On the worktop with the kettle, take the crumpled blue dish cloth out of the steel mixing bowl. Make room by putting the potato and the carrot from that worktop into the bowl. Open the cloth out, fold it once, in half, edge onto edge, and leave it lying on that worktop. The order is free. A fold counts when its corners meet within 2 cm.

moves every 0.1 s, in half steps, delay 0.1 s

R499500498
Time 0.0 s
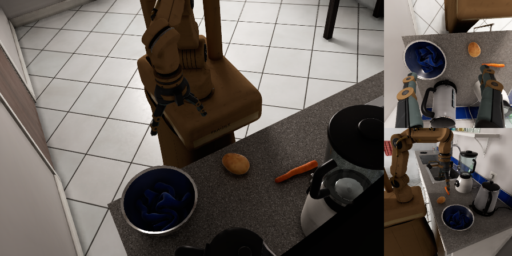C548 R471655396500600500589500545106t500437622i510562623m490562623e476608448

R496510491t500506500i500494500m500494500
R490526481500498500500t500512500i500489500m500489500
R483548465500494500500i500489500m500489500
R475566451500492500500t500510499i500490499m500490499
R469580441500490500500t500507499i500490499m500490499
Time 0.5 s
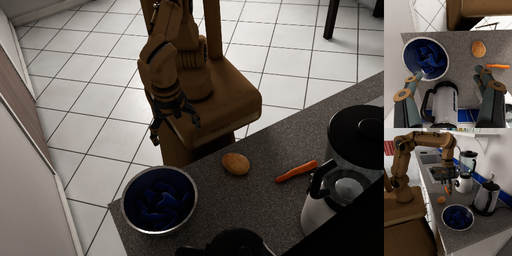C548 R469662390500600500588500547089t500448623i510551624m490551624e475609444

R468588437500490500500t500506500i500489500m500489500
R467588439498490501500t500505500i500488500m500488500
R469582441498490501500t500506500i500487500m500487500
R474568453498492501500t500507500i500488500m500488500
R482550465498494500500t500508500i500489500m500489500
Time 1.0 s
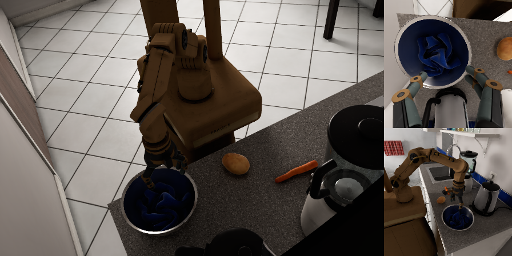C548 R459687374500600501583499556061t500458622i510533623m490533623e470623425

R490528479t500509500i500495500m500495500
R496510491t500509500i500495500m500495500
R499500496498500501500t500509500
Rt500501500i500498500m500498500
Rt500510498i500491498m500491498
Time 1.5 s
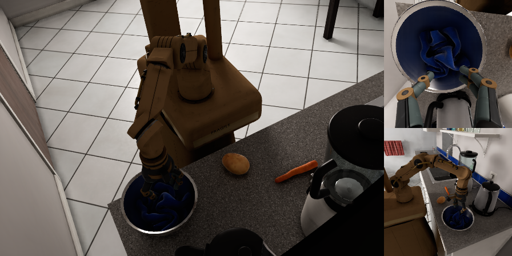C548 R458690371500600500582500557043t500469622i510526623m490526623e469627423

Rt500503500i500499500m500499500
R500504500t500506499i500497499m500497499
R500520500t500500501i500504501m500504501
R500536500
R500550498
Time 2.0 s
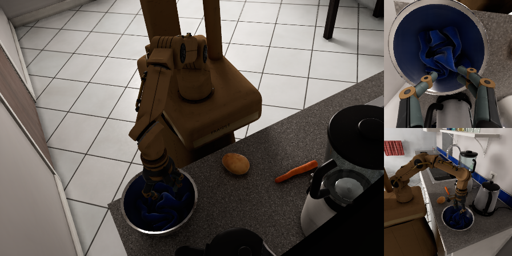C548 R458693371500600500582500557035t500474622i510524623m490524623e469627423

R499556498
R500558500
R500556500
R500548500
R500538500
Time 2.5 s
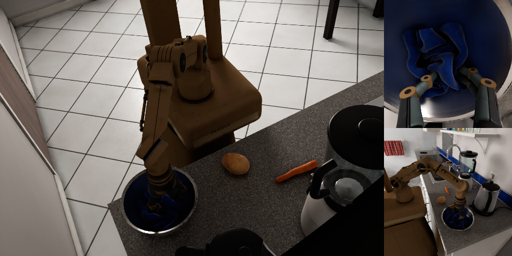C548 R458708372500600500582500557038t500473622i510526623m490526623e468631420

R498520500
R498506500
hold
Rt500504500i500496500m500496500
Rt500505500i500495500m500495500
Rt500505500i500495500m500495500
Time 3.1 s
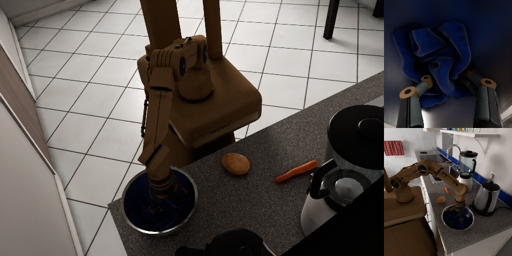C548 R458712372500600500582500557035t500475622i510524623m490524623e468633419

Rt500506500i500495500m500495500
Rt500506500i500495500m500495500
Rt500506500i500495500m500495500
Rt500506500i500495500m500495500
Rt500506500i500494500m500494500
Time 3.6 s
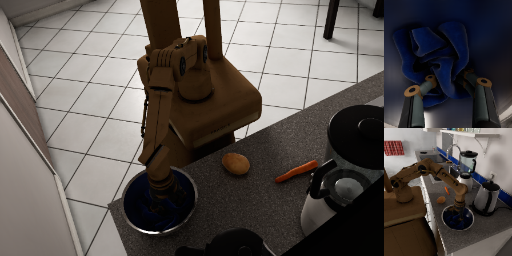C548 R458712372500600500582500557021t500482623i510518623m490518623e468633419

Rt500506500i500494500m500494500
Rt500507500i500494500m500494500
Rt500507499i500493499m500493499
Rt500508499i500493499m500493499
Rt500503499i500492499m500492499
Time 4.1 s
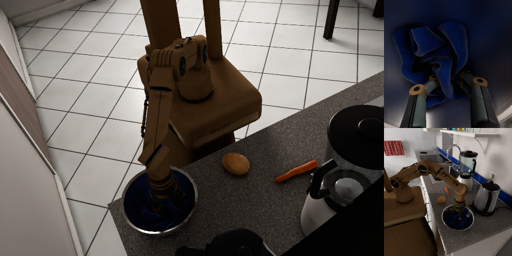C548 R458712372500600500582500557011t500487624i510513624m490513624e468633419

Rm500492499
Ri500497498m500491498
Rt500504498m500491498
Rm500491498
Rt500508497i500494498m500494497
Rt500514495i500490497m500491496
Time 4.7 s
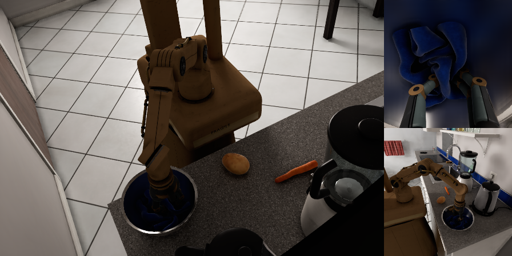C548 R458712372500600500582500557009t500486624i510511624m490509625e468633419

Rt500518492i500487495m500487493
Rt500519492i500487495
hold
Rt500517492
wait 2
R500476500498500500500
R500448500496500501500
R498418501491500502500
R497392503489500502500
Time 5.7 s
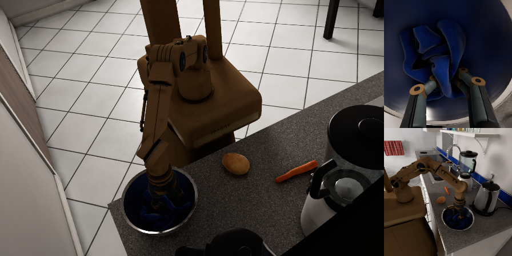C548 R458704372499600497582502557007t500488623i510510623m490508624e469626423

R497378503489500502500
R497374503489500504500
R501372506489500504500
R507372512489500502500
R520376521490500500500
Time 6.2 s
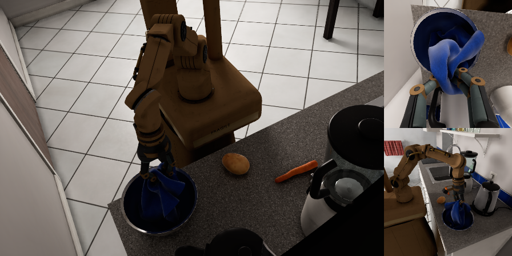C548 R458674373497599487582510556007t500488623i510510623m490508624e470617432

R532382532488502499500
R547392544488504497500
R558402553491504496500
R561410555493504494500
R559420553493502494500
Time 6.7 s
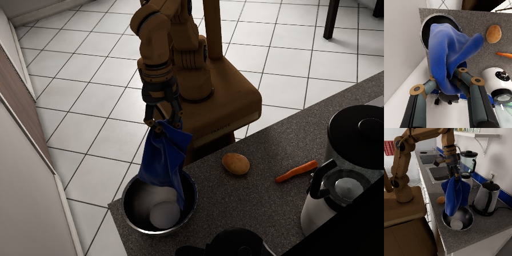C548 R468642383497597476584516553006t500488623i510509623m490508624e475609445

R548440542495502495500
R532460528497502495500
R516480512
R504494501500500498500
hold
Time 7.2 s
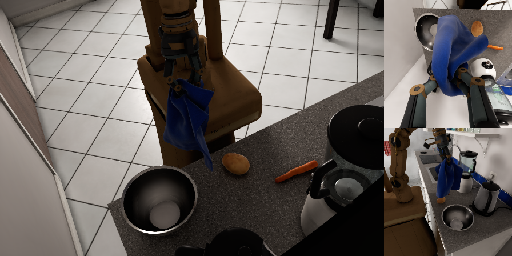C548 R479628393500596471585516550006t500488623i510509623m490508624e478607451

hold
hold
hold
R499500496
hold
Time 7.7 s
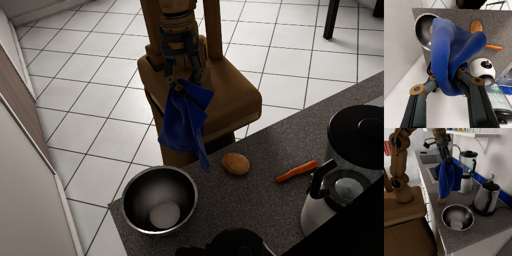C548 R479628393501596471585515550006t500488623i510509623m490508624e478607451

R499502496
hold
hold
hold
hold
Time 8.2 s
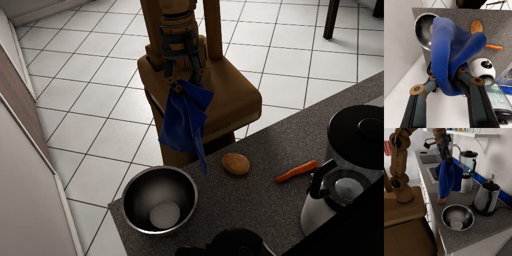C548 R479628393501596471585515550006t500488623i510509623m490508624e478607451

hold
hold
hold
hold
hold
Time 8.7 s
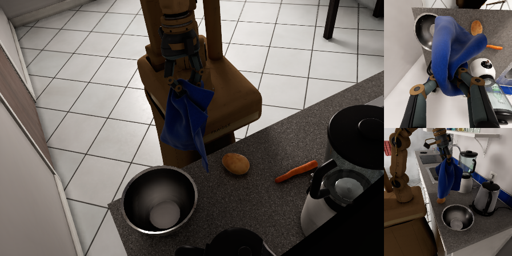C548 R479628393501596471585515550006t500488623i510509623m490508624e478607451

hold
hold
hold
hold
hold
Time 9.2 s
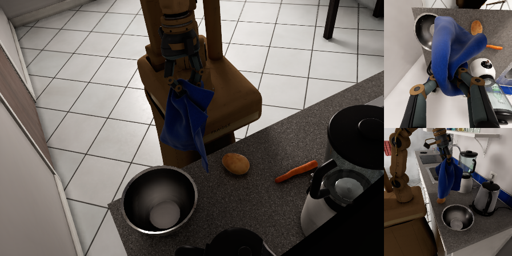C548 R479628393501596471585515550006t500488623i510509623m490508624e478607451

hold
hold
hold
R517504508504498501500
R540508522506494501500
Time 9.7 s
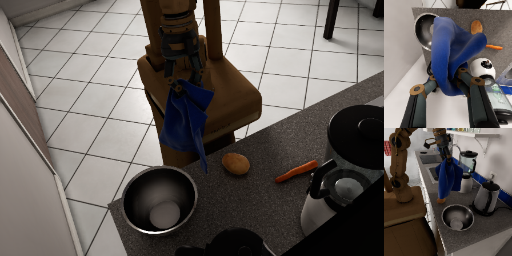C548 R480628393501596471585515550006t500488623i510509623m490508624e479607451

R567514538510490502500
R587520549514488503500
R598524556516486502500
R601524559518486502500
R603524559518486500500
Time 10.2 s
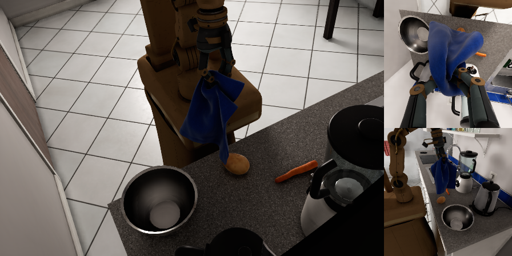C548 R499632404500598480580512559006t500488623i510509623m490508624e482605456

R605526560518484500500
R603528559518484500500
R604528557519486498500
R604530557514486493500
R602534557507486487500
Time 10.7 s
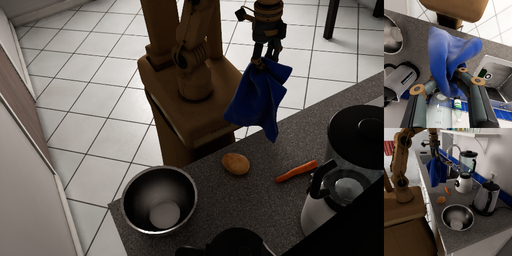C548 R527639421499600496571504570006t500488623i510510623m490508624e493608454

R602536557504486484500
R602538555500488482500
R602540555499488479500
R600542554499488479500
R599546552497488479500
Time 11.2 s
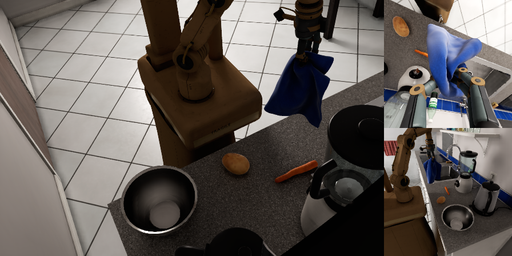C548 R556650436511599497562496578006t500489623i510510623m490508624e503611457

R591552548497488479500
R551566528502490484500
R503580505506494491500
R463582483507496496500
R441576472509498498500
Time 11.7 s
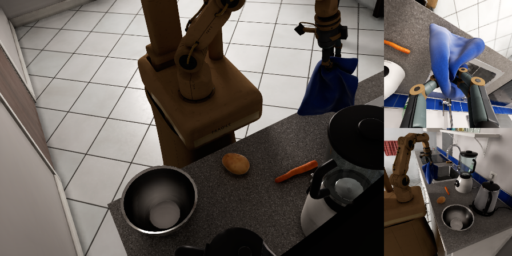C548 R573667446523597498554489583005t500489622i510510623m490508624e508613460

R434574468510500500500
R434574468508500502500
R435574470507498504500
R433574470507498504500
R434572468507498504500
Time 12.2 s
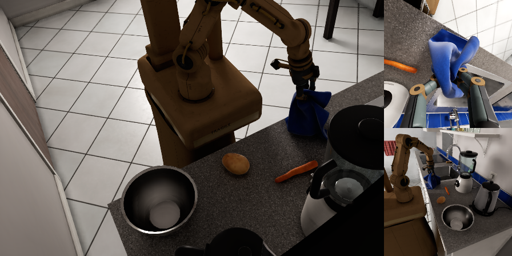C548 R556688439524597506553482583005t500489622i510510624m490508624e500610457

R433568470508498502500
R435560472507500497500
R438552473506500493500
R440546474506498491500
R440542476505498489500
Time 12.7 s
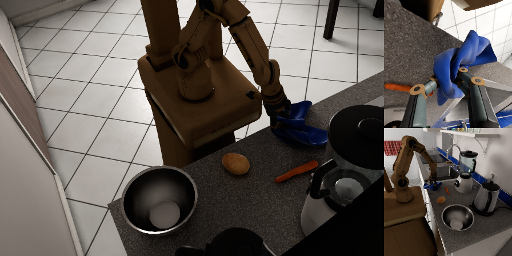C548 R539706432526596513552475581005t500490622i510510624m490509624e498612448

R447536479504500491500
R459528484504500493500
R478516491
hold
hold
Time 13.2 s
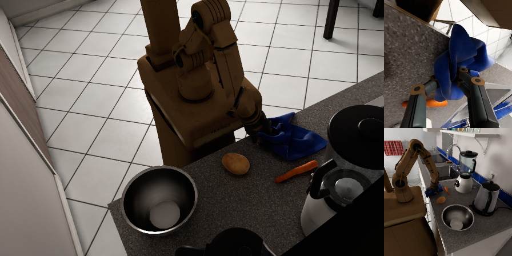C548 R527714427534593517550467580005t500490622i510510624m490509624e495615439

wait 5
R499500498
hold
Rt500512494i500489495m500488494
Rt500502498i500499498m500499498
Rt500488500i500511499m500512499
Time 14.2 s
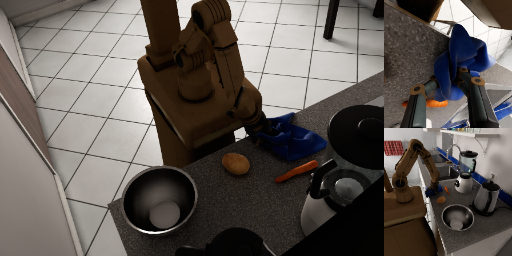C548 R527714427533593517550468581006t500490622i510511624m490509624e495615439

Rt500483500i500515499m500517499
Rt500482500i500516499m500517499
Rt500489500m500514499
Rt500496500i500505500m500505500
Ri500501500m500501500
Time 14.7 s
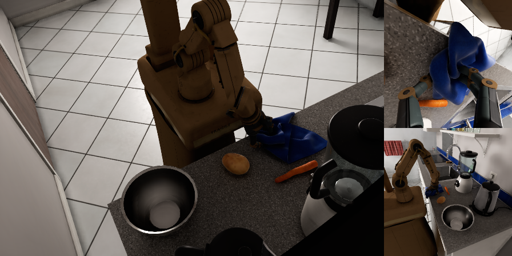C548 R527714427533593517550468581042t500471622i510527623m490528623e495615439

R497492497500500502500t500503500i500497500m500497500
R494476492499502506500t500508499i500493499m500493499
R488456489495504511500t500514497i500489498m500489498
R481434483494506517500t500511498
R466432469493510523500t500505499i500496500m500496500
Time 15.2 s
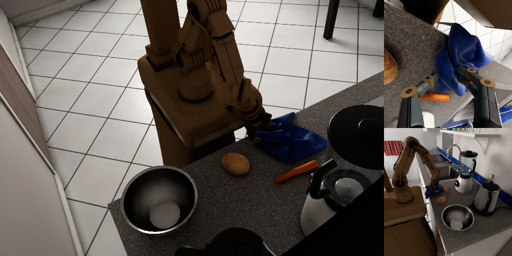C548 R525707426528595514553473580026t500481620i510521622m490521622e493612443

R444452448489516528500t500488502i500511502m500510502
R433480435489518530500t500472504i500525503m500525503
R434504433490516526500t500468502i500529501m500529501
R444516442491514521500
R459514457494510515500i500512499
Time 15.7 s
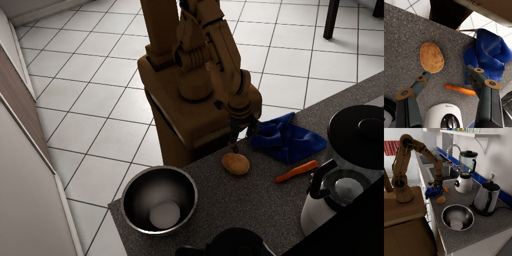C548 R510700411506600503568494573070t500457623i510541624m490541624e488609447

R473510473495506511500m500505499
R487506487
hold
hold
hold
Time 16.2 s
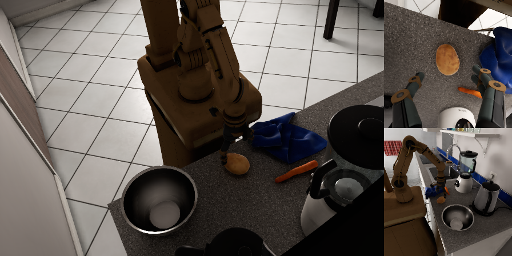C548 R505701407500600500571500570084t500450622i510549623m490549623e488610444

R499512498
R499526498
R500538498
R500544498
R499548498
R499546498
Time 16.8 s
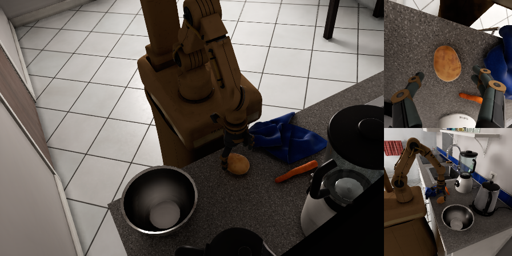C548 R505709406500600500571500571085t500450622i510549623m490549623e491613439

R499538498
R500528500
R500514500
hold
R499500498
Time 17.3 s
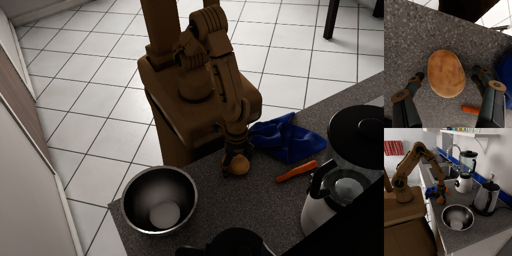C548 R505718407500600500571500570085t500450622i510549623m490549623e493618434

Rt500504500i500498500m500497500
Rt500510500i500492500m500492500
Rt500513500i500489500m500488500
Ri500489500m500488500
Ri500489500m500488500
Rt500503500i500489500m500488500
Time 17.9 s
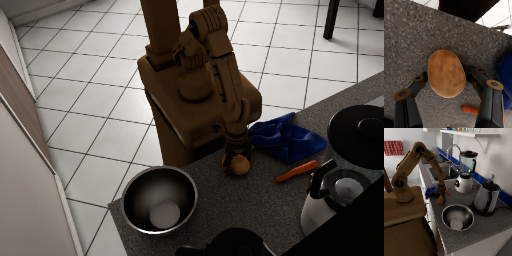C548 R505718406500600500571500571060t500462622i510537623m490536623e493618434

Rt500504500i500490500m500495500
Rt500494500i500495500m500501500
Rt500498500i500499500m500499500
Rt500505499i500496499m500493499
Rt500515498i500489498m500487498
Rt500519497i500486497m500485497
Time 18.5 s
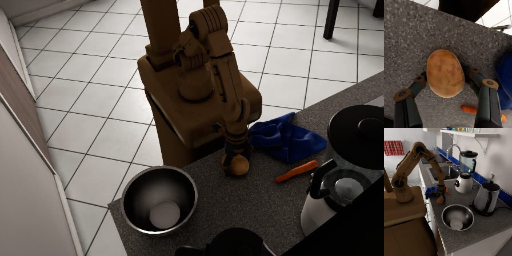C548 R505718406500600500571500571055t500461622i510529623m490531623e493618434

Rt500517498
Rt500519498i500485497m500484497
hold
hold
Rm500484497
hold
R498498500
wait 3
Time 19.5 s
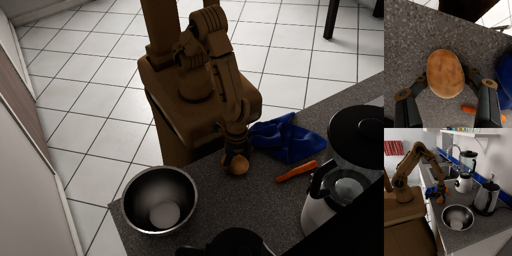C548 R505718407500600500571500571052t500463622i510528623m490530623e493618434

R495476495
R490448491
R482418490
R477398484500502500500
R467400476500506500500
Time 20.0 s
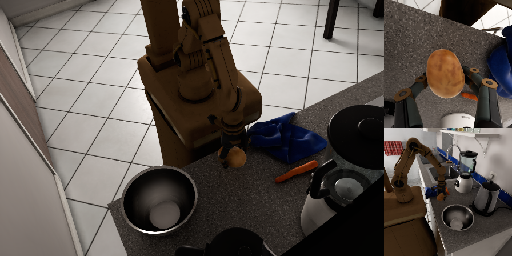C548 R503704405500600500571500570051t500463622i510528623m490530623e489613440

R454416469502514500500
R445442462502538500500
R436464456500564500500
R427482450500576502500
R423494445500578502500
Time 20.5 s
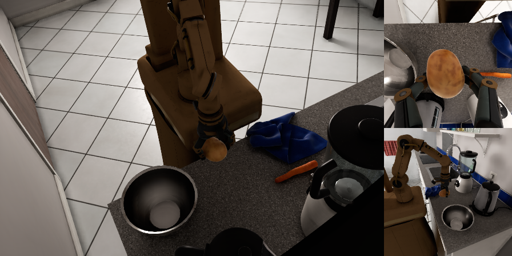C548 R487687395501600500594499535051t500463622i510528623m490530623e481610443

R419498442500578502500
R417498444500578502500
R417500444500578502500
R417502444500578502500
R422506447500578502500
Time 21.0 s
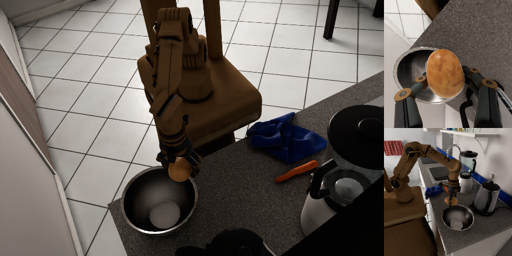C548 R467686381501600500595499470051t500463622i510528623m490530623e474615434

R431516453500574502500
R449536465498550501500
R468556478498522501500
R484566488500508502500
R495570495
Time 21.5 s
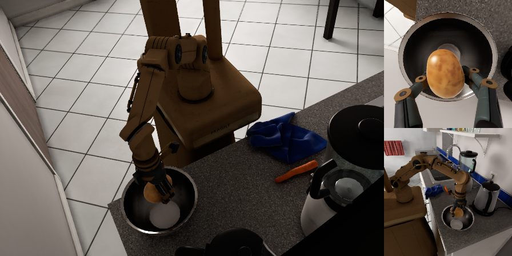C548 R453695373500600500573500431051t500463622i510528623m490530623e466627423

R499572498
R500572498
R500562500
R500550500
R500528500
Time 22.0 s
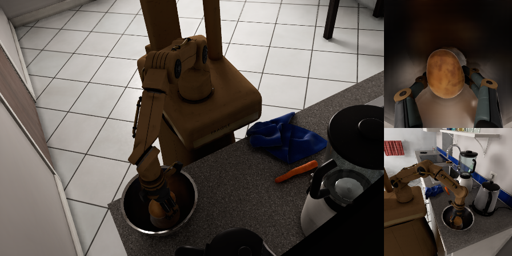C548 R452714372500600500572500431051t500463622i510528623m490530623e465634419

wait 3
R500500500
hold
Rt500510499i500492499m500492499
Rt500500499i500499500m500499500
Rt500499500i500501500m500501500
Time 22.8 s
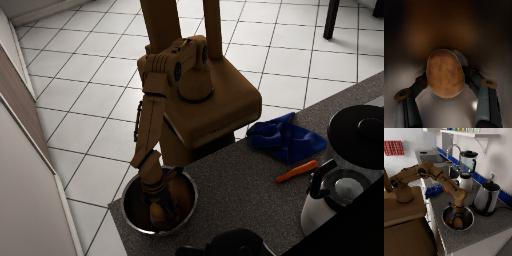C548 R453716372500600500572500431052t500463622i510528623m490530623e465635418

Rt500499500i500502500m500502500
Rt500499501i500502500m500502500
Rt500498500i500503500m500503500
Rt500492500i500513499m500510500
Rt500492500i500513500m500510500
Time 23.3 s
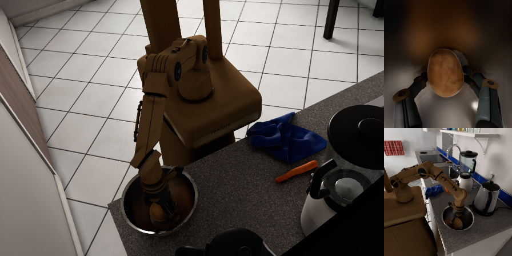C548 R453716372500600500572500431059t500459622i510531623m490533623e465635418

Rt500496500i500510500
Rt500501500i500504500
Rt500503500
Rt500503500
R500490498
R500468498
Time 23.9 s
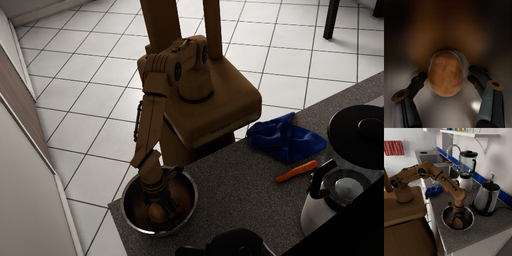C548 R453716372500600500572500431073t500455622i510543623m490542623e465635418

R500440500
R500412500
R508398502
R521394505500502500500
R550416514500506500500
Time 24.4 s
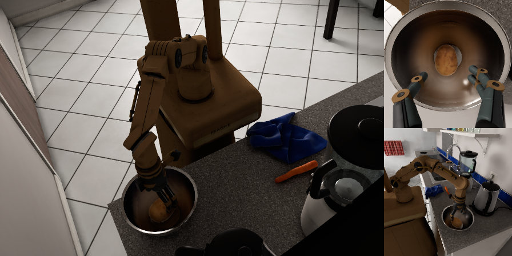C548 R454695373500600499572500431072t500456622i510543623m490543623e467625424

R587460524502512499500
R612492532502516499500
R617506536500516498500
R617512536500516498500
R617516534502516499500
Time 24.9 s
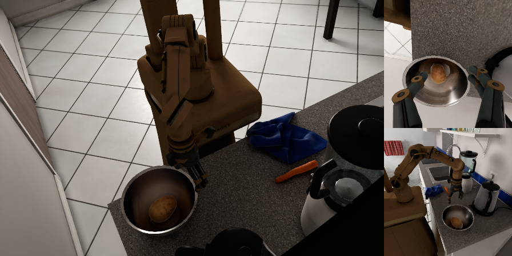C548 R477687379499600499565500424072t500456622i510543623m490543623e477617431

R617520534502516499500t500505500i500495500m500494500
R616524531501514496500t500511500i500489500m500489500
R614528531501514496500t500511500i500488500m500488500
R614534531500514498500t500508500i500488500m500489500
R614536531500514498500t500505500i500495500m500495500
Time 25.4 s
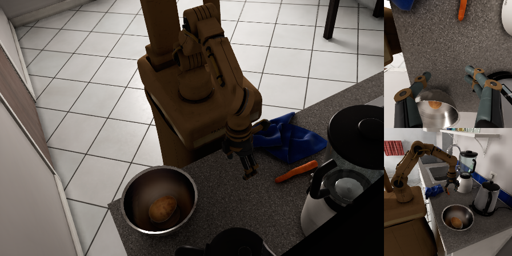C548 R512693389499600499552500415053t500466622i510533623m490533623e494618434

R612536528501514496500t500503500i500496500m500496500
R609536527501514496500t500501500i500499500m500499500
R604536529501512496500t500504499i500495499m500496499
R589530523501510496500t500502500i500498500m500499500
R566522516499508498500t500505499i500496499m500496499
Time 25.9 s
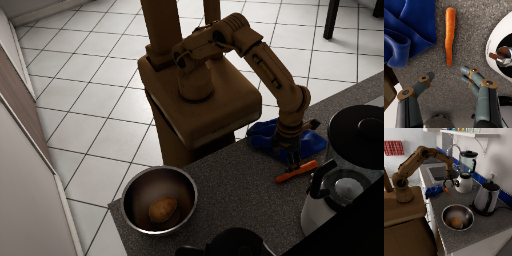C548 R541703396499600500541500409042t500470622i510527623m490527623e510628433

R539514509t500501500i500501500m500500501
R516506504501502496500i500501500
hold
hold
R498516500
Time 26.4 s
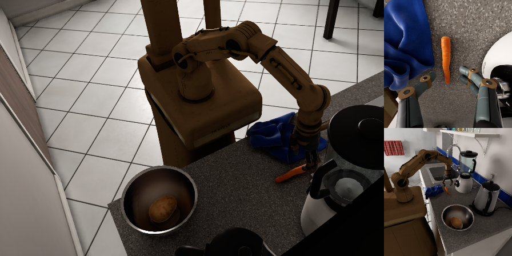C548 R549705398500600500539500408040t500472622i510527623m490527624e512631433

R498534500
R498548500
R496554499
R496546499
R496536499
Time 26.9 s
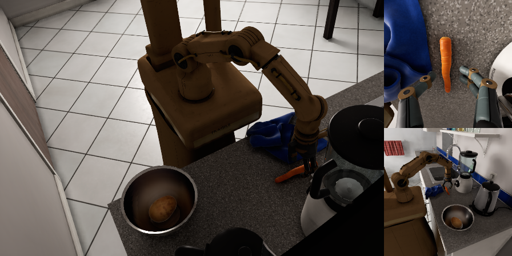C548 R548715398500600500539500408040t500472622i510527623m490527624e514635432

R498520500
hold
hold
Rt500502500i500497500m500496499
Rt500508500i500492500m500491499
Rt500511500i500488500m500487499
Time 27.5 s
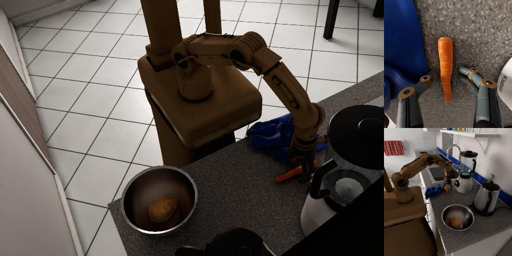C548 R548720398500600500539500408038t500473622i510526623m490525623e515637431

Rt500511500i500488500m500488500
Rt500508500i500492500m500493500
Rt500504499i500497499m500498499
Rt500508497i500494498m500495498
Rt500512495i500490496m500491497
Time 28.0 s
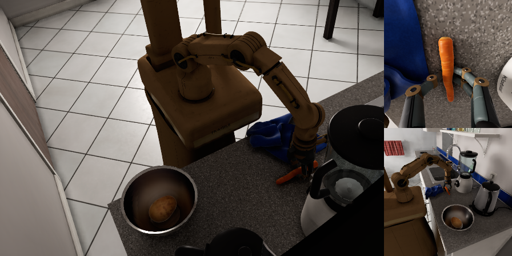C548 R548720398500600500539500408016t500484622i510515623m490514623e515637431

Rm500491497
Rt500512495i500490496m500491497
hold
hold
R493478496
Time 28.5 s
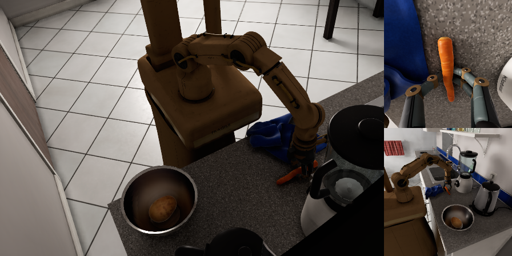C548 R548720398500600500539500408014t500485621i510514622m490513622e515637431

R485452494
R476424490
R468402488
R452394485
R435402479501498502500
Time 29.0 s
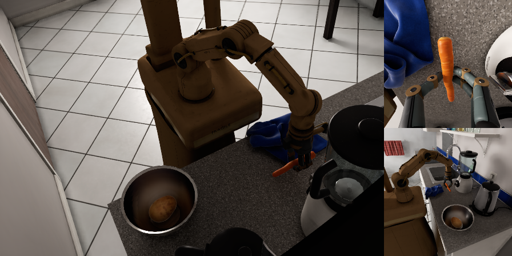C548 R542701396501600500539499408014t500485621i510514622m490513622e507625434

R413428469501492502500
R394454463500484502500
R382476460500482502500
R378492459501482502500
R378498459501482502500
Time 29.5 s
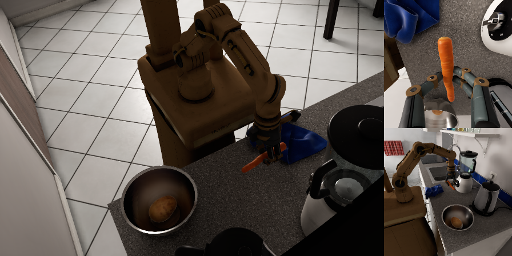C548 R516687388501600500549499413014t500485621i510514622m490513622e492617434

R378500459500482502500
R377500457499482504500
R377500457499482504500
R377500457500482502500
R378500459500482502500
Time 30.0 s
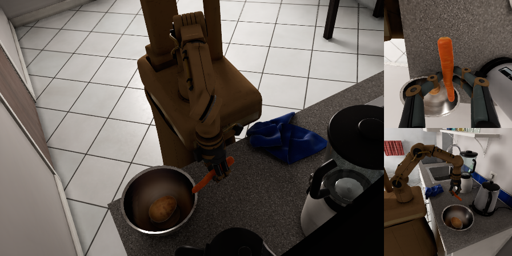C548 R486687378501600500561499421014t500485621i510514622m490513622e481618430

R386506461499482504500
R398516464499484504500
R428536475500490502500
R459556484500494502500
R481566492
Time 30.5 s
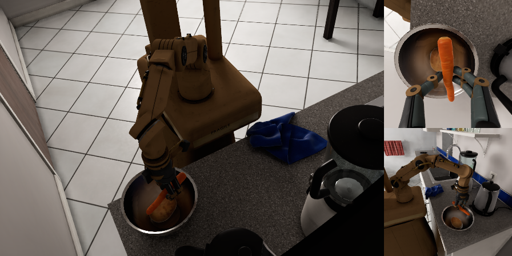C548 R459690370501600500572500430014t500485621i510514622m490513622e469629421

R495566497
R500558498
R500548498
R498528500
hold
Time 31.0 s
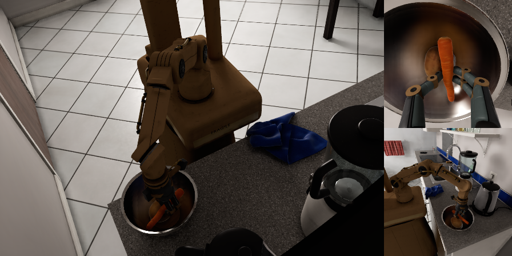C548 R456707369500600500573500431014t500485621i510514622m490513622e467634418

hold
hold
Rt500506498i500495499m500496499
Rt500501500i500499500m500499500
Rt500499500i500501500m500501500
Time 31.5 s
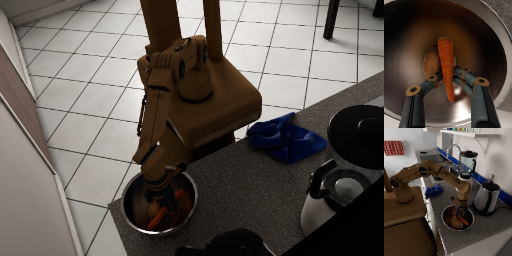C548 R456708369500600500573500431014t500485621i510515623m490513623e467634418

Rt500498500i500501500m500501500
Rt500497500i500502499m500502499
Rt500496500i500502499m500502499
Rt500489501i500509500m500510500
Rt500486501
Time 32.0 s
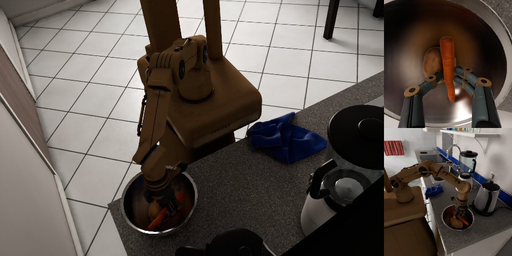C548 R456708369500600500573500431019t500483621i510518622m490516622e467634418

Rt500485502
Rt500487501
Rt500489501
Rt500492501
R500496498
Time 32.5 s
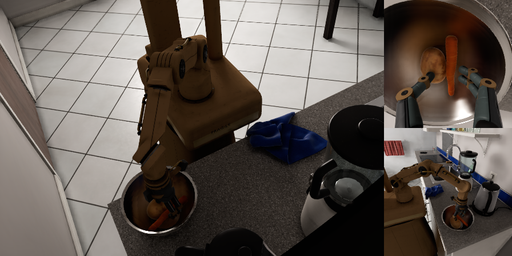C548 R456707369499600500573501431043t500468621i510525623m490525623e467634418

R501474496t500500501
R502442499t500505500
R509414506t500508500
R533418524500502500500t500504500i500503500m500504500
R567450548500504500500
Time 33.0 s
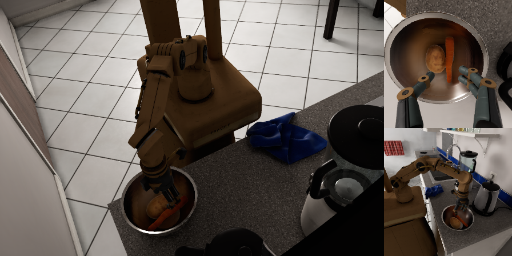C548 R458693370500600500573500431041t500470622i510526623m490525623e468630421

R591480567502506499500
R600496575502506499500
R600504575502506499500
R600508575502506499500
R600512575502506499500
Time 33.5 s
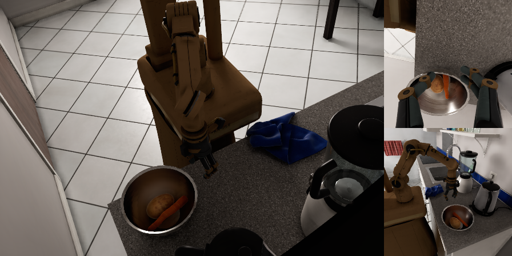C548 R483689388499600499569500427044t500470622i510528623m490529623e479614436

R600514575502506499500
R598516574502506499500
R596518572503506497500
R596522572503506497500
R596526574
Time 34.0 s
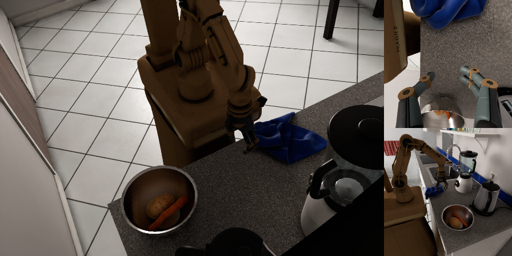C548 R510693408499600499565500424044t500470622i510528623m490529623e488609447

R596528574501504496500
R596528574501506496500
R592526573503506497500
R589526568503506497500
R575522557503504497500
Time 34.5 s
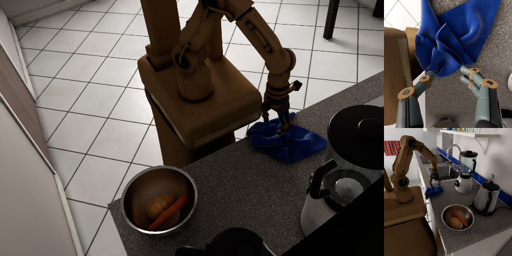C548 R536700428499600499561500421044t500470622i510528623m490529623e500611451

R555518544503502497500
R533510526
R514504509
hold
hold
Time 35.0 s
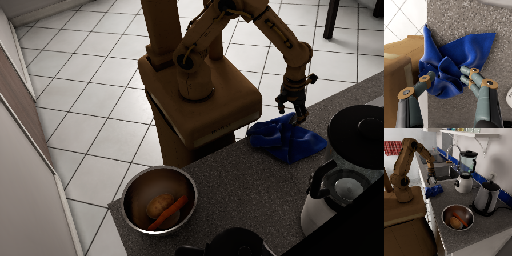C548 R547703436500600500560500420044t500470622i510528623m490529623e508615454

hold
R498512500500502500500
R496526499
R496532499
R497534497
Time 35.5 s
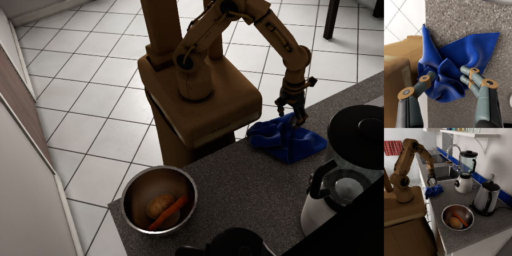C548 R547708436500600500559500419044t500470622i510528623m490529623e510616453

R496534499
R496534499
R496530499
R497524497
R499514498
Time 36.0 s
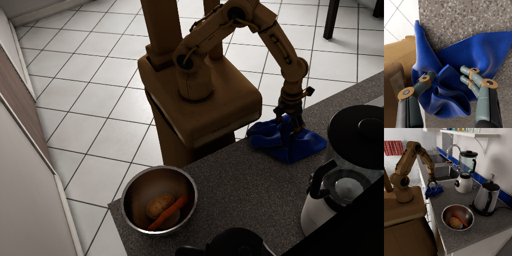C548 R546716436500600500559500419044t500470622i510528623m490529623e514620451

hold
hold
Rt500503500i500497500m500498500
Rt500505500i500495500m500495500
Rt500505500
Rt500505500i500495500m500496500
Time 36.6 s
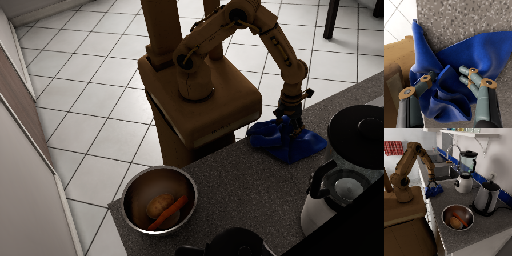C548 R547717436500600500559500419038t500473622i510525623m490526623e514620451

Rt500501500i500499500m500499500
Rt500506498i500496499m500496499
Rt500511496i500492498m500492498
Rt500515495i500489497m500489497
Rm500491498
Rt500508498i500493499m500493499
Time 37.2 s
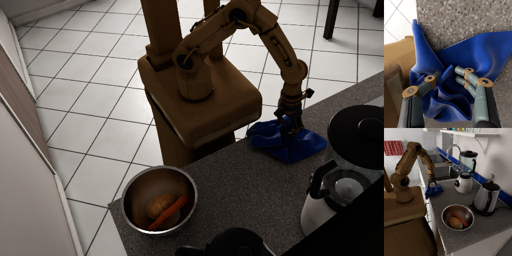C548 R547717436500600500559500419018t500485619i510517621m490518621e514620451

Rt500505500i500495500m500495500
Rt500504500i500495500m500495500
Rt500504500i500495500m500495500
Rt500505499i500495499m500495499
Ri500495499m500495499
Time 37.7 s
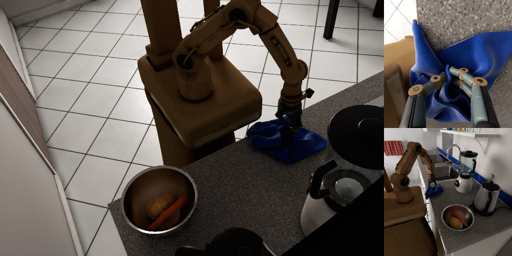C548 R547717436500600500559500419001t500494618i510508620m490510620e514620451

Rt500505499i500495499
Rm500496499
Rt500505498i500495498m500495499
Rt500506498i500494498
R499496498
R497480497i500493498m500494498
R496458493t500507497
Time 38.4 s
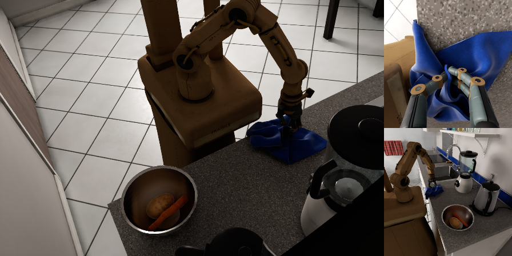C548 R546715436500600500559500419000t500495619i510507622m490507621e513619451

R488436483500496500500
R480426471500492500500i500493497m500494498
R479440468500492500500i500492497m500493498
R482460473502494500500
R490480483t500508497
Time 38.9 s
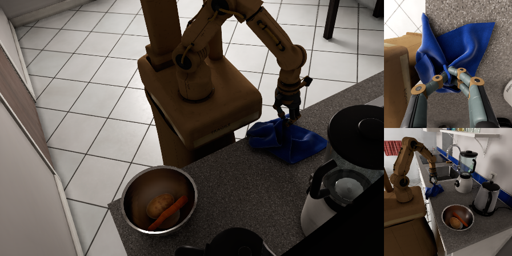C548 R542700430501600500563500423000t500495620i510506622m490507622e504613452

R497494493500498502500
Rm500493497
R498500500t500509496i500491497
Rm500492497
Ri500491496
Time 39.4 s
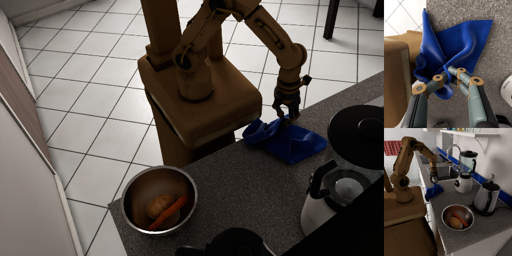C548 R542699429500600500564500423000t500495620i510507623m490507622e504613452

Ri500491496
hold
hold
hold
hold
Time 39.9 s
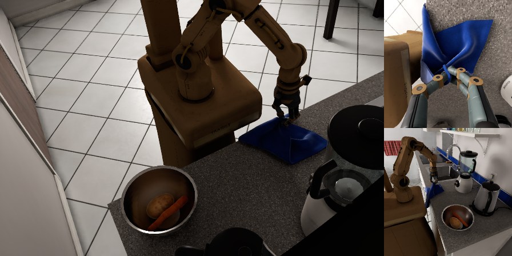C548 R542699429500600500564500423000t500495620i510506623m490507622e504613452

hold
hold
hold
hold
hold
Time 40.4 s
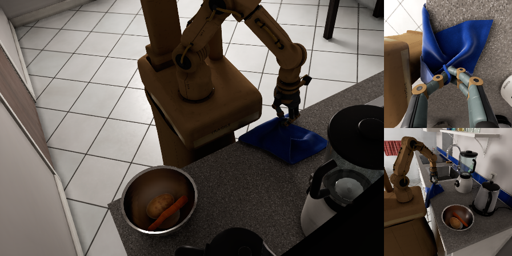C548 R542699429500600500564500423000t500495620i510506623m490507622e504613452

hold
hold
hold
hold
hold
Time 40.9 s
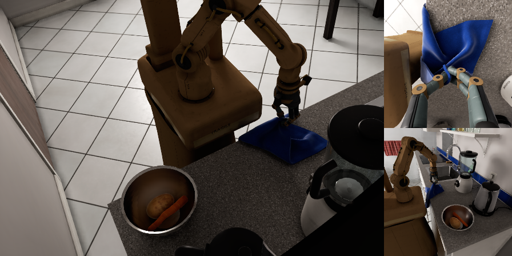C548 R542699429500600500564500423000t500495620i510506623m490507622e504613452

hold
hold
hold
hold
hold
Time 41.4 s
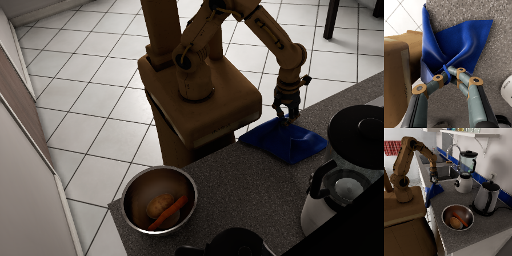C548 R542699429500600500564500423000t500495620i510506623m490507622e504613452

hold
hold
R488488483500512500500
R475474465500524500500t500513493i500488494m500489495
R461458448500538500500
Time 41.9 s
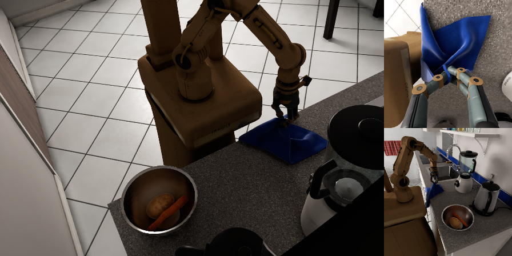C548 R540697427500600500559500419000t500495620i510506623m490507622e503612452

R450450433500552500500
R441454418500562500500t500513493i500488494m500489495
R439464408500566500500
R444486407500566498500
R450508408503564497500
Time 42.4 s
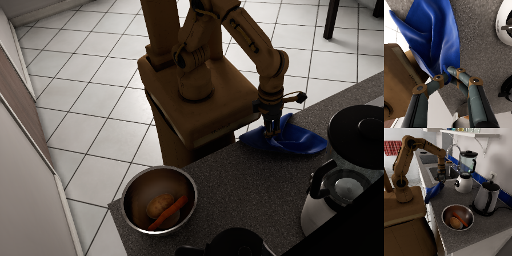C548 R526686407502600501510501401000t500496620i510506622m490506622e495611447

R453524411505560495500
R457534412505558495500
R464540416505556495500
R471546423505554495500
R478548435501542494500
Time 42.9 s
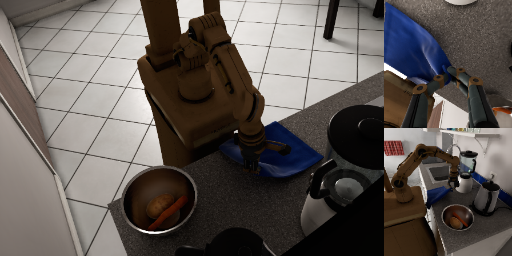C548 R514695382509599505452509413000t500496620i510505622m490506622e492623427

R486548445498530491500
R493550451496524489500
R496552454496522489500
R500554457498522489500
R501554459499520487500
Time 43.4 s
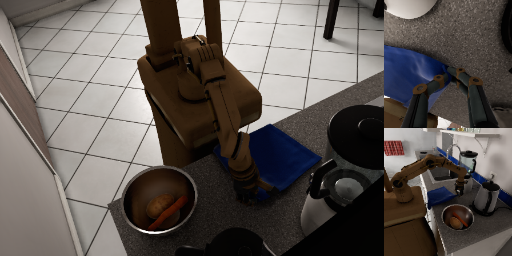C548 R512708370518598502435513425000t500496620i510505622m490506622e490633419

R500548463498518489500
R499538471498516491500
R500522484
R499508494
hold
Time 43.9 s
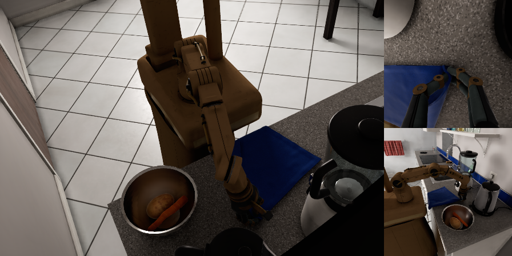C548 R512717363525597499428518433000t500496620i510505622m490506622e488645413

hold
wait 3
Rt500512494i500489495
Rt500502498i500498498m500498498
Rt500487501i500511500m500511500
Rt500479502i500518501m500518501
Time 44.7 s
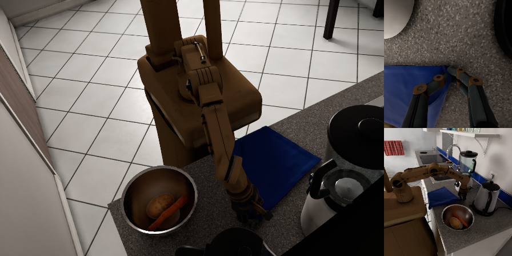C548 R512717363525597498428518433000t500496620i510506622m490507622e488645413

Rt500477502i500519501m500519501
Rt500486501i500513501m500512501
Rt500495500i500506500m500505500
Ri500501500m500501500
R498494500
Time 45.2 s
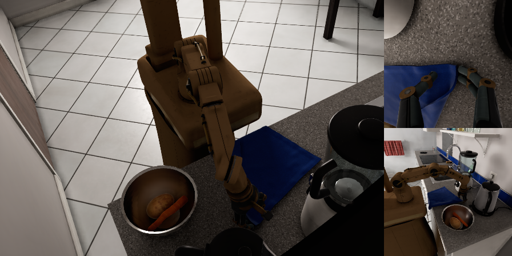C548 R512717363525597498428518433036t500474622i510525623m490525623e488645413

R494476499501500506500
R492454506499498514500t500496500i500505500m500504500
R494434527497492522500t500490500i500510500m500510500
R499432555496482524500t500485500i500515500m500515500
R512458587497466520500t500482500i500518500m500518500
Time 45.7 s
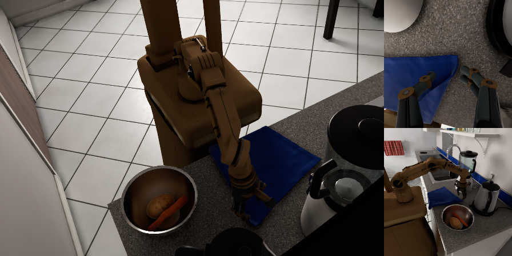C548 R511704369512599497430506428051t500466622i510532623m490532623e491632420

R525486611500454516500t500486500i500515500m500514500
R536502617503448515500i500509500m500509500
R543512615504446511500
R555518609504438507500
R563522601503434503500
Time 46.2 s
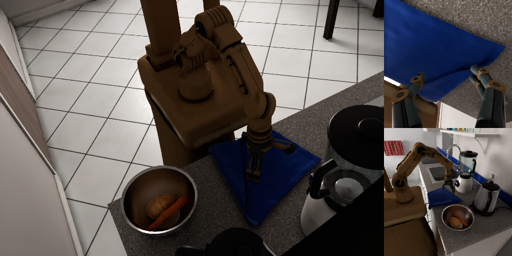C548 R522705399500600499473499404079t500453622i510546623m490546623e498618437

R565526591504436499500
R559526580504442499500
R546520560502456499500
R530514538502472499500
R514508518502486499500
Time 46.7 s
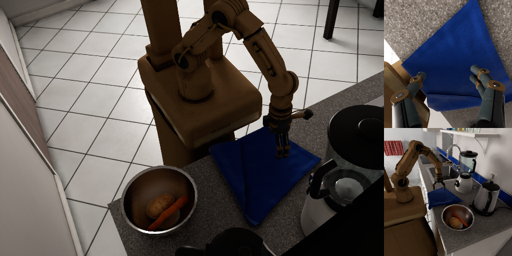C548 R537710418499600499518499402079t500453622i510546623m490546623e506618444

hold
hold
R499512498
R500524498
R500532498
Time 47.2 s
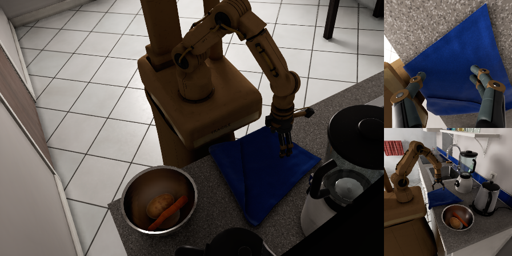C548 R537712419500600500520500402079t500453622i510546623m490546623e507618443

R499534498500500498500
R498530500
R498524500
R498514500
hold
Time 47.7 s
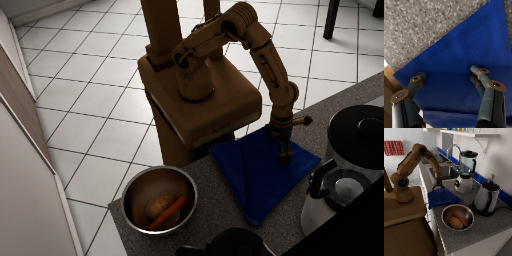C548 R537720419500600500520500402079t500453622i510546623m490546623e510622441

hold
R499502498
R501502496502500500500
R509504490502504500500
R517504481502510500500
R522506476502512500500
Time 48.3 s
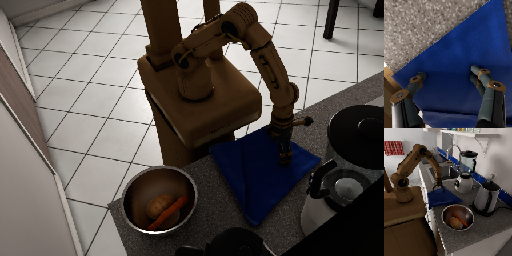C548 R539720418500600500518500402079t500452622i510546623m490546623e511624440

R524506475502514500500i500501500
R527506473500514500500m500501500
R527506473502512500500
R524506475502512499500
R524506475502514499500
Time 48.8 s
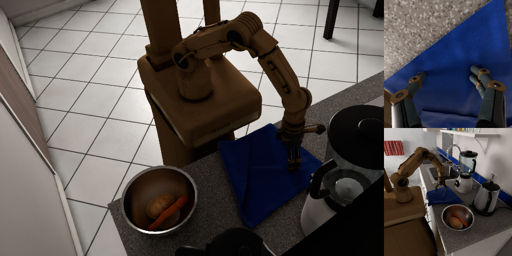C548 R545720412500600500507500400080t500452622i510546623m490546623e514628437

R524506475502514500500
R527506473502512500500t500500501m500502500
R524506475502512500500i500502500
R522506478502512499500
R514508485
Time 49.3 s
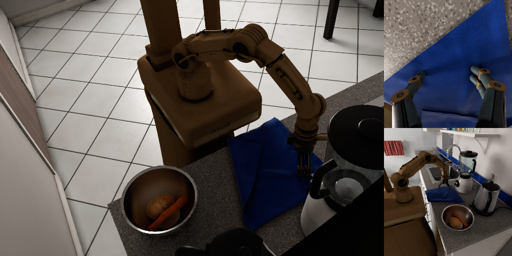C548 R551720406500600500494500400081t500452622i510547623m490547623e517635435

Rt500501500
hold
Rt500502500
R499498498500500500500m500500501
R496486499i500500501
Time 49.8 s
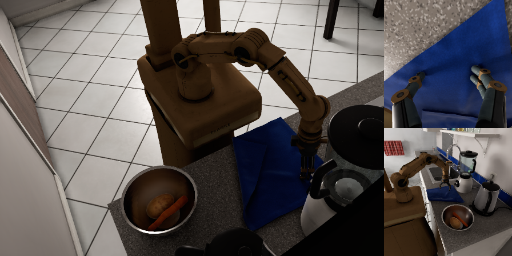C548 R553720405500600500491500400081t500452622i510547623m490547623e518637434

R491472502502498500500t500503500i500497500m500496500
R474454513502490500500t500508500i500490500m500490500
R455446524502480500500t500510500i500488500m500489500
R432462537500464500500t500503500i500497500m500498500
R413484545500452500500t500510499i500493500m500494500
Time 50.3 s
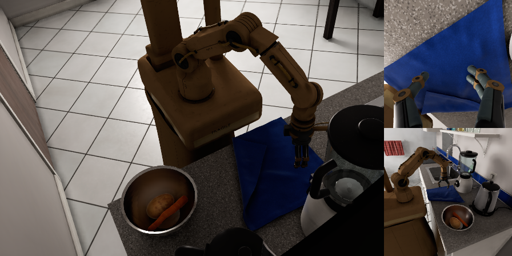C548 R544710410501600500507500400064t500460623i510539623m490539623e510623439

R409496546501448502500t500497500i500497500m500497500
R418498542501452502500t500499500
R437498532501464502500t500499500
R458498521501476502500t500504500i500496500m500496500
R477500509501486502500t500512499i500490499m500490499
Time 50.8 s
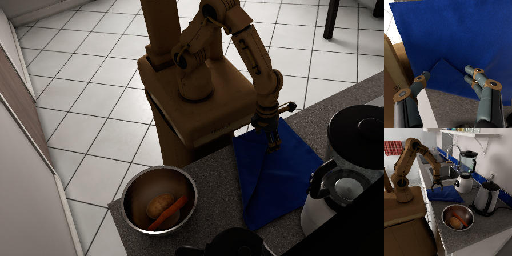C548 R526709420501600500541500409061t500461622i510536623m490536623e500614445

Rt500500499i500499500m500499500
R498502500t500499500i500503500m500503500
hold
hold
R498512500
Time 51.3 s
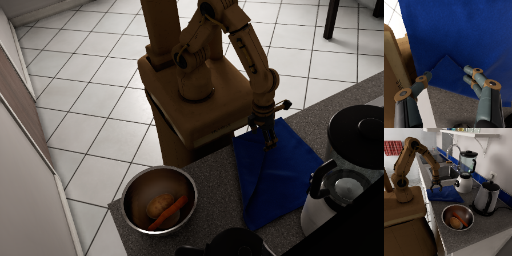C548 R525709421500600501545501411057t500464622i510535623m490535623e499613446

R498526500
R498532500
R498534500
R498532500498500500500
R498528500
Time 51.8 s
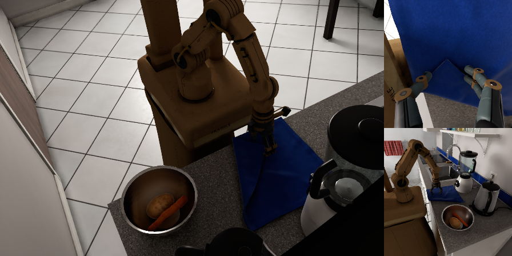C548 R524717421500600501545501411057t500464622i510535623m490536623e502616443

R498516500
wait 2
Rt500503500i500497500m500497500
Rt500505500i500495500m500495500
hold
Rt500505500i500495500m500495500
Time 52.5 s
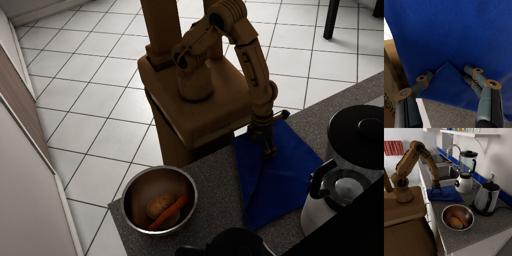C548 R524719421500600500545500411052t500466622i510533623m490533623e504618441

Rt500505500i500495500m500495500
Rt500505500i500495500m500495500
Rt500502500i500498500m500498500
Rt500508498i500494499m500494499
Rt500513497i500490498m500489498
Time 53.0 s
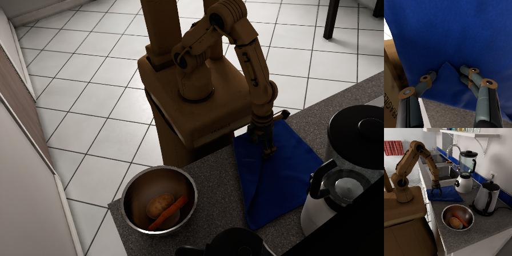C548 R524719421500600500545500411042t500472622i510527623m490529623e504618441

Rt500515496i500489498m500488498
Rt500511497i500490498m500490498
Rt500509498i500491499m500491499
Rt500507499i500493499m500492499
Rt500506499i500494499m500493499
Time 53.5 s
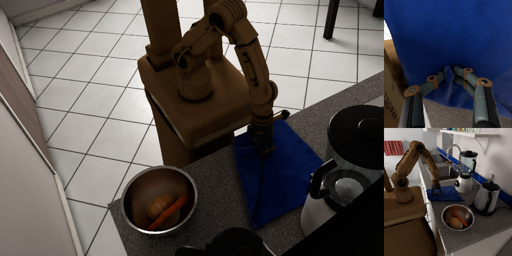C548 R524719421500600500545500411011t500489618i510514621m490515621e504618441

Rt500505499i500494499m500494499
Rt500505499i500495499m500495499
Ri500495499m500495499
Rt500505499m500495499
Ri500496500
Rt500505498i500496499m500494498
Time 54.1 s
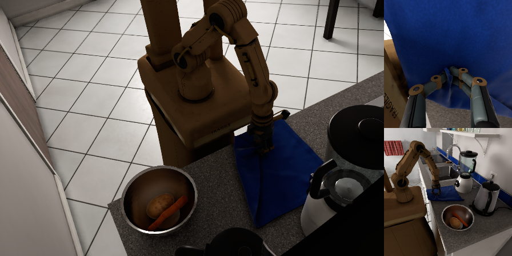C548 R524719421500600500545500411001t500494619i510508621m490510621e504618441

Rt500506498i500495499
R496498499500502500500m500493498
R488484497500506500500
R480464497500512500500t500506498i500494498
R466442496502520500500t500507497m500493498
R454428495502528500500
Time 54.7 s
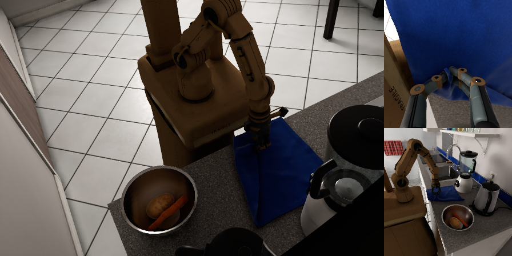C548 R520712421500600500536500407000t500494619i510507621m490509622e498613445

R442436495501538504500i500494498m500492497
R432454494500546510500t500508497
R423482494496556516500
R419506493495560521500
R430526494495548523500i500493497m500491497
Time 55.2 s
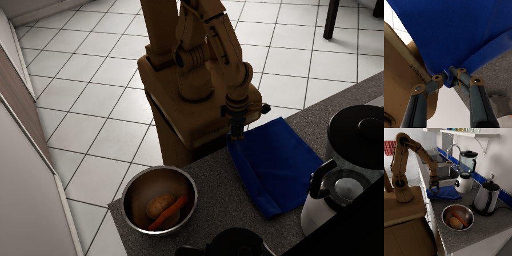C548 R504702420493600499497499400000t500494620i510507622m490509622e488607452

R446540494495534523500
R460550495495524521500t500508496
R468554497495516521500
R476548498496510518500
R482538498497508514500
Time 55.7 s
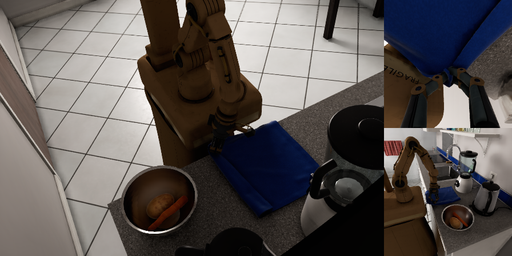C548 R491714420473596499472492404000t500494620i510506621m490509622e492612443

R490522498
hold
hold
hold
hold
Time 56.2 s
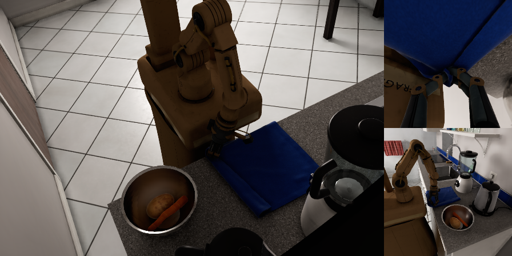C548 R489718420469595499470489405000t500494620i510506622m490509622e495615438

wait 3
Ri500494498
Rt500501499i500500499m500498498
Rt500489501i500511501m500508500
Rt500481503i500517502m500515501
Rt500480502i500517501m500516501
Rt500487501i500511501m500510501
Rt500495500
hold
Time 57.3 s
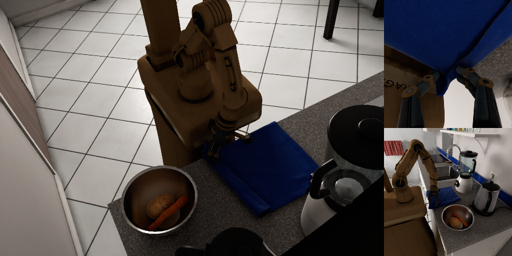C548 R489718420469595499470489405033t500475622i510522623m490523623e495615438

R499496498
R497476495499502494500
R500454492499506485500t500497500i500504500m500504500
R513434487498510475500t500491500i500509500m500509500
R537430482499514471500t500486500i500514500m500514500
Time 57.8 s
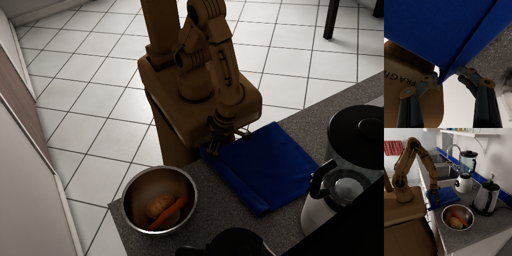C548 R490711419477597499467491406038t500473622i510526623m490526623e488609446

R575464477500518475500t500486500i500515500m500515500
R605504473500520482500
R611524473499520485500
R602524477499518485500
R578518483499514487500
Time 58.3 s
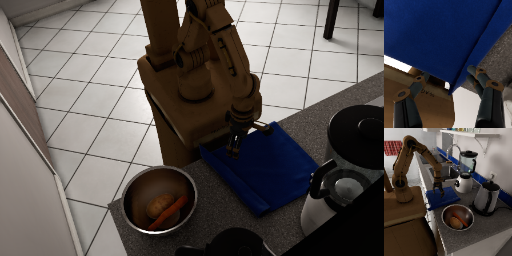C548 R511706413493600500451497413068t500459622i510541623m490541623e493612444

R550512489500510492500
R524508493
R507504497
hold
hold
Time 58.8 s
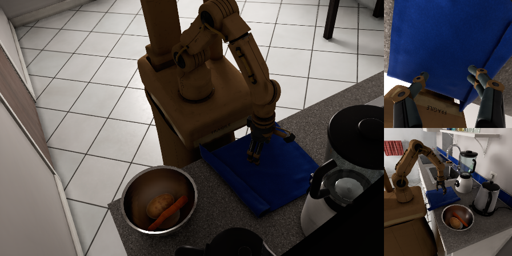C548 R523709411499600500445499417069t500458622i510542623m490542623e499616441

R499512498500500498500
R499528498
R499536498500500498500
R499538498
R498536500
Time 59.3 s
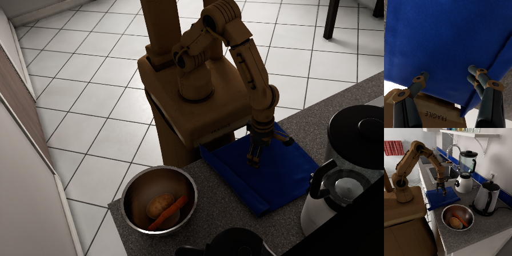C548 R523714411500600500445500417069t500458622i510542623m490542623e501618438

R498528500
R498516500
R499506498500500498500
hold
hold
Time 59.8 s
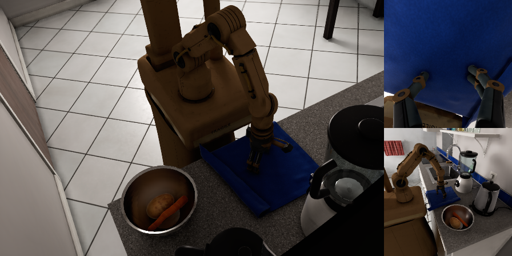C548 R523720411501600500445500417070t500458622i510542623m490542623e503621435

R500502498t500499500
R510504494
R519506490500498500500
R526506487m500499500
R528506486
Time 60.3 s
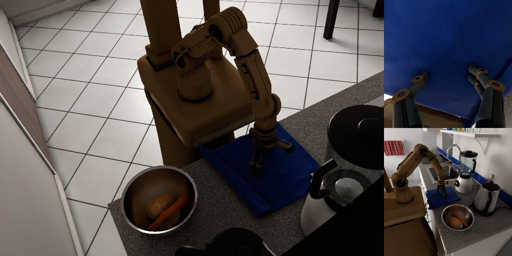C548 R526720409500600499445500416071t500457622i510542623m490543623e505622435

R526506486i500499500
R522506487
R514506491500498500500m500498500
hold
Rm500498501
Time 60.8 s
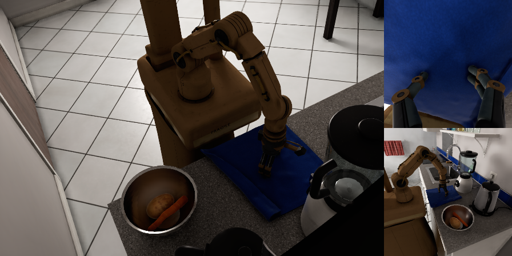C548 R531720407500600499446499416071t500457622i510542623m490542623e507625434

hold
Rt500500501i500499501
hold
hold
Rt500501500
hold
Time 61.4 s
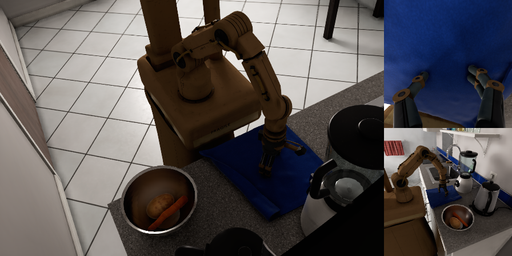C548 R531720407500600499446499416070t500457623i510542623m490542623e507625434

hold
Ri500498500
hold
Rm500498500
hold
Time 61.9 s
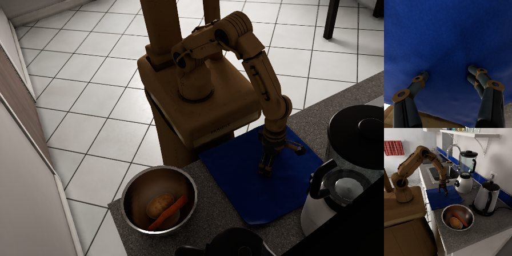C548 R531720407500600499446499416070t500457622i510542623m490542623e507625434

hold
R501484502
R504466511502502500500t500503500i500497500m500496500
R512454536500512500500t500508500i500492500m500492500
R520452564500524502500t500511500i500488500m500488500
R526472590499536504500i500488500m500488500
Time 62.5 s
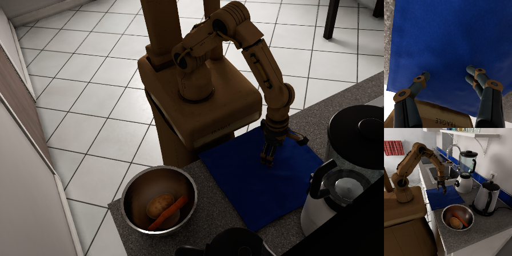C548 R533713413500600499441499419060t500462622i510537623m490537623e506620439

R532494608499546504500t500507500i500489500m500489500
R532504610497548503500i500495500m500495500
R530504599497546503500t500505500i500496500m500496500
R523502577500536502500t500505500
R514502553502524500500t500505499i500495499m500495499
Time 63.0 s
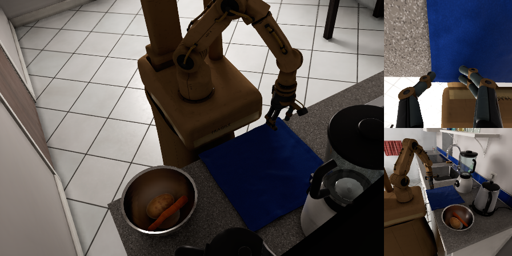C548 R542711440495600496414493449039t500472622i510526623m490525623e510616454

R506502526502512500500t500502500i500499500m500499500
Rt500501500
hold
Rm500501500
R500502498
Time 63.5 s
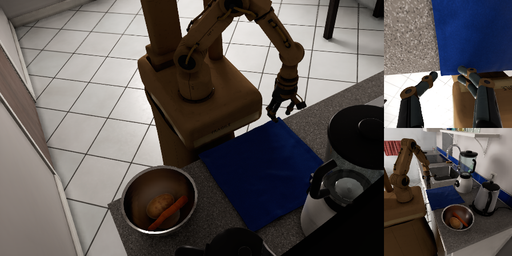C548 R543711445494600497410493456034t500475622i510524623m490524623e511616457

R500518498
R498534500
R498540500
R499538498
R499524498
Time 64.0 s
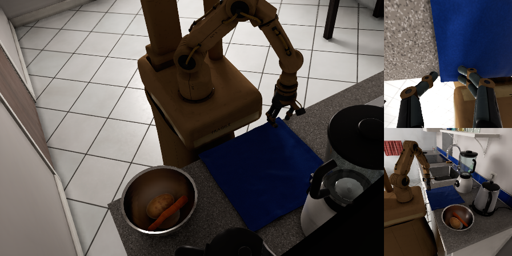C548 R543719446494600497410493456035t500475622i510524623m490524623e515619456

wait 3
R498504500
Rt500502500i500497500m500497500
Rt500504500i500495500m500495500
hold
R497506497t500504500i500496500m500496500
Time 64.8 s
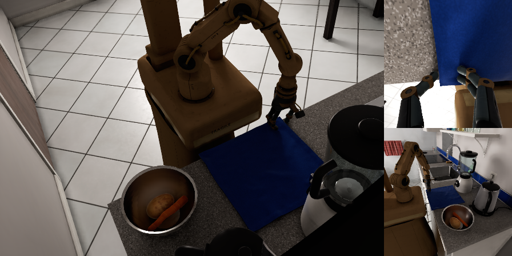C548 R544720446495600497410494456031t500476622i510522623m490522623e516620456

Ri500497499
Rt500509498i500493498m500494499
Rt500514496i500490497m500490497
R497508497t500514495i500490497
Rt500510497i500492498m500492498
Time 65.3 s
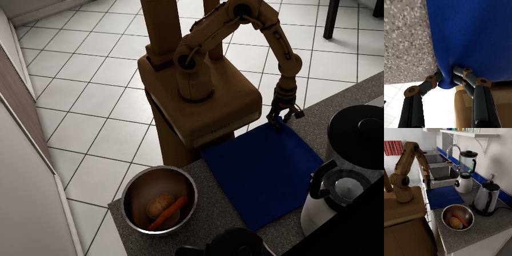C548 R543721445494600497410494456010t500488619i510513621m490512621e517621456

Rt500502500i500497500m500497500
R500504498t500498502i500500501m500500501
R500506498502500500500t500496502i500501502m500502502
R500508498t500496502i500502502
Rt500496502m500503502
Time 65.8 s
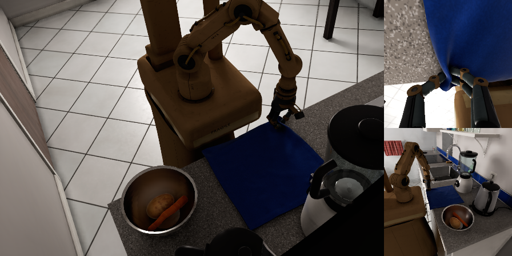C548 R543721445494600497410493456006t500489619i510510620m490510620e517621456

Rt500497502m500502502
Rt500502500i500498501m500499501
Rt500506498i500495499m500495499
Rt500507498i500493499m500494499
R500506498
R500506498t500506498
Ri500495499m500494499
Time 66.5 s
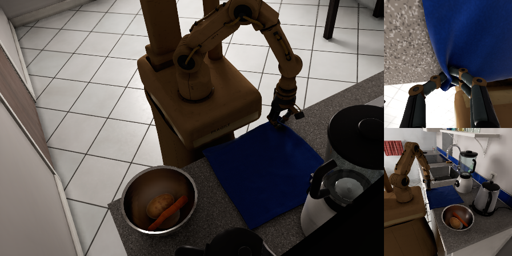C548 R543721446494600497410493456001t500492619i510507620m490508620e517621456

Rt500507497i500494499
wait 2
R491486494
R480470489
R463446481t500508497i500494498m500494498
R449424474
R434418468500502498500
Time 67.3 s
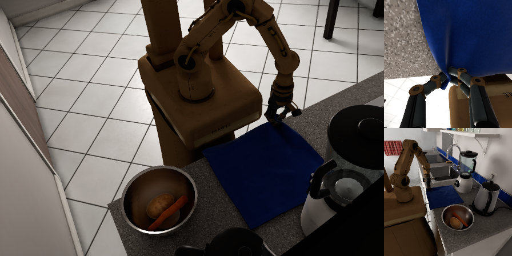C548 R539714444494600498410494456001t500492620i510507621m490507621e511616456

R422424463501502496500i500494498m500494498
R413432459503502497500t500509496i500493498m500493498
R406446455502502499500
R402472452496502509500
R402502452491504522500
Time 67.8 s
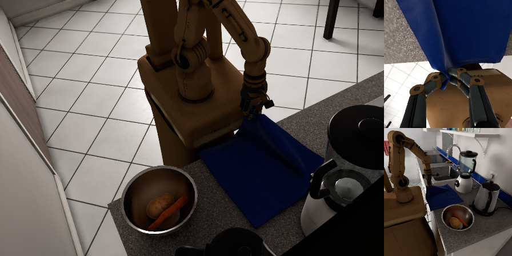C548 R518695434499600499410499457000t500492620i510506622m490507621e486605461

R413534457491504531500i500493497m500493497
R430554465493504529500t500510496
R451550474495504521500
R469536484496502516500
R484520490
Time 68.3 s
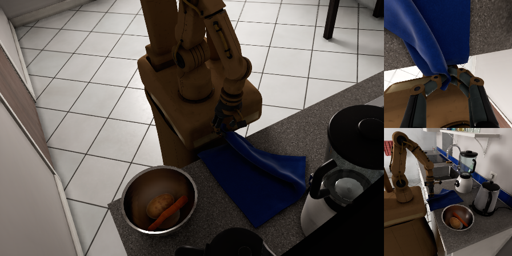C548 R497703425479598494410479461000t500492621i510506622m490507622e488607454

Ri500492497m500492497
hold
hold
hold
Rt500510495
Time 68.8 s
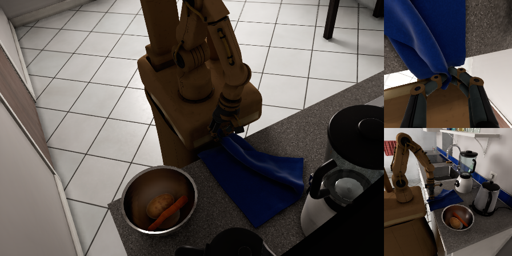C548 R495706424475597493411475462000t500492621i510506622m490507622e490608452

R493508496501498502500
R481520492503496507500
R475532486502494509500
R473538485504494509500
R476540490504494507500
R481536492503494505500
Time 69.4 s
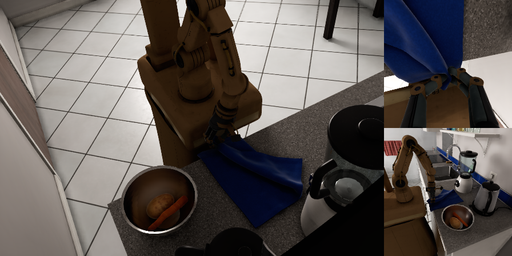C548 R489713421469595495415470457000t500492621i510506622m490507622e494612443

R487526495501496504500
R495512497500498502500
hold
hold
hold
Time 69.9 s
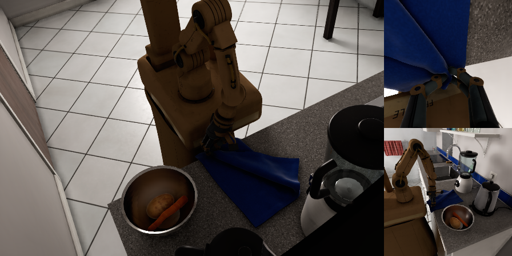C548 R487718421467594495416469455000t500492621i510506622m490507622e495614440

Rt500503498i500499499m500498499
Rt500490501i500511501m500510501
Rt500481502i500519501m500519501
Rt500480502i500520501m500520501
Rt500486501i500513500m500513500
Rt500492500
Rt500494500
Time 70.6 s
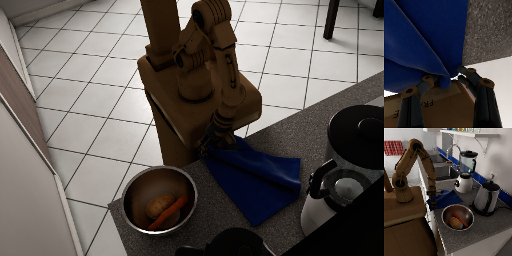C548 R487718421467594495416469455037t500475622i510526623m490526623e495614440

R499498498
R499482498501498496500t500495500
R503460497500496490500t500500501i500498500m500498500
R511434496502494484500t500504500
R528422494503490480500t500502500
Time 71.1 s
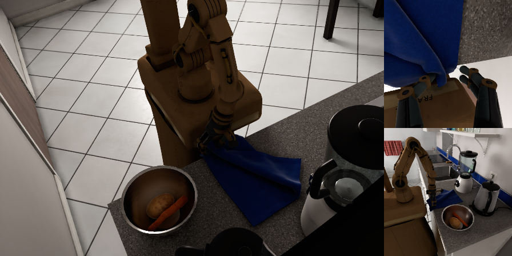C548 R488713420471596494416472453042t500470622i510527623m490527623e492611444

R563446486507472481500t500502500
R596482477509456488500t500507498i500494499m500494499
R612506471508450492500t500502500i500499500m500499500
R616516470506450491500t500507499i500495499m500495499
R614518471507452489500t500498501i500502501m500502501
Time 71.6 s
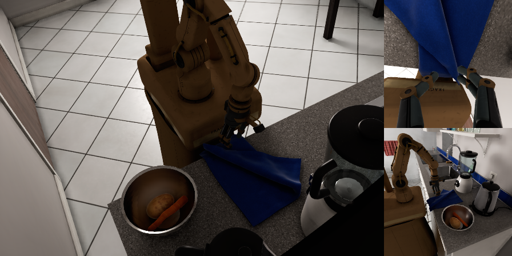C548 R510703415487599494434486426032t500476621i510522623m490522623e495611447

R611516473505452489500
R607516474502454490500
R598514476502458490500
R576512481502466492500
R553508486499476494500
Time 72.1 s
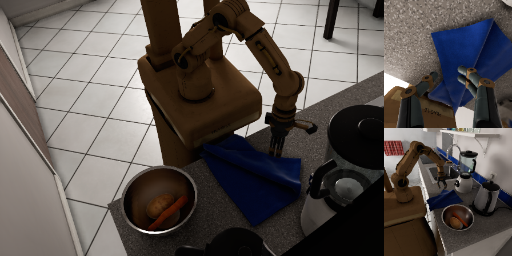C548 R537707409495600494466492406034t500475622i510524623m490524623e507619441

R527504492499488496500
hold
R500502498
hold
R499502498500500498500
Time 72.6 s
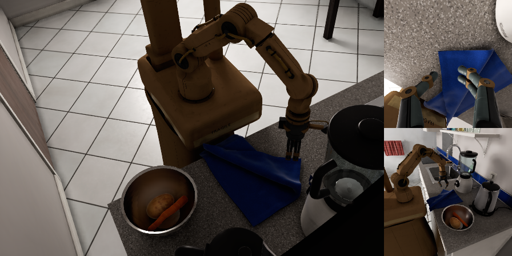C548 R544708407498600493476493403035t500475622i510524623m490524623e511623440

R500514498
R502530500
R502540500500502500500
R502542499
R502538499
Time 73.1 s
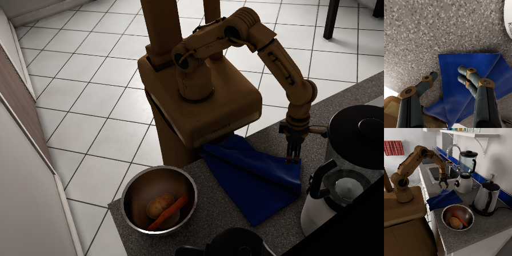C548 R545714407498600493475493403035t500475622i510524623m490524623e512626439

R500532498500502498500
R500518498
hold
hold
hold
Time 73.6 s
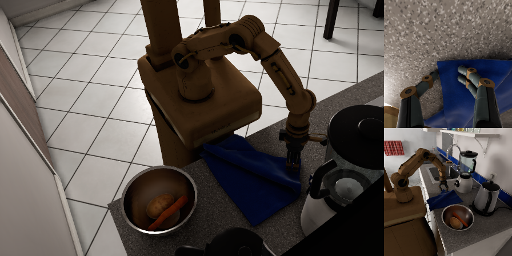C548 R546720407499600494474493404035t500475622i510524623m490524623e514629437

R499504498
R499506498i500501499m500500499
R499508498t500505500i500495499m500494499
R499508498t500504500i500495500m500495500
hold
Rt500500501i500501500m500501500
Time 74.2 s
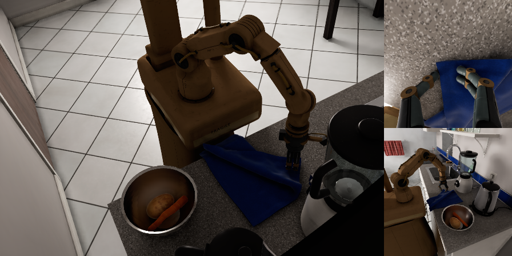C548 R546720408499600494474494404030t500477622i510521623m490521623e515630437

Rt500506499i500497499m500496499
Rt500512497i500493498m500492498
Rt500515495i500490497m500490497
Rt500513496m500491498
Rt500508498i500493499m500493499
R500506500t500501501i500497501m500497501
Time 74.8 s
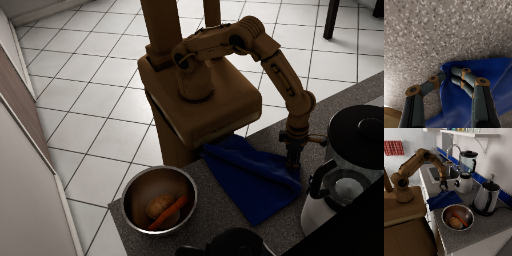C548 R546721407499600494474494404008t500490618i510512620m490512620e515630437

R498508500t500499502i500500501m500500501
Rt500497502i500501502m500501502
R498510500t500497502i500502502m500502502
hold
R498508500t500500501i500500501m500500501
Rt500505499i500496500m500496500
Rt500507497i500494499m500494499
R499508498t500507497i500493499m500494499
Rt500507497m500494499
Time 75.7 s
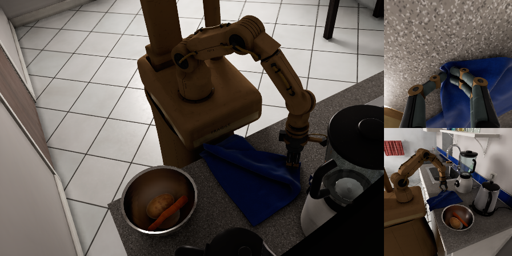C548 R546721407499600493474493404002t500491619i510509620m490508620e515630437

hold
hold
Ri500494499
R498510500t500508497
hold
Rm500495499
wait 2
R494486490504504501500
R486468480506508499500
R475444467506514499500t500508497i500494498m500494498
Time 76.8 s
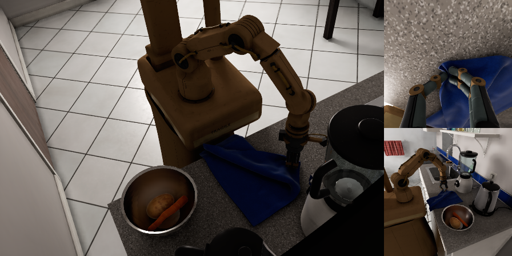C548 R545719406499600494472494404001t500492620i510508621m490507621e514629437

R465422457508522500500i500493498m500493498
R454416442505536503500t500509496
R444424431498548508500i500493497
R436446421491558512500i500493497m500493497
R434474415488560516500t500509496
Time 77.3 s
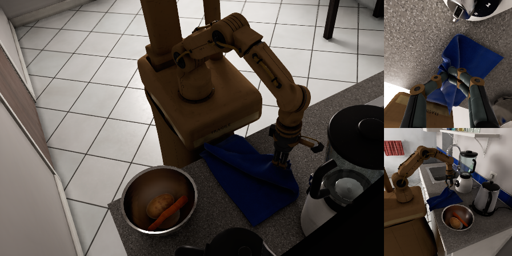C548 R531698390494600497439494421000t500493620i510507622m490507622e504625432

R440510416483554519500t500509496i500493497
R450538423481546520500m500492497
R465542440484534517500
R477532460487522511500
R486516480
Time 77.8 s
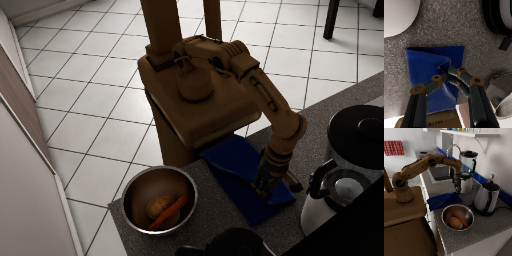C548 R520704373479597490417477449000t500493620i510507622m490506622e505636423

R494504492t500509496
Ri500492497
hold
hold
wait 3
R495514495497502503500
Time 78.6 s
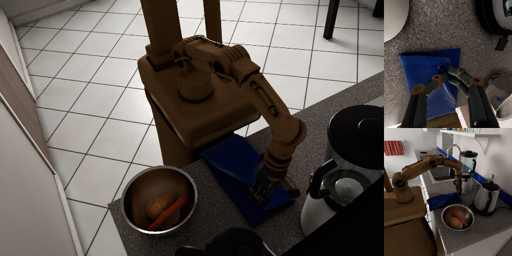C548 R519706371477597489416474452000t500494620i510507622m490506622e505639422

R490530489495504505500
R491540488492504506500
R491542488492504506500
R493538488493502504500
R494532490493502504500
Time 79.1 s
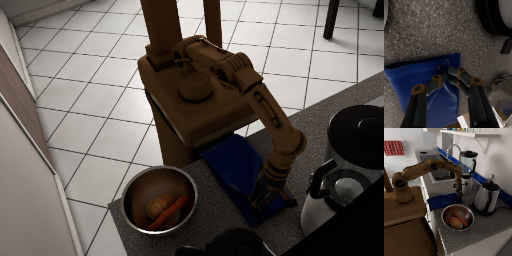C548 R517714369472595485416468456000t500494620i510507622m490506622e506643421

R497520495
hold
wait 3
Rt500502499i500499499m500499499
Rt500489502i500511501m500511501
Rt500480502i500519501m500519501
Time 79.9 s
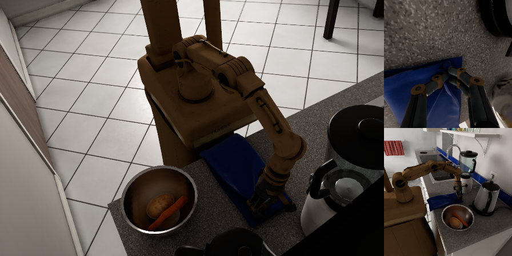C548 R516718368470594482416465457000t500494620i510507622m490507622e507646420

Rt500478502i500519501m500520501
Rt500481500i500513500m500513500
Rt500485500i500506500m500506500
Rt500488500
R498500500
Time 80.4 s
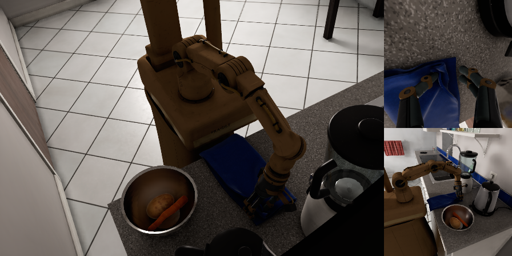C548 R516718368470594482416465457040t500472621i510527623m490526623e507646420

R498484501503498497500t500492501
R499466504506498491500t500489501i500504500m500504500
R496442516511498486500t500487500i500510500m500510500
R490430533515496481500i500515500m500515500
R485454564515498479500t500494500i500515500m500515500
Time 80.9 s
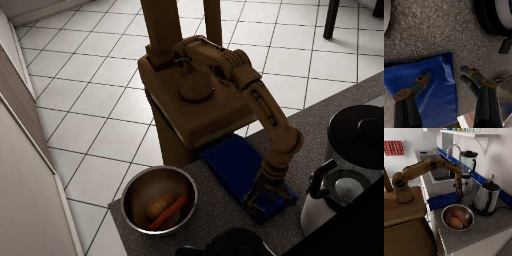C548 R516710370476596486415472455055t500460622i510530623m490530623e504639422

R478486593516500477500
R476504601513500478500
R476510593512500482500
R482510570511500486500
R487506546508500492500
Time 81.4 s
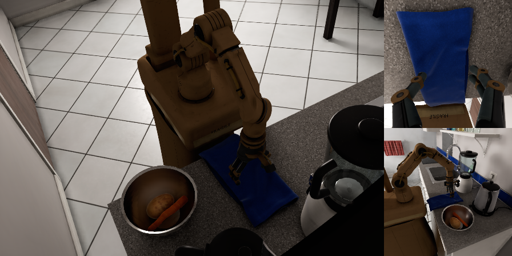C548 R512705392496600496413495452075t500454622i510544623m490544623e495619433

R493504523
R496502507502502499500
hold
hold
R498520489t500506500i500498500m500498500
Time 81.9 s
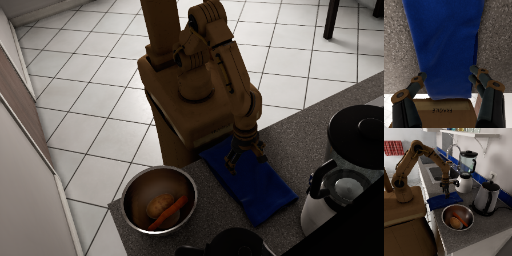C548 R511706399500600500412500452076t500454622i510544623m490544623e493616436

R498538481t500507500i500496500m500495500
R498544481502500500500
R499544485i500496500m500495500
R498540491t500501500i500496500
R497532493
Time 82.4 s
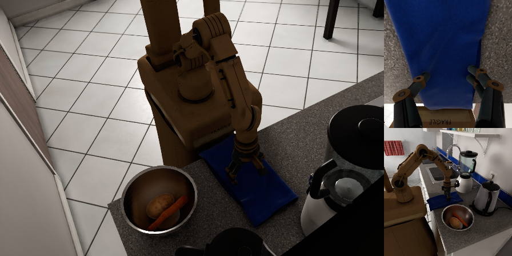C548 R511716395500600501412500452064t500461622i510540623m490539623e495623429

R497518485m500497500
R495506476t500507500i500493500m500493500
R496502472t500513499i500489499m500488499
R497502470t500513499i500490499
R497504470i500492499m500491499
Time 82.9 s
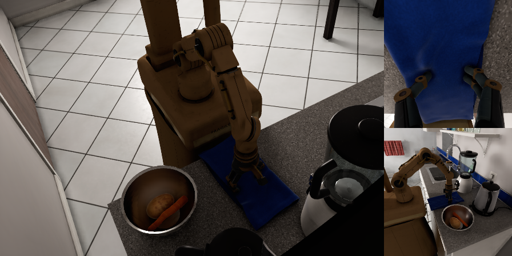C548 R510719392500600501412500452053t500466622i510534623m490533623e495626426

R496502472t500506500i500494500m500494500
R496502483t500503500m500496500
hold
Ri500499501m500498501
Rm500499501
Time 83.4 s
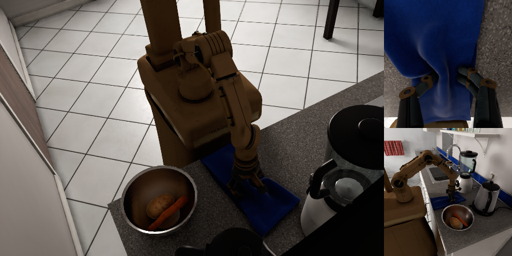C548 R509720387500600500412500452034t500475621i510524622m490523623e495628424

R499500498t500500501
hold
Ri500499500m500499500
Rt500501500
Rm500499500
Rt500498501i500503501m500503501
Rt500489501i500512501m500512501
Rt500482500i500519500m500520500
Rt500482500i500519500m500520500
Rt500485499i500517499m500518499
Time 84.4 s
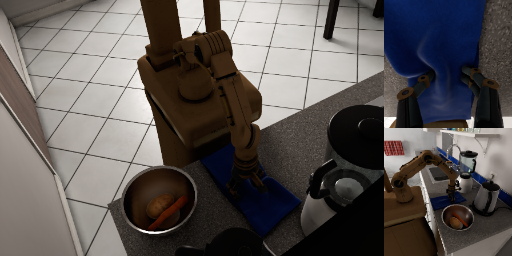C548 R509719386500600500412500452055t500464623i510534623m490533623e495628424

Rt500490499i500513499m500514499
Rt500492499i500510499m500511499
Rt500495499i500507499m500508499
Rm500505499
Rt500499499i500502500m500503499
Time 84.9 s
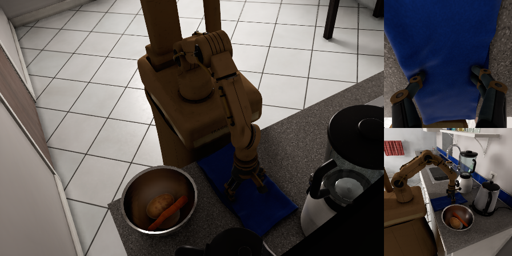C548 R509719386500600500412500452082t500451622i510548622m490548623e495628424

Rt500505501i500498501m500499501
Rt500512501i500492501m500492501
Rt500518500i500487501m500488501
Rt500517500i500486501m500487501
hold
Rt500505500
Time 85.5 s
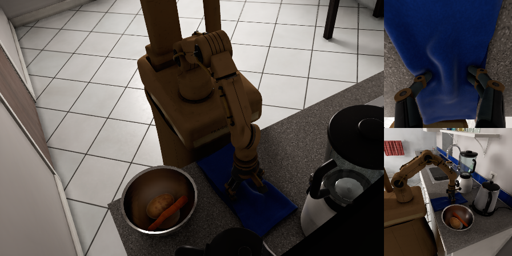C548 R509719386500600500412500452059t500466622i510540623m490540623e495628424

Rt500500499i500497500m500498500
Rt500504499i500493499m500493499
R499500498m500494499
hold
Rt500504500i500495500m500495500
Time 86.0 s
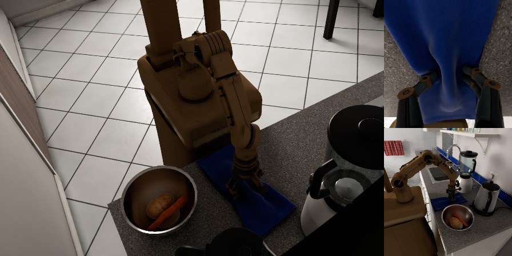C548 R509719386500600500412500452044t500473621i510531623m490532623e495628424

Rt500504500i500495500m500495500
Ri500496500m500496500
Rt500495501i500503501m500503501
Rt500482502i500515501m500514501
Rt500474501i500522500m500521500
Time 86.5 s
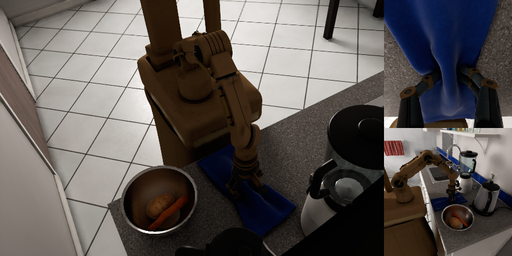C548 R509719386500600501412500452046t500471622i510531624m490531624e495628424

Rt500476499i500521499m500521499
Rt500481497i500517498m500517498
Rt500487497i500512498m500512498
Rt500491498i500509499m500509499
Rt500496499i500505499
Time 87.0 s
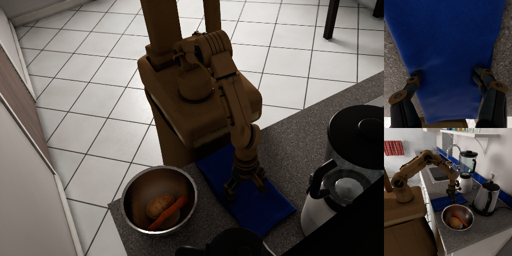C548 R509719386500600501412500452095t500444621i510554622m490554622e495628424

Rt500502501i500502500m500502500
R498498500t500504501i500499500m500499500
R500486500t500510502i500495501m500496501
R502472500t500515502i500490502m500490502
R503456507t500519502i500486503m500486503
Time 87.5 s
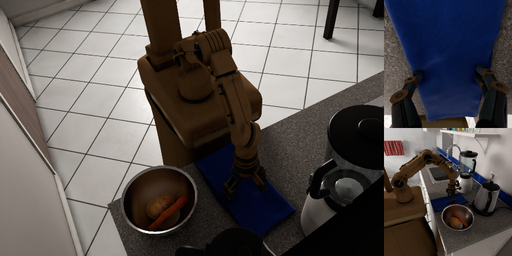C548 R510717386500600500412500452092t500448622i510554622m490555623e494627424

R503444513
R504452517t500491499i500502499m500501499
R505468515t500487499
R502484509
Rt500495499
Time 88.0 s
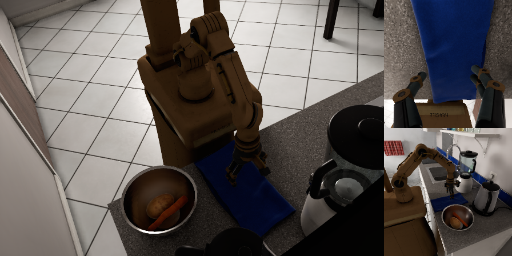C548 R511705390500600500412500452085t500450623i510549623m490549623e493620431

Ri500501500m500502500
Rm500501500
R498498500t500499500
R506486512500498500500t500494500i500506500m500506500
R515470524500496500500t500488500i500512500m500511500
R523450540500494500500t500491501m500511500
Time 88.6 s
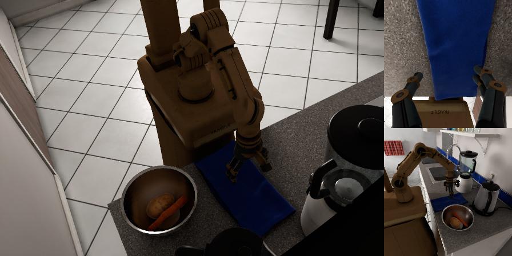C548 R512703392500600500413500451093t500446622i510553623m490554623e493619432

R532436555500492500500t500493500
R539426562500490500500
R540422565502490500500
R538424564502490499500
R536432558502490499500
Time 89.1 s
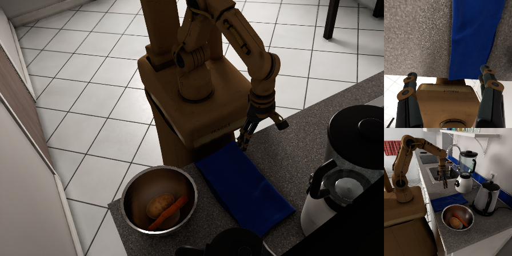C548 R522684408499600499417499444106t500436622i510563623m490563623e493610447

R526448545504492499500
R518464529
R509482514502498500500
hold
hold
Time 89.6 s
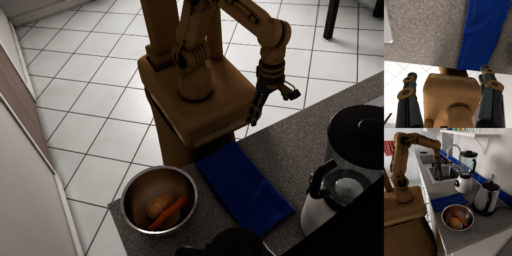C548 R528674417500600499420499440106t500436622i510563623m490563623e491607455

hold
hold
hold
hold
hold
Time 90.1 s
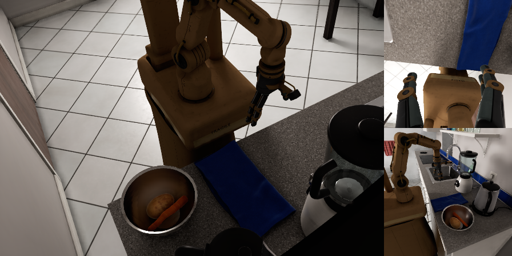C548 R528674417500600500420500440106t500436622i510563623m490563623e491607454

hold
hold
hold
hold
hold
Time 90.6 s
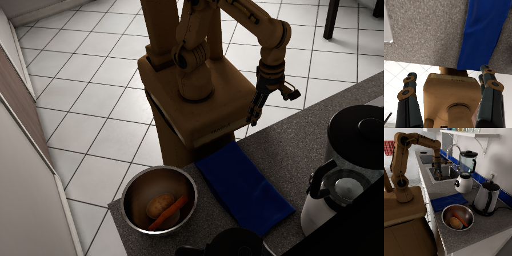C548 R528674417500600500420500440106t500436622i510563623m490563623e491607454

done
